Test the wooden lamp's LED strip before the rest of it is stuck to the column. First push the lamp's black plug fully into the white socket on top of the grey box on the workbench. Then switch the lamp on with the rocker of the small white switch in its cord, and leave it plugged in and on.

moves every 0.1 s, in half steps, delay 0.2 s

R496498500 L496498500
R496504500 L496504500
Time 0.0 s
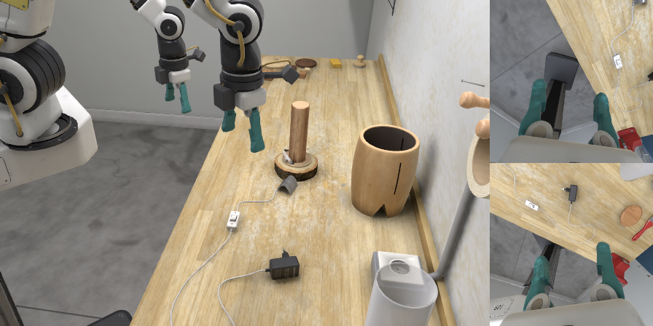C532 R497593415500600500558500418072e428501422 L456617500500600500558500419072e397513497

R496518500e502518500 L496518500e502520500
R498534500e502536500 L498536500e502538500
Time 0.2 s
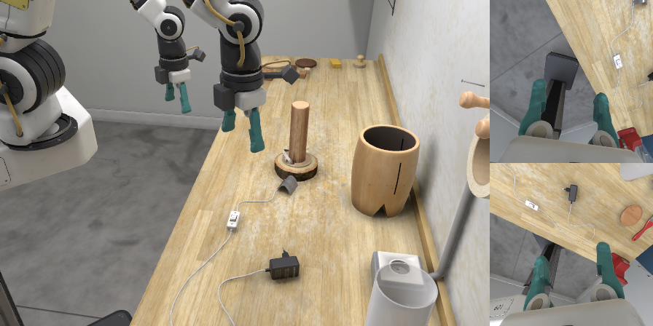C532 R496593415500600500558500418072e429501422 L456617500500600500558500419072e397513497

R498546500e502548500 L498546500e502548500
R498544500e502546500 L498546500e502546500
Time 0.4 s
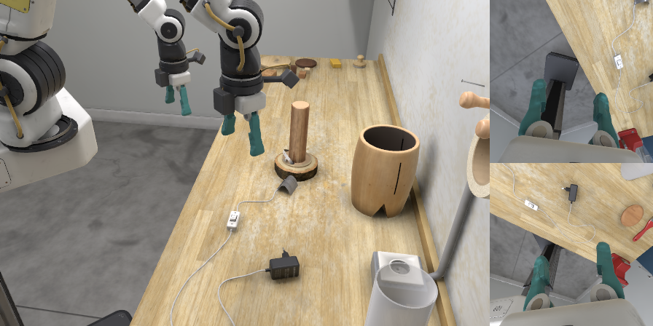C532 R496597415500600500558500418072e429505422 L456621500500600500558500419072e397516497

R496536500e498544500 L496538500e498542500
R496522500e496532500 L496522500e496530500
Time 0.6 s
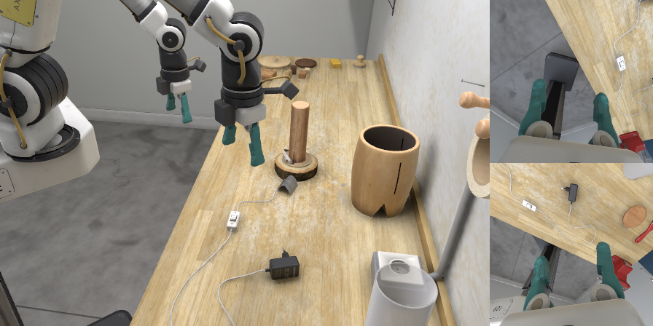C532 R497602415500600500558500418072e429510422 L456626500500600500558500419072e398521497

hold
hold
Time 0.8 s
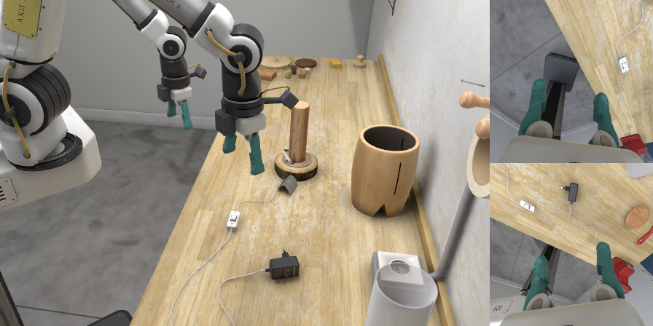C532 R497605415500600500558500418072e428513422 L456629500500600500558500419072e397525497

hold
hold
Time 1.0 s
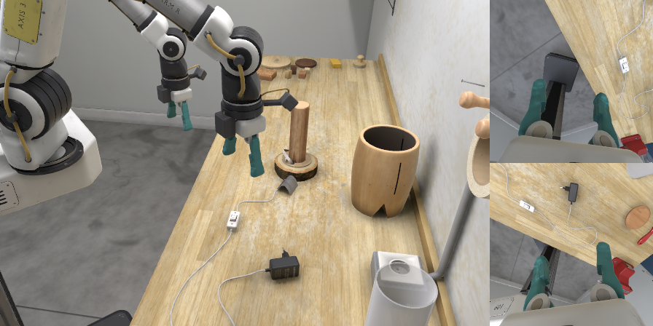C532 R497605415500600500558500418072e428513422 L456629500500600500558500419072e397525497

hold
R509524505500502500486 L501514474499518492471
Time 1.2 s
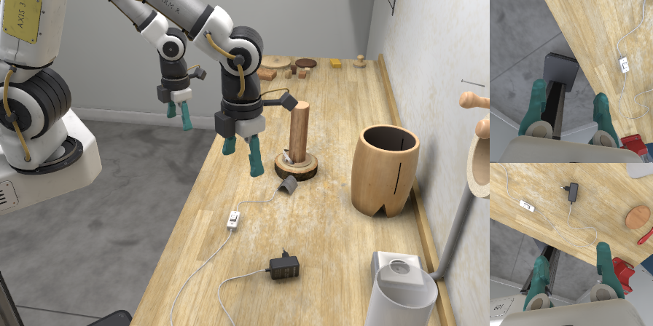C532 R497605415500600500558500418072e428513422 L456629500500600500558500419072e397525497

R519552508500506500500 L503530445498536484500
R529578508500510500500 L505540429497554478500
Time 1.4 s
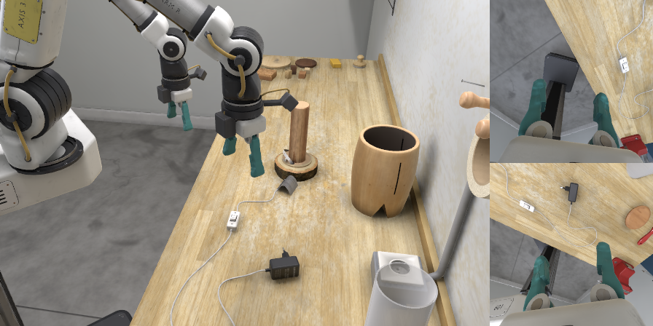C532 R497606416500600500557500418072e430514421 L456630499501600500555499416072e397525497

R535590510500514498500 L507540427497562474500
R536596512500518498500 L505538431497568472500
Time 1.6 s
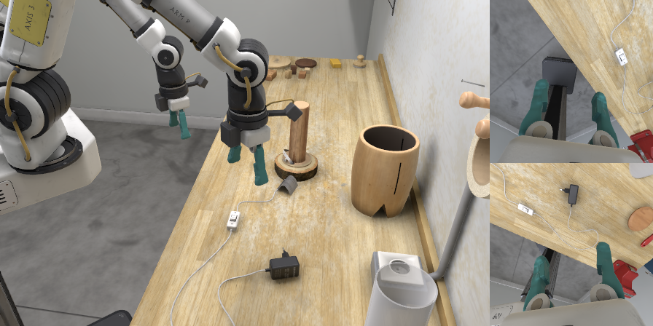C532 R500614417499600500555501416068e436517421 L457634492508600498539495408044e398526496

R532596512500520498500 L504534435497570472500
R530598510500524498500 L504532437497570472500
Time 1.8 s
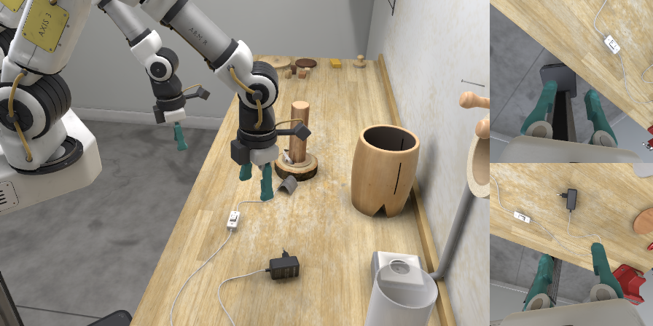C532 R505624418499600500550501413058e444522421 L458639484516598494515492402043e400527496

R529598508500526496500 L504532435495568472500
R527600509500528496500 L504534433495570472500
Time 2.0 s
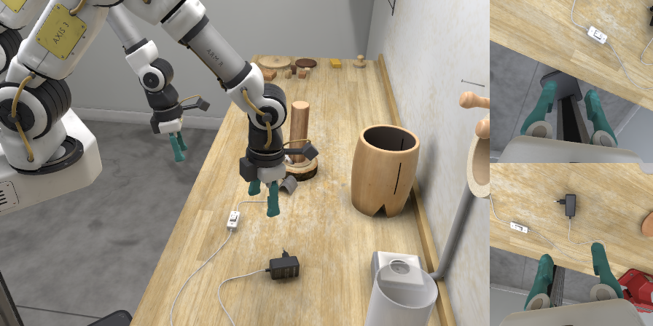C532 R508634419499600500543501409058e452528422 L459642478523597488490490401043e401529497

R523602507500528496500 L503534431494570470500
R517594506500526498500 L503534431495566472500
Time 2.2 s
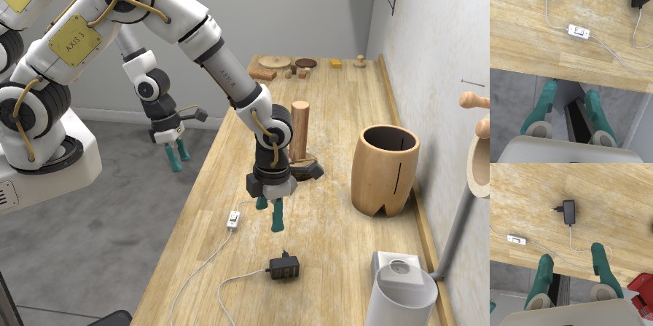C532 R511645420499600500533500406058e458535423 L459646471528594480465491407043e404532499

R513586504500522498500 L501534431497560474500
R506570503500514498500 L502532437498548480500
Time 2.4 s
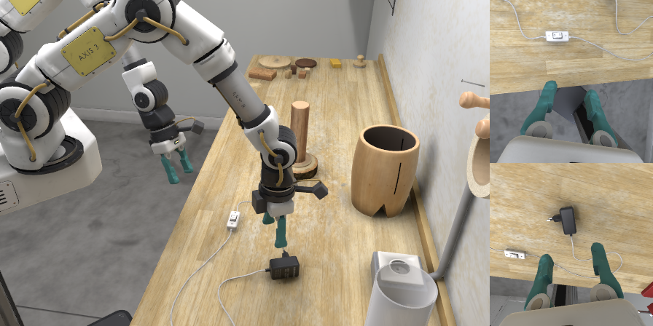C532 R513655420499600500525500403058e464542423 L460650464531591472444494418043e408536501

R502554500 L501526447496536484500
R500528500 L498514470
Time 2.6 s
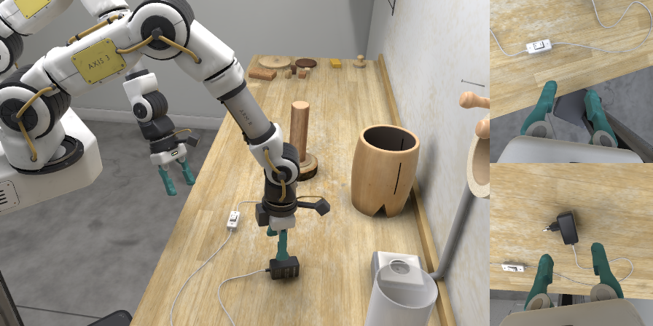C532 R514663421499600500519500402058e467548424 L461653457532588466430498429043e411541501

R498508500500502498500 L497504490500506496500
hold
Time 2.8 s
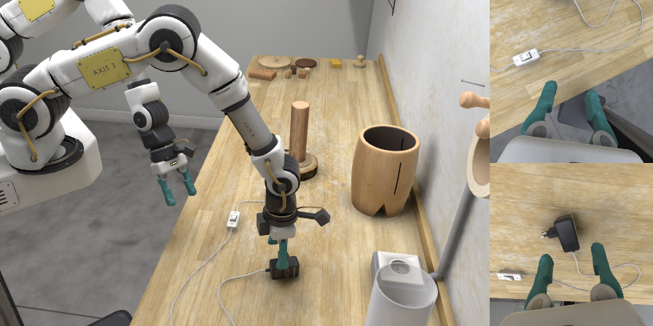C532 R515667420499600500519500402058e468551424 L461655453532587462424500435043e413544501

R496498500
hold
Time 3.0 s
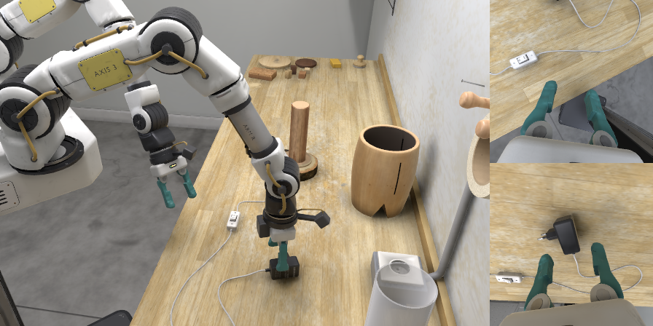C532 R515667421500600500518500402058e468551424 L461655453533587462424500435043e413544501

hold
hold
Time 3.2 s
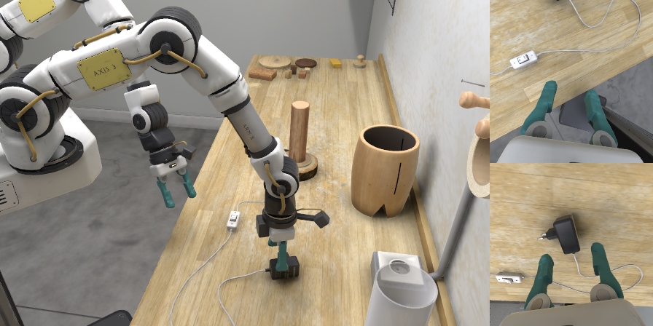C532 R515667421500600500518500402058e468551424 L461655453533587462424500435043e413544501

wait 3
R496496500 L496496500
R496494500 L494496501
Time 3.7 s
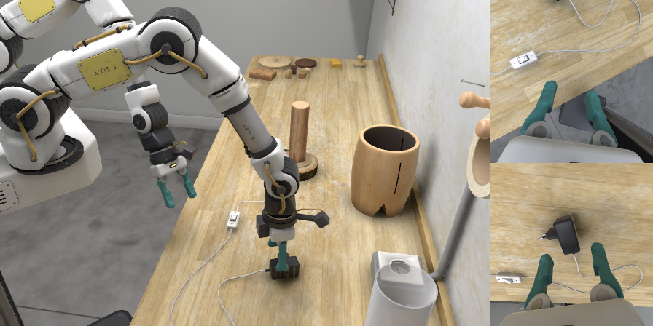C532 R515667421500600500518500402058e468551424 L461655453533587462424500435043e413544501

hold
R496496500
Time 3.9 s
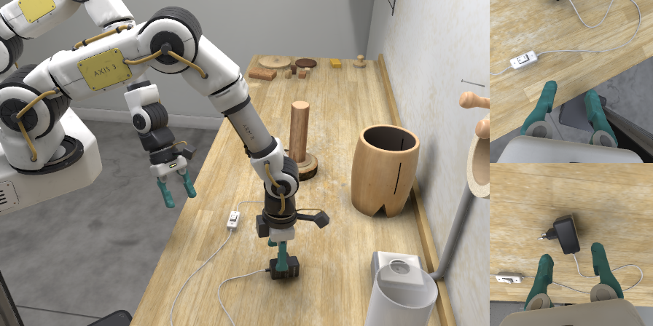C532 R514667421500600500518500402058e468551424 L461655453533587462424500435043e413543501

hold
hold
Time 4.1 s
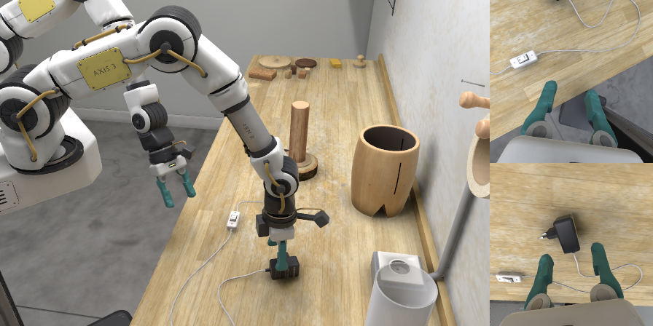C532 R514666421500600500518500402058e468551424 L461655453533587462424500435043e413543501

R498518502
R499538504500502500500
R499548504
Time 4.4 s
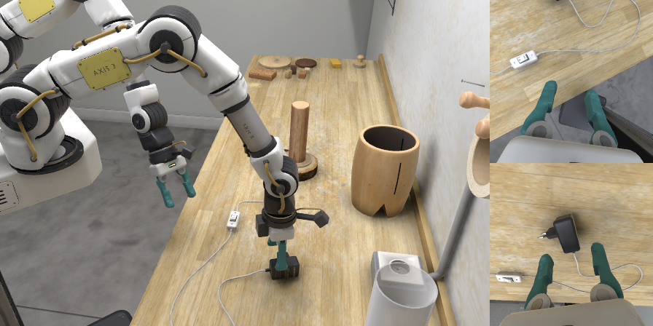C532 R514668421500600500518500402058e469552424 L461655453533587462424500435043e413543501

R498542500
R496534500
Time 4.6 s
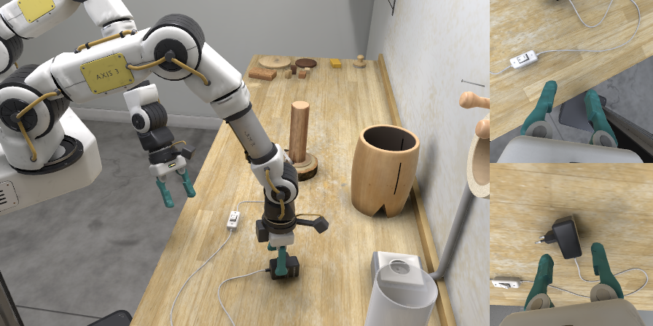C532 R515673421500600500517500401058e470556424 L461655453533587462424500435043e413543501

R496524500500500498460
R498512500500500498460
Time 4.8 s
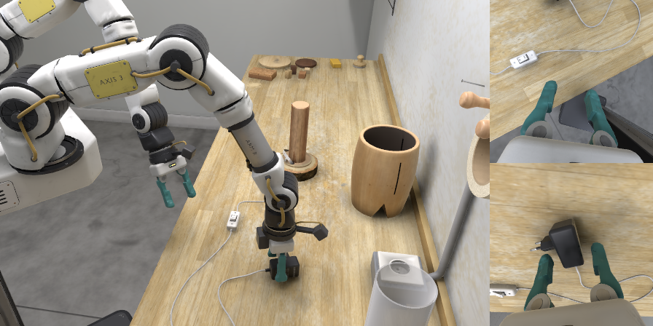C532 R515677421499600500517500401058e471559424 L461655453533587462424500435043e413543501

R498502500500500498460
hold
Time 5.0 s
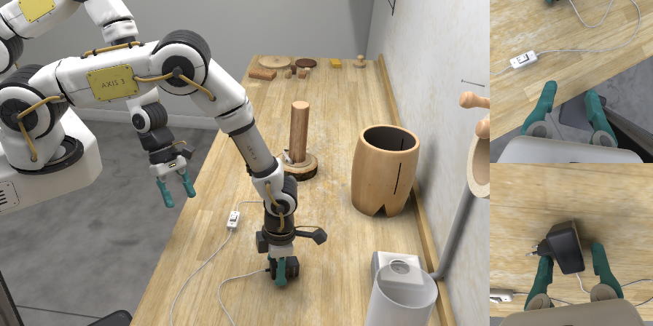C532 R514679421500600500517500401058e472561424 L461655453533587462424500435043e413543501

R496496500500500500500
R498498500500500500460
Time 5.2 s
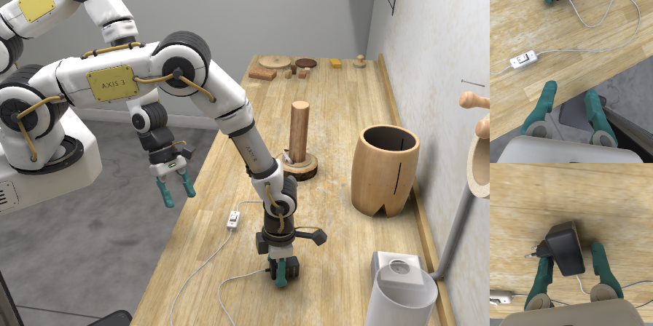C532 R515679421500600500517500401046e472561424 L461655453533587462424500435043e413543501

R498498500500500500490
R498498500500500500490
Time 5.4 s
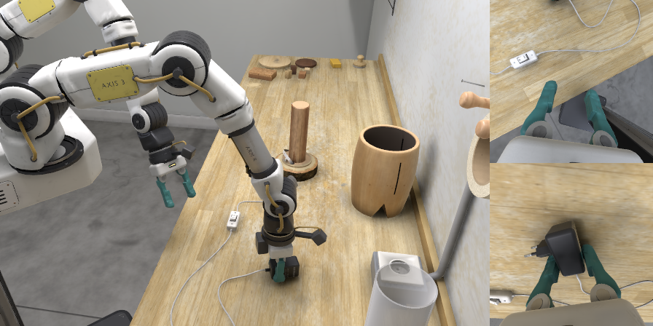C532 R515679421500600500517500401031e472561424 L461655453533587462424500435043e413543501

R494496501500498500490
R481484506500492500500
R462474515500482500500
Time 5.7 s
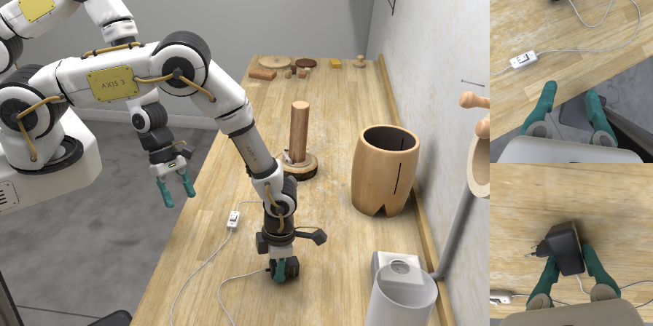C532 R515679421500600500517500401031e472561424 L461655453533587462424500435043e413543501

R442476523500470500500
R429484527500460500500
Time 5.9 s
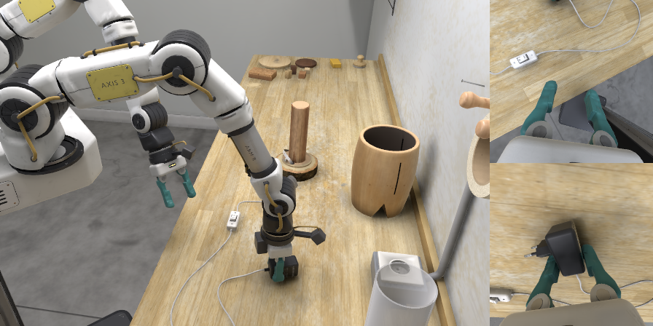C532 R513677422500600500521500402031e470557424 L461655453533587462424500435043e413543501

R423492530500456502500
R423500528500456502500
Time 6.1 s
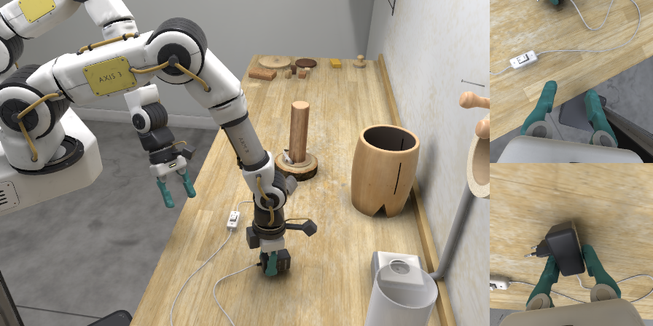C532 R506675424501600500532500405031e469552425 L461655453533587462424500435043e413543501

R431506527500460500500
R442510521500466500500
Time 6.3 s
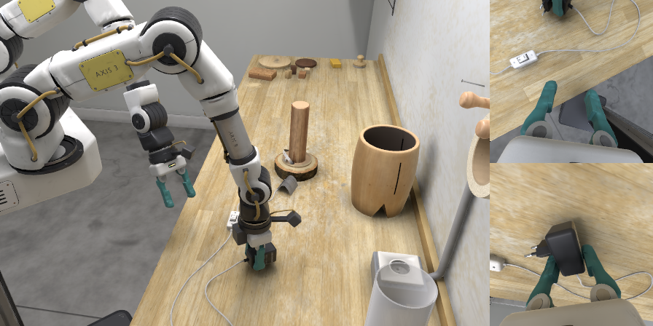C532 R499675427500600500547500412031e468550426 L460655453533587462424500435043e413543501

R458514515500478500500
R473516509500488500520
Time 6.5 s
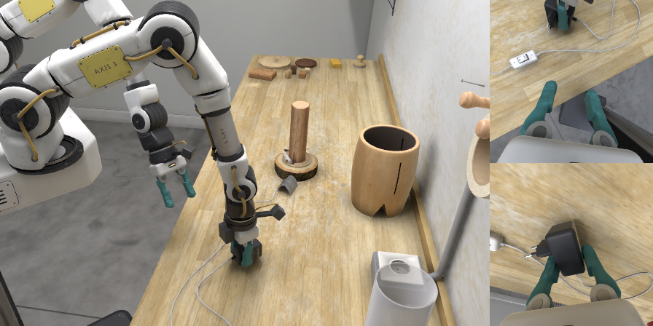C532 R492676430501600500558500419031e467549428 L461655453533587462424500435043e413543501

R486512504
hold
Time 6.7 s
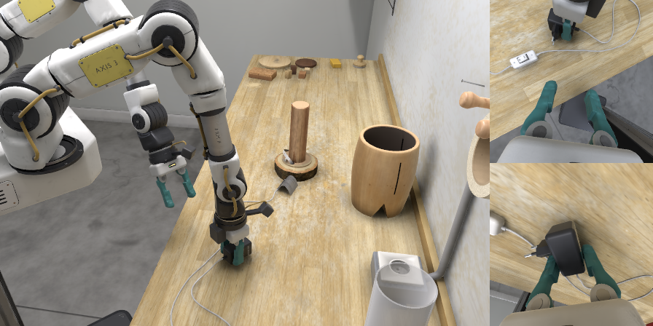C532 R488678431501600500564500423031e468550429 L461655453533587462424500435043e413543501

R498498500500500500500
hold
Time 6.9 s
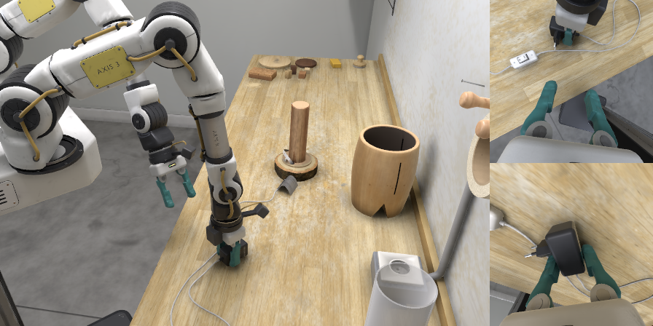C532 R488679431500600500565500424041e468551429 L461655453533587462424500435043e413543501

hold
R498492500500500500512
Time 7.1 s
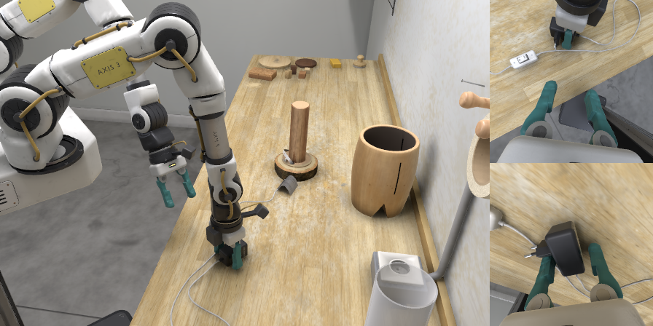C532 R488679431500600500565500424051e468551429 L461655453533587462424500435043e413543501

R498464498
R496436497506506501500
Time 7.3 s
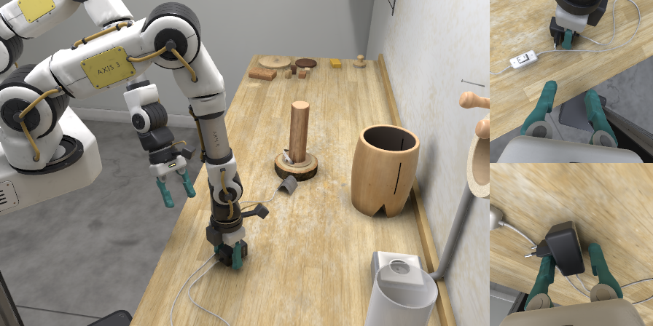C532 R488679431500600500565500424055e468550429 L461655453533587462424500435043e413543501

R491424493527522505500
R491424489547538508500
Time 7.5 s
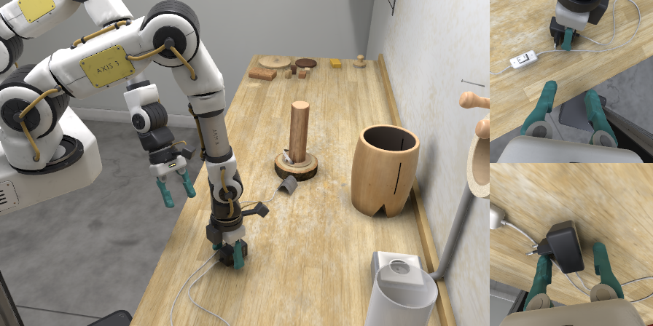C532 R488674431500600500565500424063e465545427 L461655453533587462424500435043e413543501

R494430485560546509500
R496438484565548508500 L501500496
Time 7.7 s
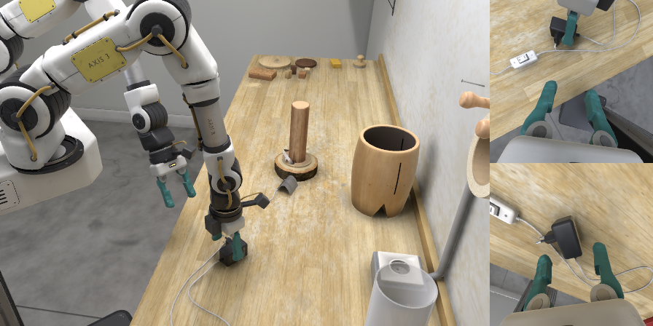C532 R487667431499599511557510419063e461540412 L461655454533587462424500435043e413543501

R496446484565550508500 L523504491
R496446482565550506500 L550510482
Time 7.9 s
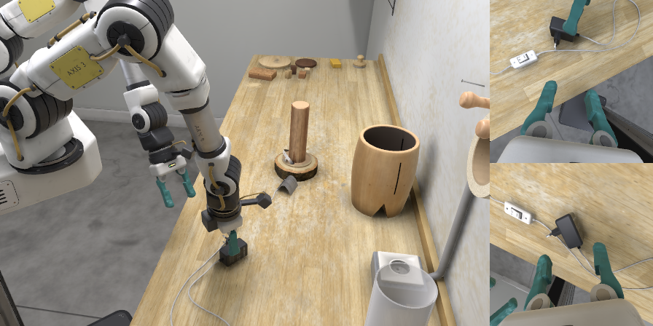C532 R486660429499595531543528414063e454541394 L461655453533587462424500435043e413544501

R496446480565550506500 L573516473
R495446474565550506500 L583522467
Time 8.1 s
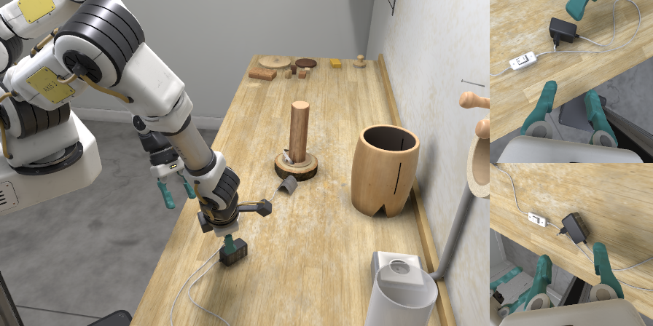C532 R486655427504586551526548416063e445544380 L464656452533587462424500435043e415547500

R494448468563548506500 L581528468
R494450465559542507500 L569532473
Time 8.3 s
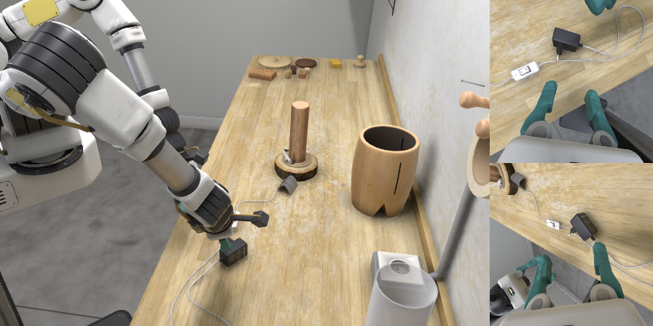C532 R486650425513574567511566425063e434549370 L472658449532587462424500435043e418554499

R491452463549536504500 L550536480
R492460467537528503500 L527534491
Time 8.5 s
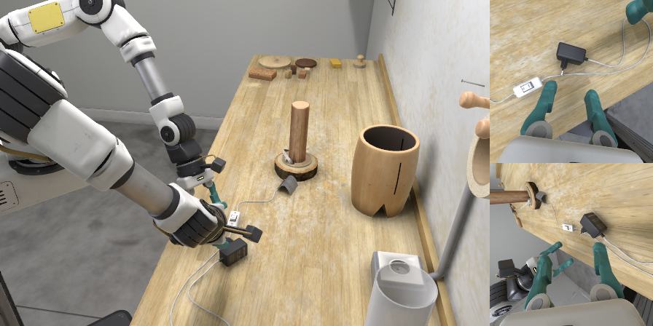C532 R486645421523559577498580440063e425554364 L480661445532587462424500435043e420562498

R494474481522516501500 L512522497
R497488492
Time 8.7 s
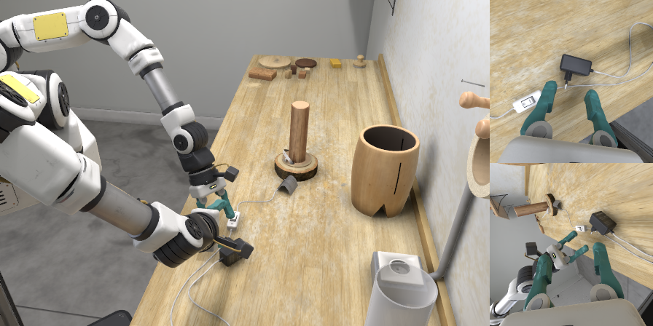C532 R485640417531548582491588453063e418556361 L485665443532587462424500435043e421568496

hold
hold
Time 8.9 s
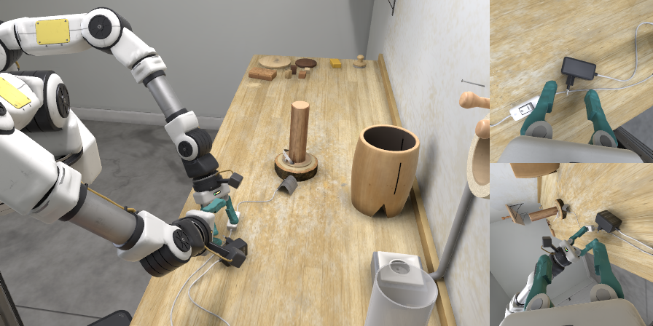C532 R484638416535542584488590459063e417556361 L486667443532587462424500435043e421569496

hold
hold
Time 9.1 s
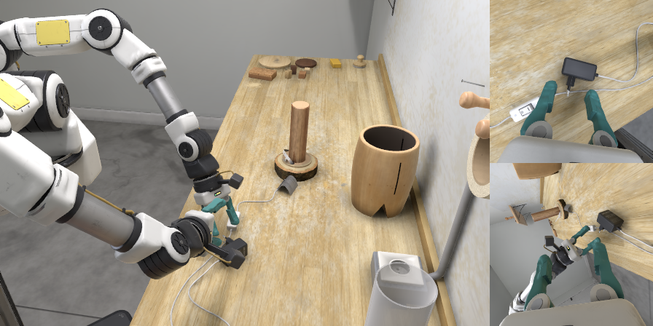C532 R485638416535542584488591460063e417557361 L486667443533587462424500435043e421569496

hold
L500518498
L503536496
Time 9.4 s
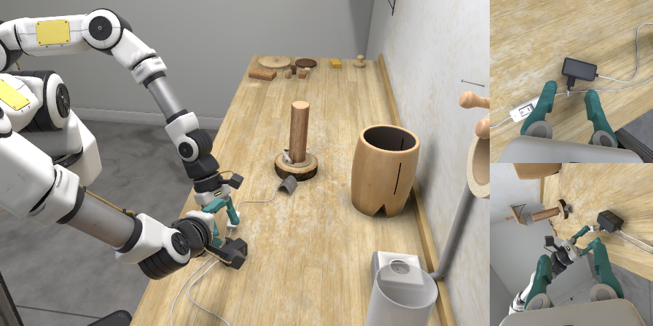C532 R485638416535542584488591460063e417557361 L486667443533587462424500435043e421569496

L505544493
L505540493
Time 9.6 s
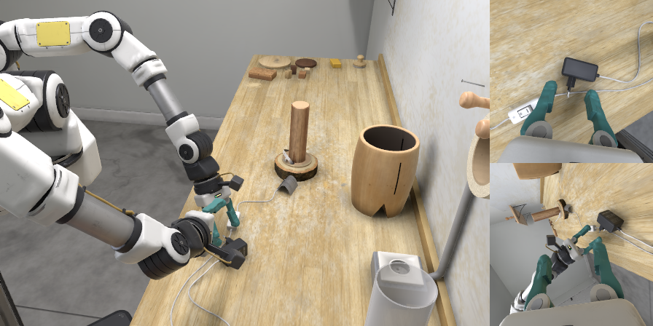C532 R485638416535542584488591460063e417557361 L487671443532587462424500435043e422573495

L503532494
L501524496500498500460
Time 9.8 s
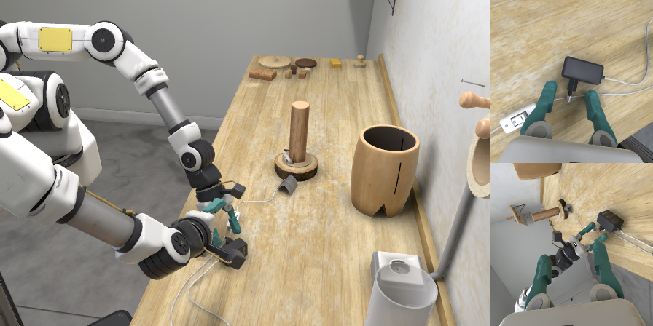C532 R485638416535542584488591460063e417557361 L487675442532587462424500435043e422578494

L500512500500498500460
L498504500500500498460
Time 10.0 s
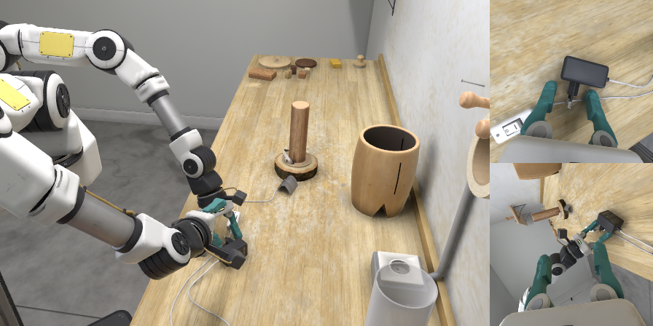C532 R485638416535542584488591460063e417557361 L488678441532587462424500435043e422581493

hold
L498498500500500500471
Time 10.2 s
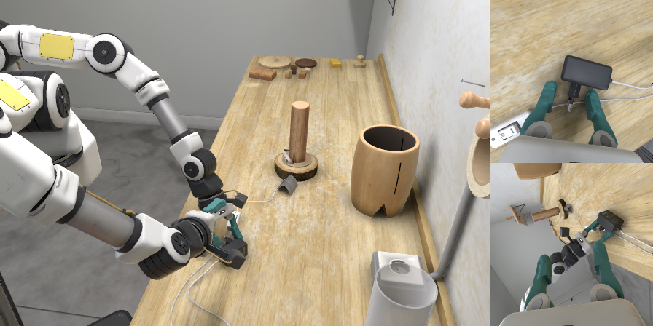C532 R485638416535542584488591460063e417557361 L488679441533587462424500435029e422582493

hold
R498500502 L496492500
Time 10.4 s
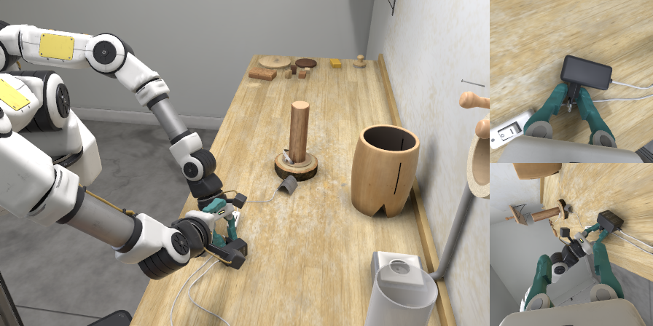C532 R485638416535542584488591460063e417557361 L488679441533587462424500435012e422582493

R501502510 L496470500496500500500
R502506518 L498442500492500501500
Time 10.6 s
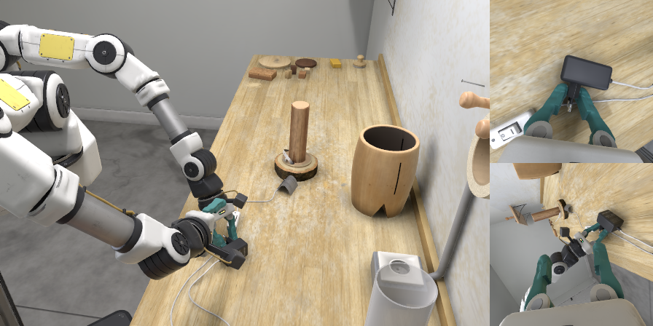C532 R485638416535542584488591460063e417557360 L488679441533587462424500435012e422581493

R505508524 L498422498479502507500
R507510525 L496412497463506511500
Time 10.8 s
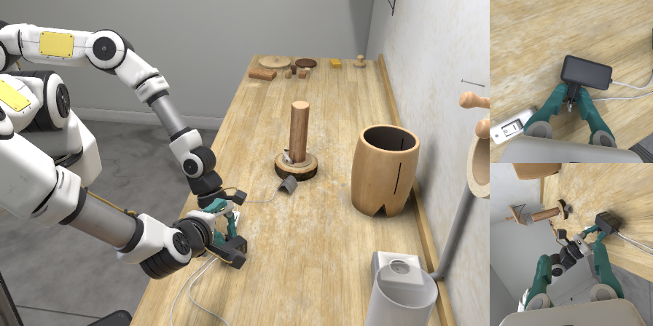C532 R485639417535542584488591460063e417558360 L488674441533586460425498434012e422577495

R507510525 L498414496455506512500
R507508523 L500426496455506512500
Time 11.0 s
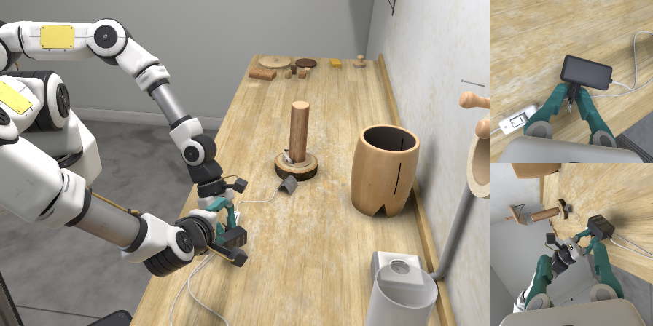C532 R486640420535542584488591460063e419559360 L487665440529582451424489436012e422575503

R504506520 L500442496461504509500
R504506514 L502452498470504506500
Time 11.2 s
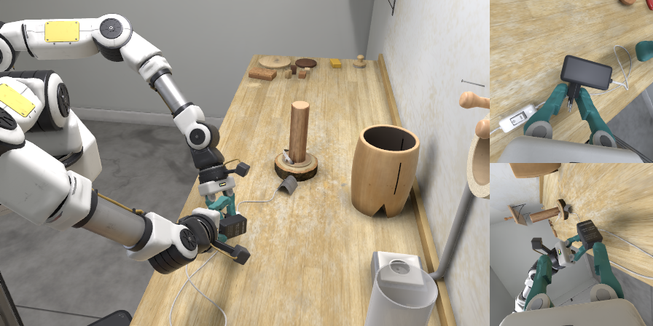C532 R487641422535542584488591460063e420561360 L487658440525575439424476440012e421577511

L500470498482502504500
R498500502
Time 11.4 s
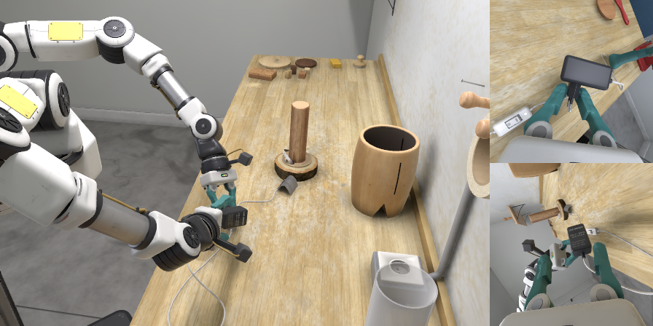C532 R488642424535542584488591460063e421562360 L488653440522569431424468444012e419580516

hold
hold
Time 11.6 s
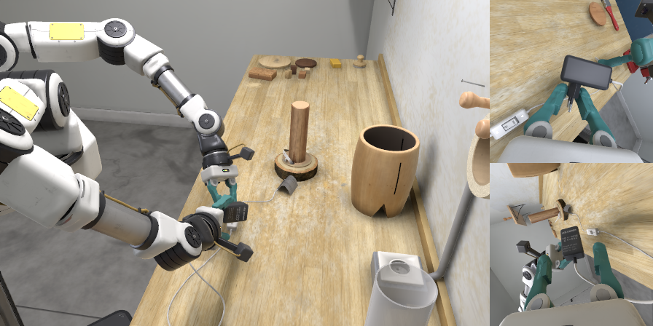C532 R488643424535542584488591460063e421562360 L488652440521567429424466445012e419581516

hold
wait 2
R507508521
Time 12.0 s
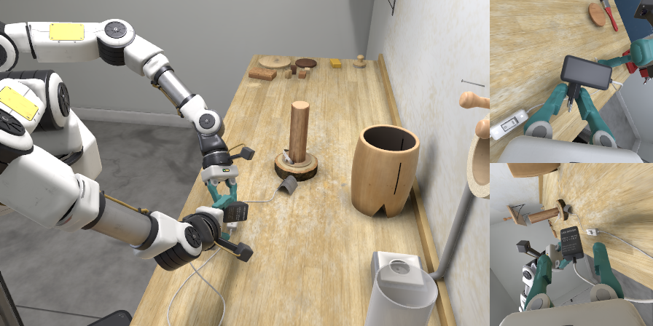C532 R488643424535542584488591460063e421562360 L488652440521567429424466445012e419581516

R515518542502498502500
R519522552
R516522548
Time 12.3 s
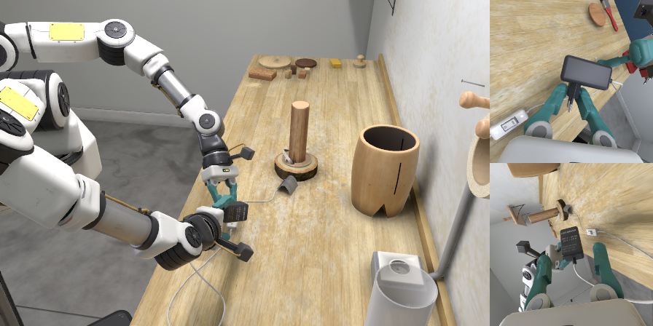C532 R489644427535542584488591460063e425565360 L488652440521567429424466445012e419581516

R513516539
R508510529500500500460
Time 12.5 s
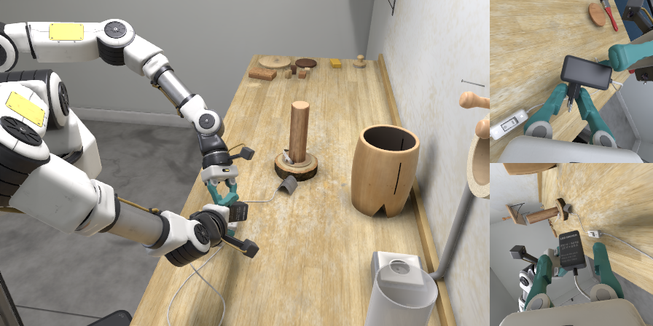C532 R491646432533541585488591461063e428569361 L488652440521567429424466445012e419581516

R504504516500500500460
R499500506500500500460
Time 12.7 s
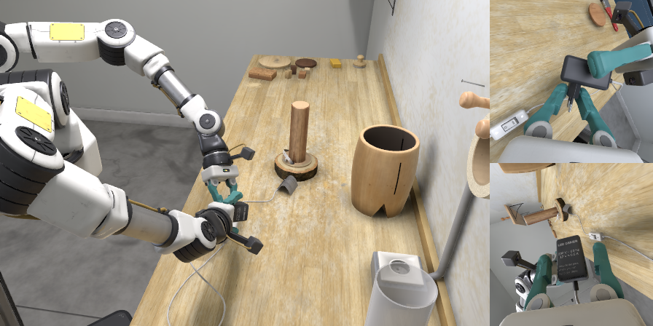C532 R493648436533541585488591461063e430571361 L488652440521567429424466445012e419581516

hold
R496498500500502500460
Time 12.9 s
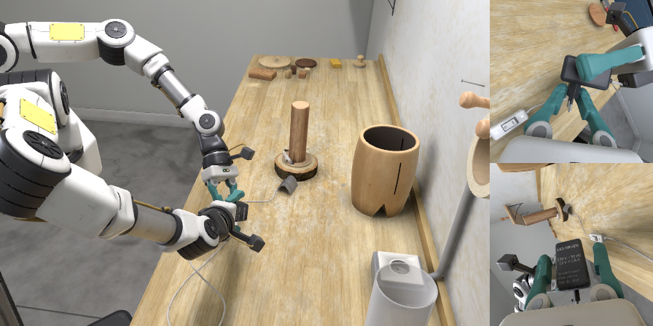C532 R494649437533541585488591461058e431572361 L488652440521567429424466445012e419581516

R498498500500500500490
R498498500500500500490 L496498500500500498520
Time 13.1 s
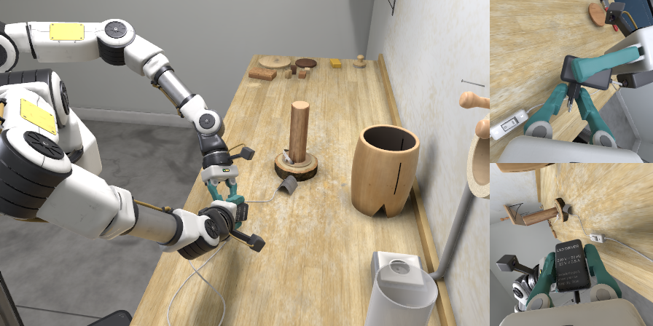C532 R493649437533541585488591461037e430572361 L488652440521567429424466445012e419581516

R498498500500500500490
hold
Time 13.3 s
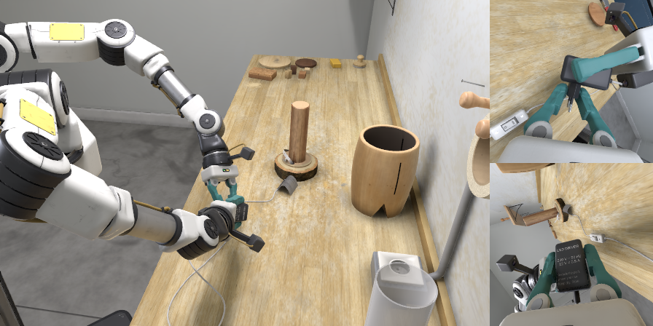C532 R494649437533541585488591461037e430572361 L488652440521567429424466445012e419581516

hold
hold
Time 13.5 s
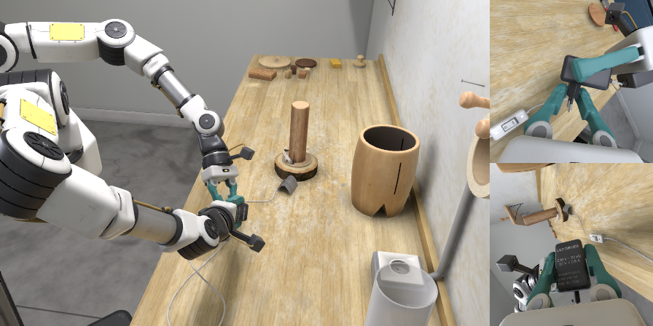C532 R493649437533541585488591461037e430572361 L488652440522567429424466445012e419581517

hold
L497494504
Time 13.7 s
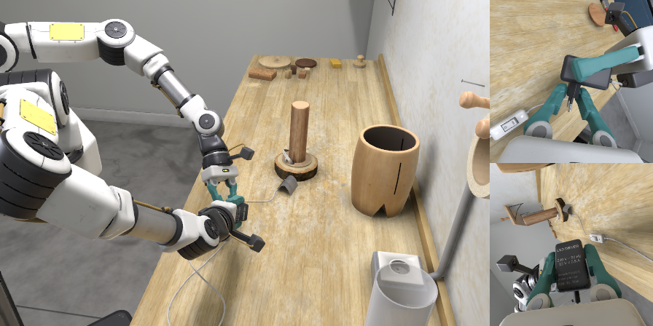C532 R494649437533541585487591461037e431572361 L488652440522567429423466445030e419581517

L491476523
R502498500498500498500 L485458544500502500500
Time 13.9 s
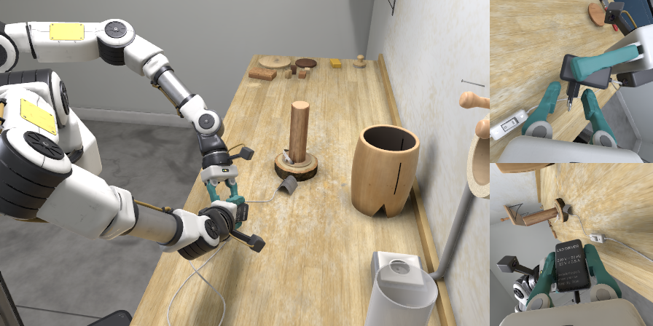C532 R494649437533541585487591461037e431572361 L488652440522566428423466445032e419581517

R529496492491504495500 L482444565508508499500
R563496484483506490500 L481444571516516496500
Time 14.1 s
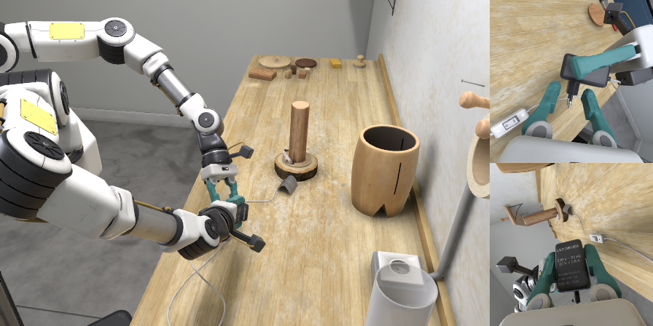C532 R494649437533541585487591461037e431572361 L487649442522567429423466445032e418578521

R592496476472510487500 L488464562527526493500
R609496470466514482500 L496488545539536489468
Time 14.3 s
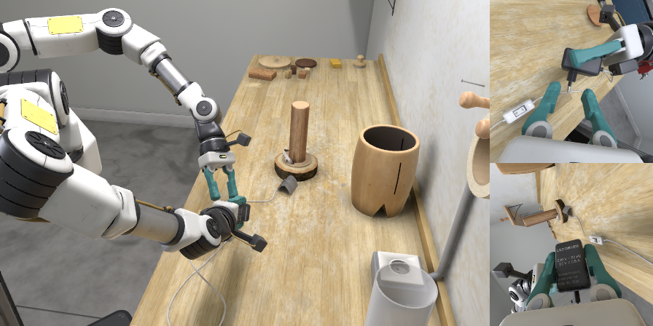C532 R498649436536544583489590458037e433571363 L485644449520569430421469447032e416571525

R619494467459516481500 L502508530545542488500
R621494467457518479500 L505518522547544488500
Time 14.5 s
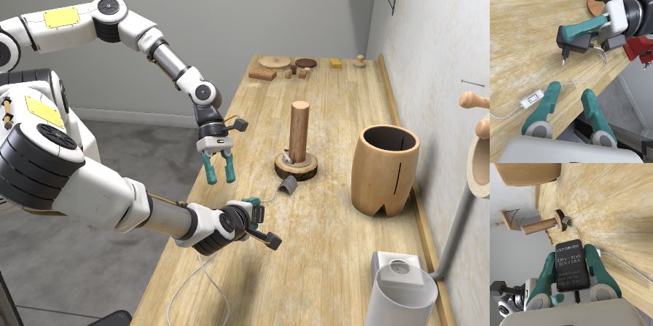C532 R508649434540550577491586449037e438569365 L484641455516575436416476452032e416567524

R621492467453520476500 L508528519547544488500
R619494467450520474500 L510536517547542486500
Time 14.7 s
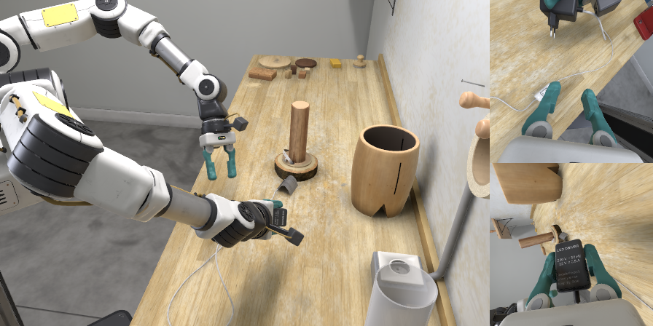C532 R521649430547557567494578438037e444567369 L485642458510584446408487463030e417566519

R621494465446520474500 L510548515547542486500
R621494465442522473500 L512558515547542486500
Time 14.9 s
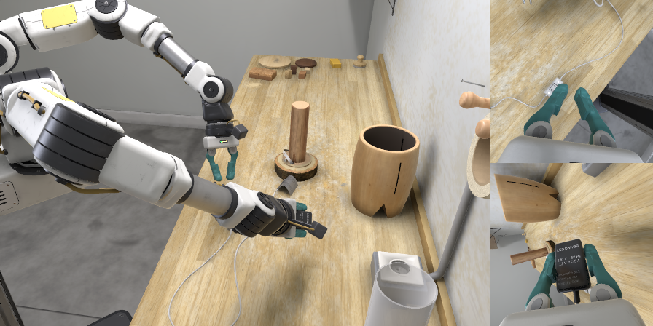C532 R533648427556562554496568426037e450566374 L486646460506591459403496476000e419566513

R617492465440524471500 L512568513545540486500e512532420
R611492468440524469500 L509574509539536487500e510542420
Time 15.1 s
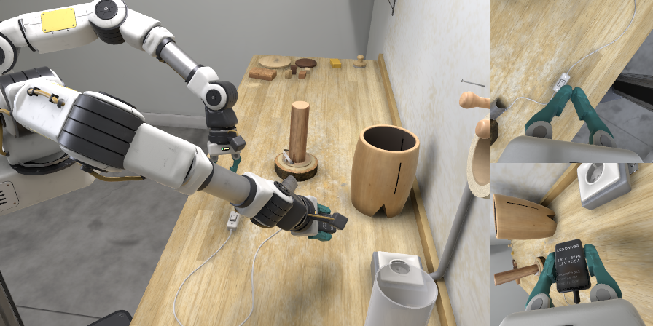C532 R546649423565566538496553415037e457565382 L488651461506596473401503490000e421569506

R605494469440524469500e558534592 L507568505531528490500
R591502472442522471500 L503554506521518493500
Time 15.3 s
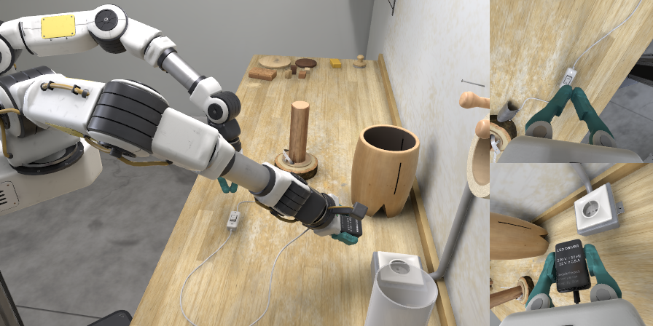C532 R558648420574565520494535407037e463566390 L489658462507599486400507505000e422572498

R574514477455518477500 L499530504
R555528485472512483500 L496512502506504497500
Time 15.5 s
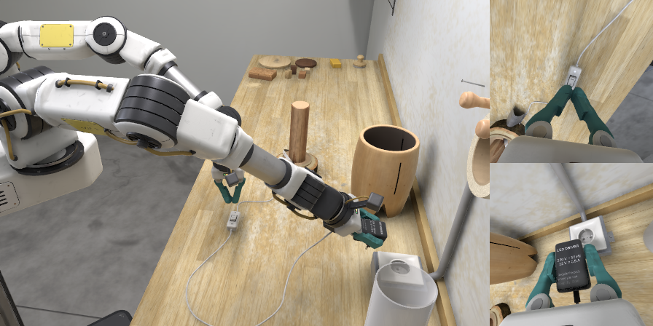C532 R569649417581559501489517402037e469571399 L490665463508600494401509514000e422577494

R529534490485506492500
R507534495
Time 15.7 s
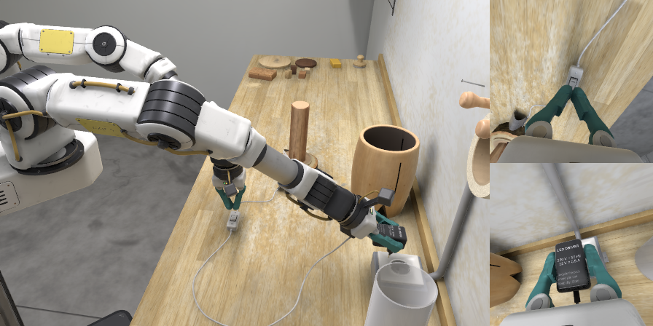C532 R576651414584553489484504401037e471578406 L490668463509600497402509517000e422578493

R498518498 L496496499
hold
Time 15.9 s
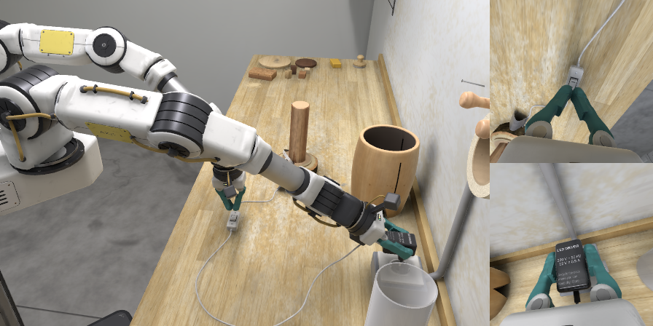C532 R579655414585550485483500401037e472584409 L490668463509600498402510517000e422578493

R494498501
hold
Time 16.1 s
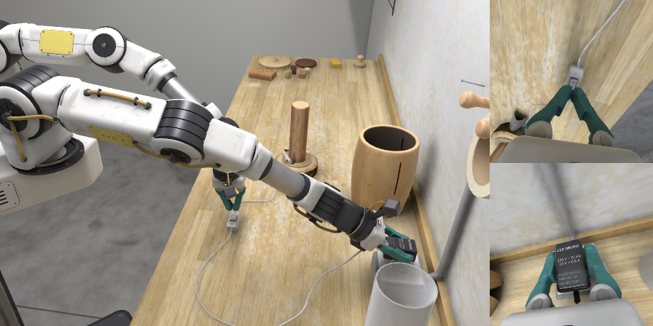C532 R579657414585550485483500401037e472585410 L490668463509600498402510517000e422578493

hold
hold
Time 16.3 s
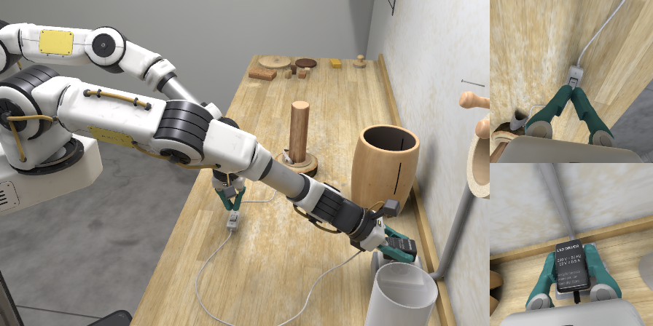C532 R579657414585550485483500401037e472585410 L490668463509600498402510517000e422578493

hold
R496500500
R498502500500500502500
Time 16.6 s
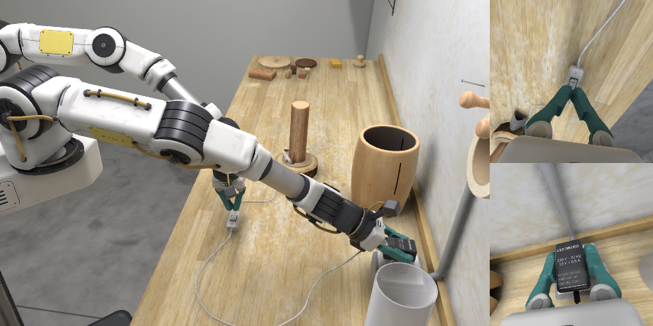C532 R579657414585550485483500401037e472585409 L490668463509600498402510517000e422578493

R498504500500500504500
R498508500
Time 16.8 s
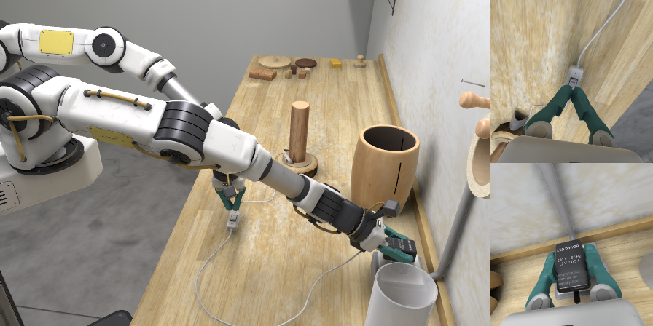C532 R579657414585550485483500401037e472585410 L490668463509600498402510517000e422578493

R498512500
R496512500
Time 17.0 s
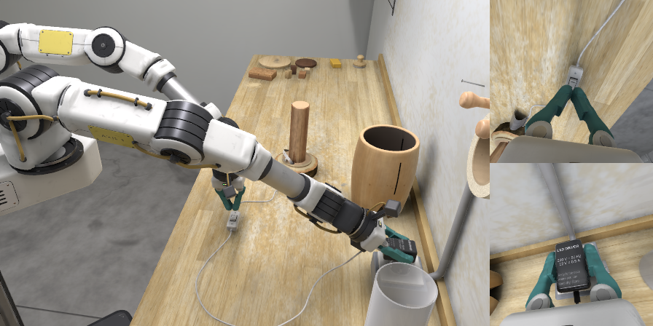C532 R579658414585551485483500401037e472586411 L490668463509600498402510517000e422578493

R496510500
R496512500
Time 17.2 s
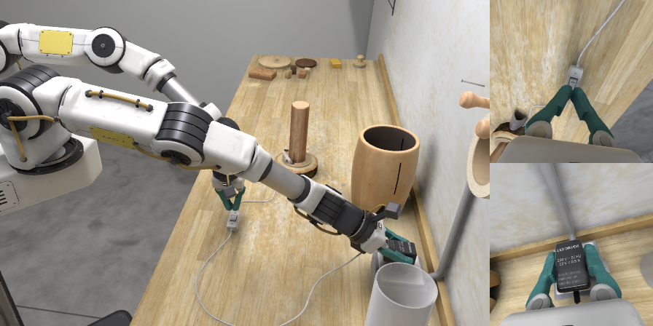C532 R579659414585551485483500401037e472587411 L490668463509600498402510517000e422578492

R496516500
R498520500
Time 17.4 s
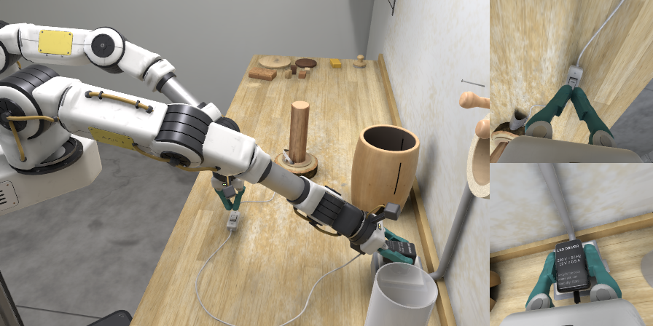C532 R579659414585551485483500401037e472588412 L490668463509600498402510517000e422578492

R498522500
R498518500
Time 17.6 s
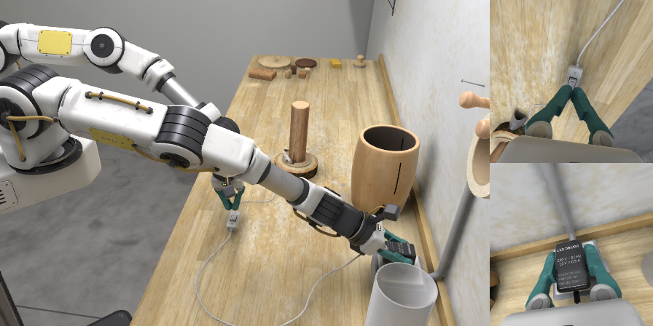C532 R579661414585551485483500401037e471590412 L490668463509600498402510517000e422579492

R496518500
R496518500
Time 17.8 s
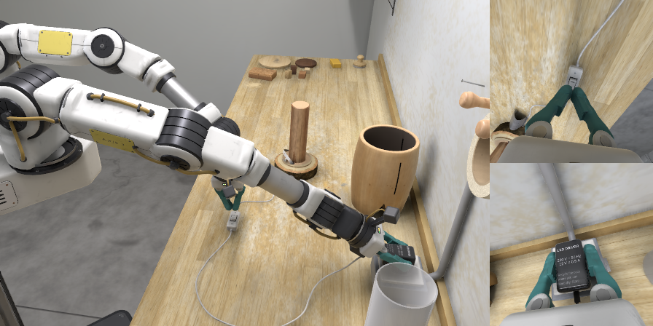C532 R579662414585551485483500401037e471591413 L490668463509600498402510517000e422579492

R498520500
R498520500
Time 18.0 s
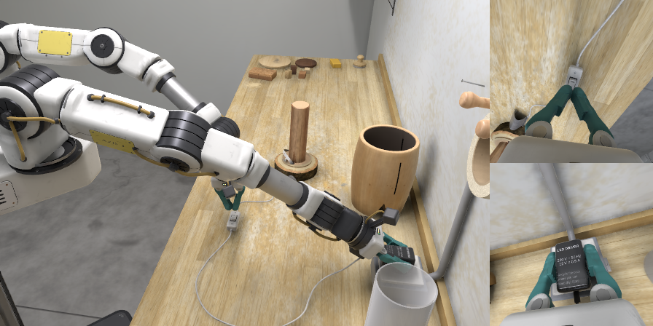C532 R579663414585551485483500401037e471592413 L490668463509600498402510517000e422579492

R496520500
R496522500
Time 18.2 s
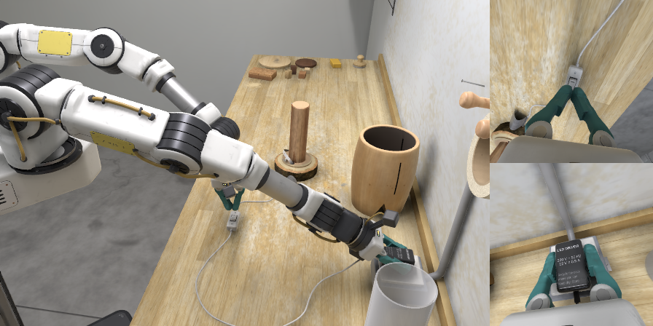C532 R580664414585551485483500401037e471594414 L490668463510600498402510517000e422579492

R498526500
R498524500
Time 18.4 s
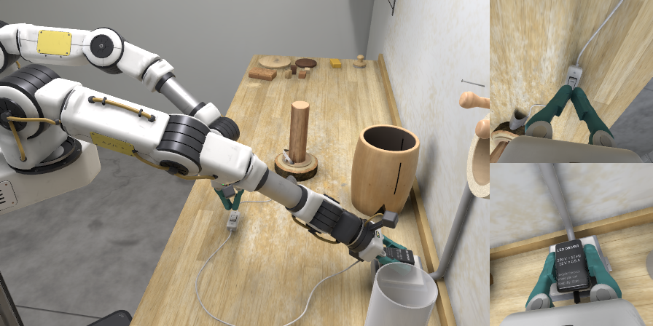C532 R579665414585551485483500401037e471595415 L490668463510600498402510517000e422579492

R500500500500500502500
R498500500
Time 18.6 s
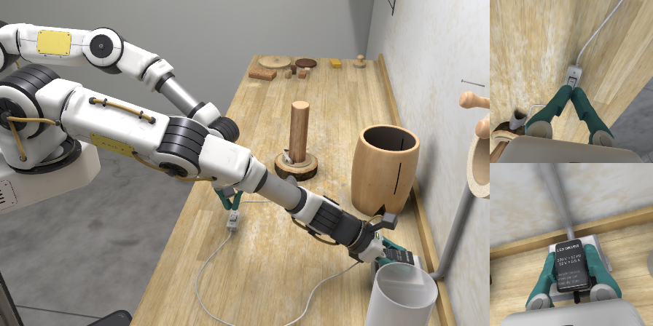C532 R579665414585550485483500401037e470597416 L489668463510600498402510517000e422579492

hold
hold
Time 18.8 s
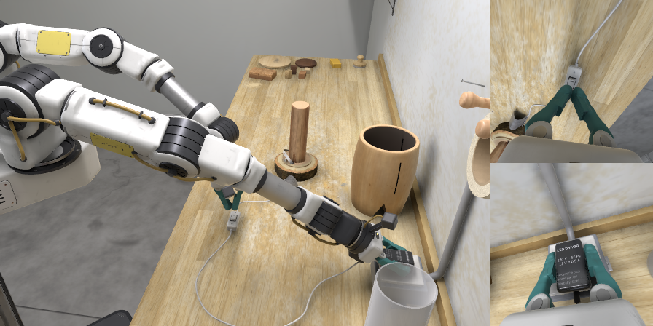C532 R580665414585551485483500401037e471594414 L490668463509600498402509517000e422579492

hold
hold
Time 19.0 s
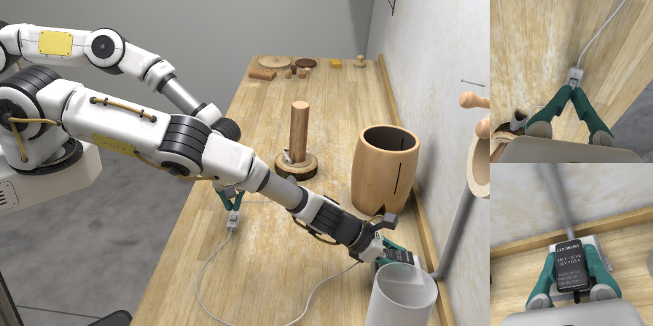C532 R580665414585551485483500401037e471594414 L490668463509600498402510517000e422579492

L500512500499500494500
R496500500500500500525 L500526500497500490500
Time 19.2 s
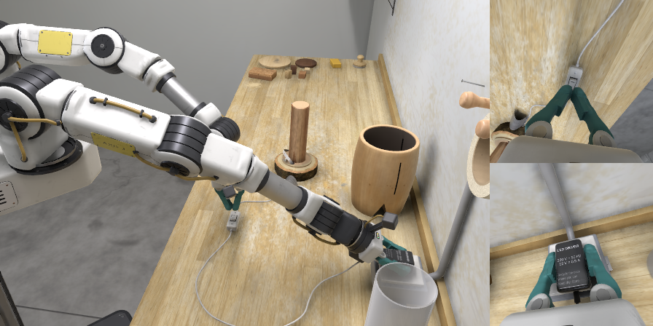C532 R580665414585551485483500401037e471594414 L490668463509600498402510517000e422579492

L500532502
L500528502500500496500
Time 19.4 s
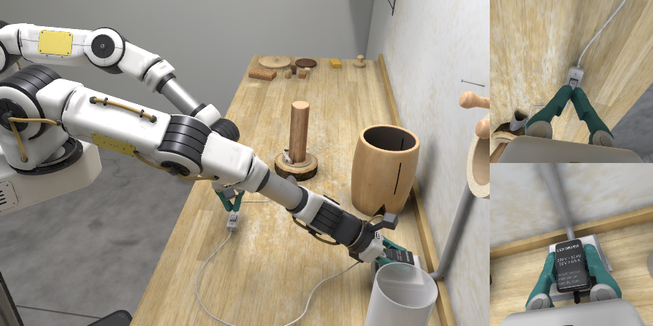C532 R580665414585551485483500401037e471594414 L490671463513599497402513517000e422579493

L498522500
L498514500
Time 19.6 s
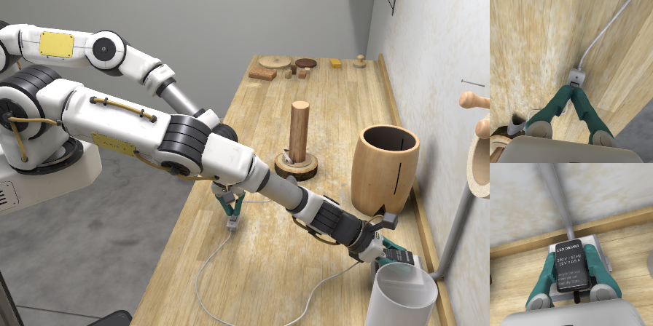C532 R580665414585551485483500401037e471594414 L490674463514599497402514517000e422582492

L496510500
R496494500 L496506502
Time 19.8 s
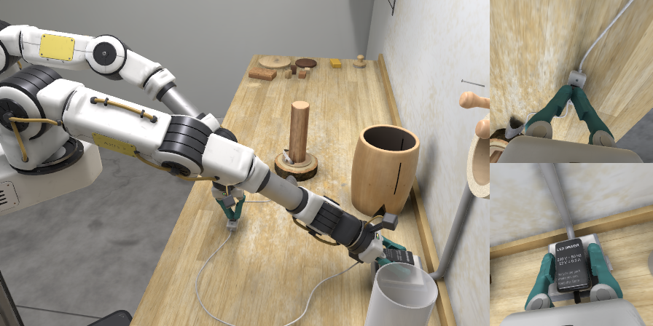C532 R580665414585551486483500401062e471594414 L491676463514599497403514517000e422583492

L496506502
R494496501500502500510 L496502502
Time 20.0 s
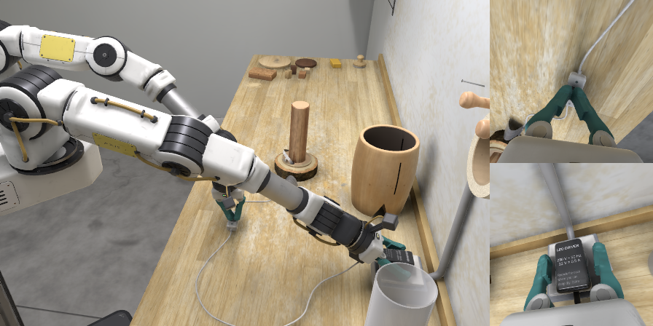C532 R580665414585551485483500401062e471594414 L491676463514599497403515517000e422583492

R478486503 L496480502
R459468507 L496454502500500500540
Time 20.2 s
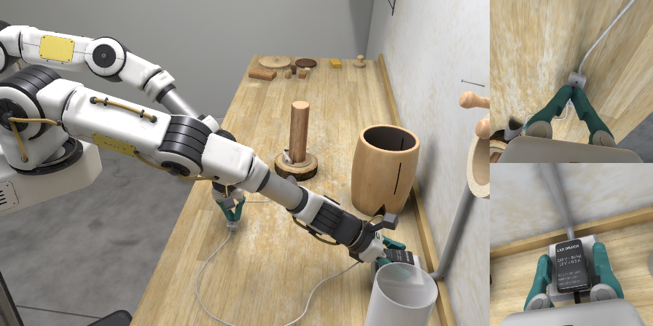C532 R579665414585551485483500401072e471594414 L491676463514599497403515517000e422583492

R437446512 L496426500500500500540
R423430512 L494412501500500500540
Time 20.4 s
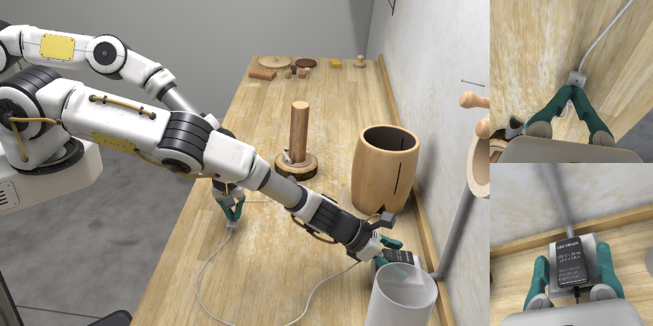C532 R576663414585551485482500402072e471587410 L491672463514599497403514517000e422579493

R423424512 L494418501500500500540
R433428512e478416467 L496434500500500500540
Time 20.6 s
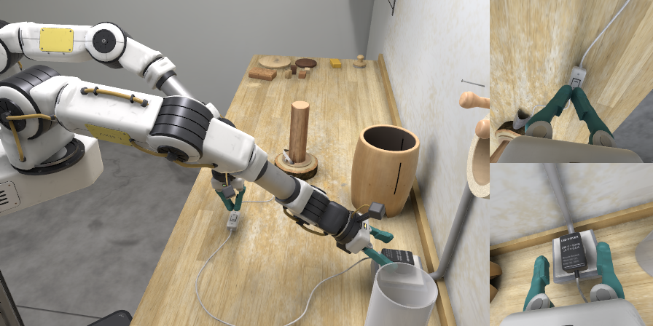C532 R568656416585551485482500402072e470575403 L491664463514599497403515517000e422572494

R447438511 L498462500500500502540
R459448507 L498484500500500502540
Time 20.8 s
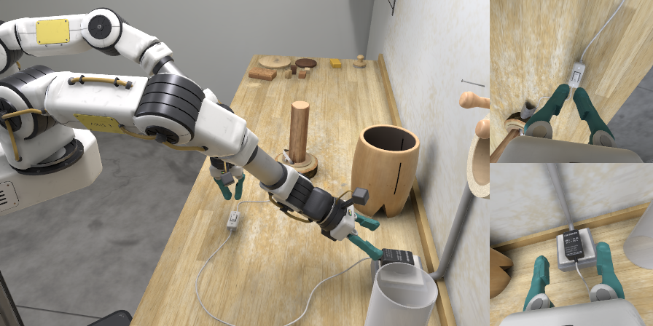C532 R561649417585551485482500402072e468566400 L490657463515599497403515517031e421567495

R476468505
hold
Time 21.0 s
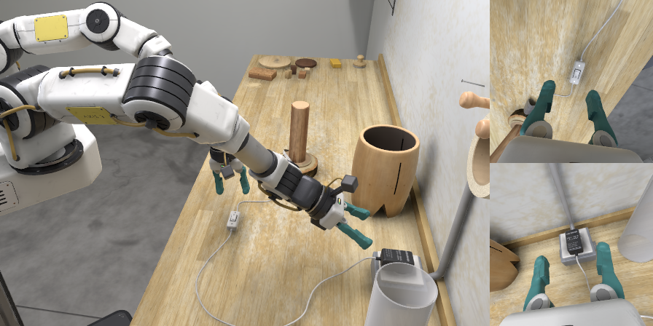C532 R557644417585551485483500402072e466560398 L490655463514599497403514517061e421566495

R496496500
hold
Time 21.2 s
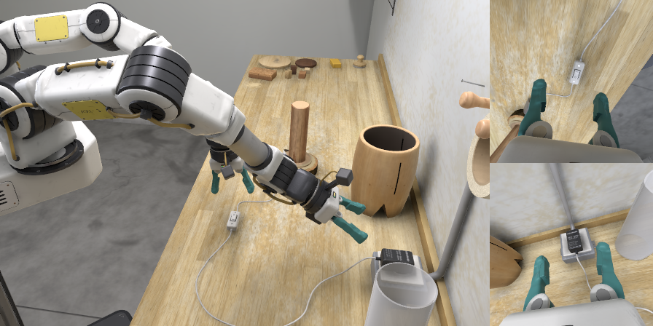C532 R556642418585551485482500402072e465559398 L490655463514599497403514517071e421566495

hold
hold
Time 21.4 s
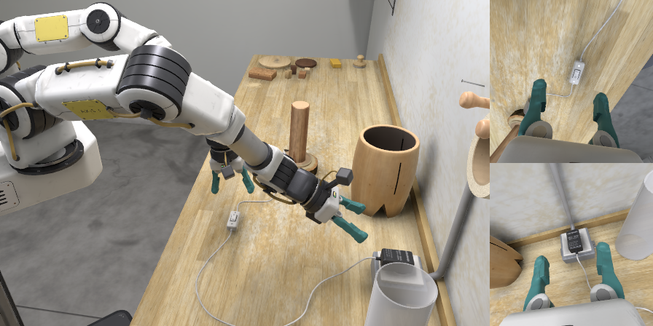C532 R556642418585551485482500402072e465558398 L490655463514599497402514517071e421566495

hold
hold
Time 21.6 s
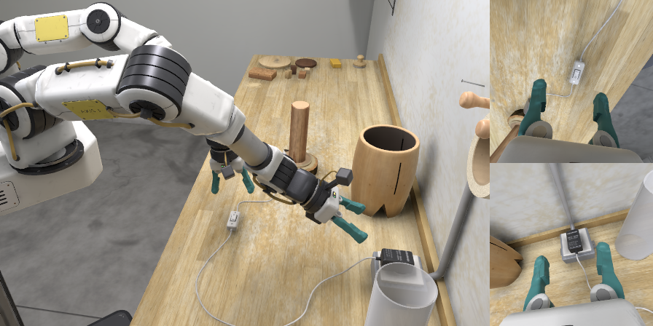C532 R556642418585551485482500402072e465558398 L490655463514599497402514517071e421566495

hold
hold
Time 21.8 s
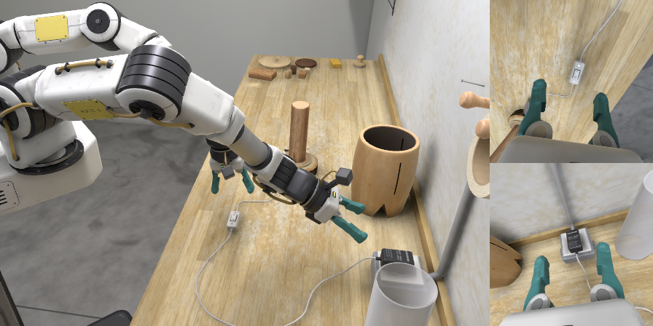C532 R556642418585551485482500402072e465558398 L490655463514599497402514517071e421566495

hold
hold
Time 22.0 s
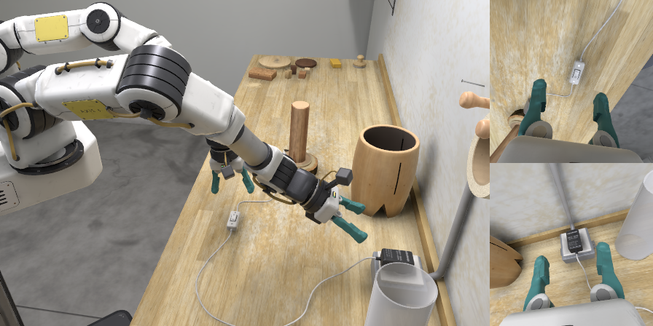C532 R556642418585551485482500402072e465558398 L490655463514599497402514517071e421566495

done
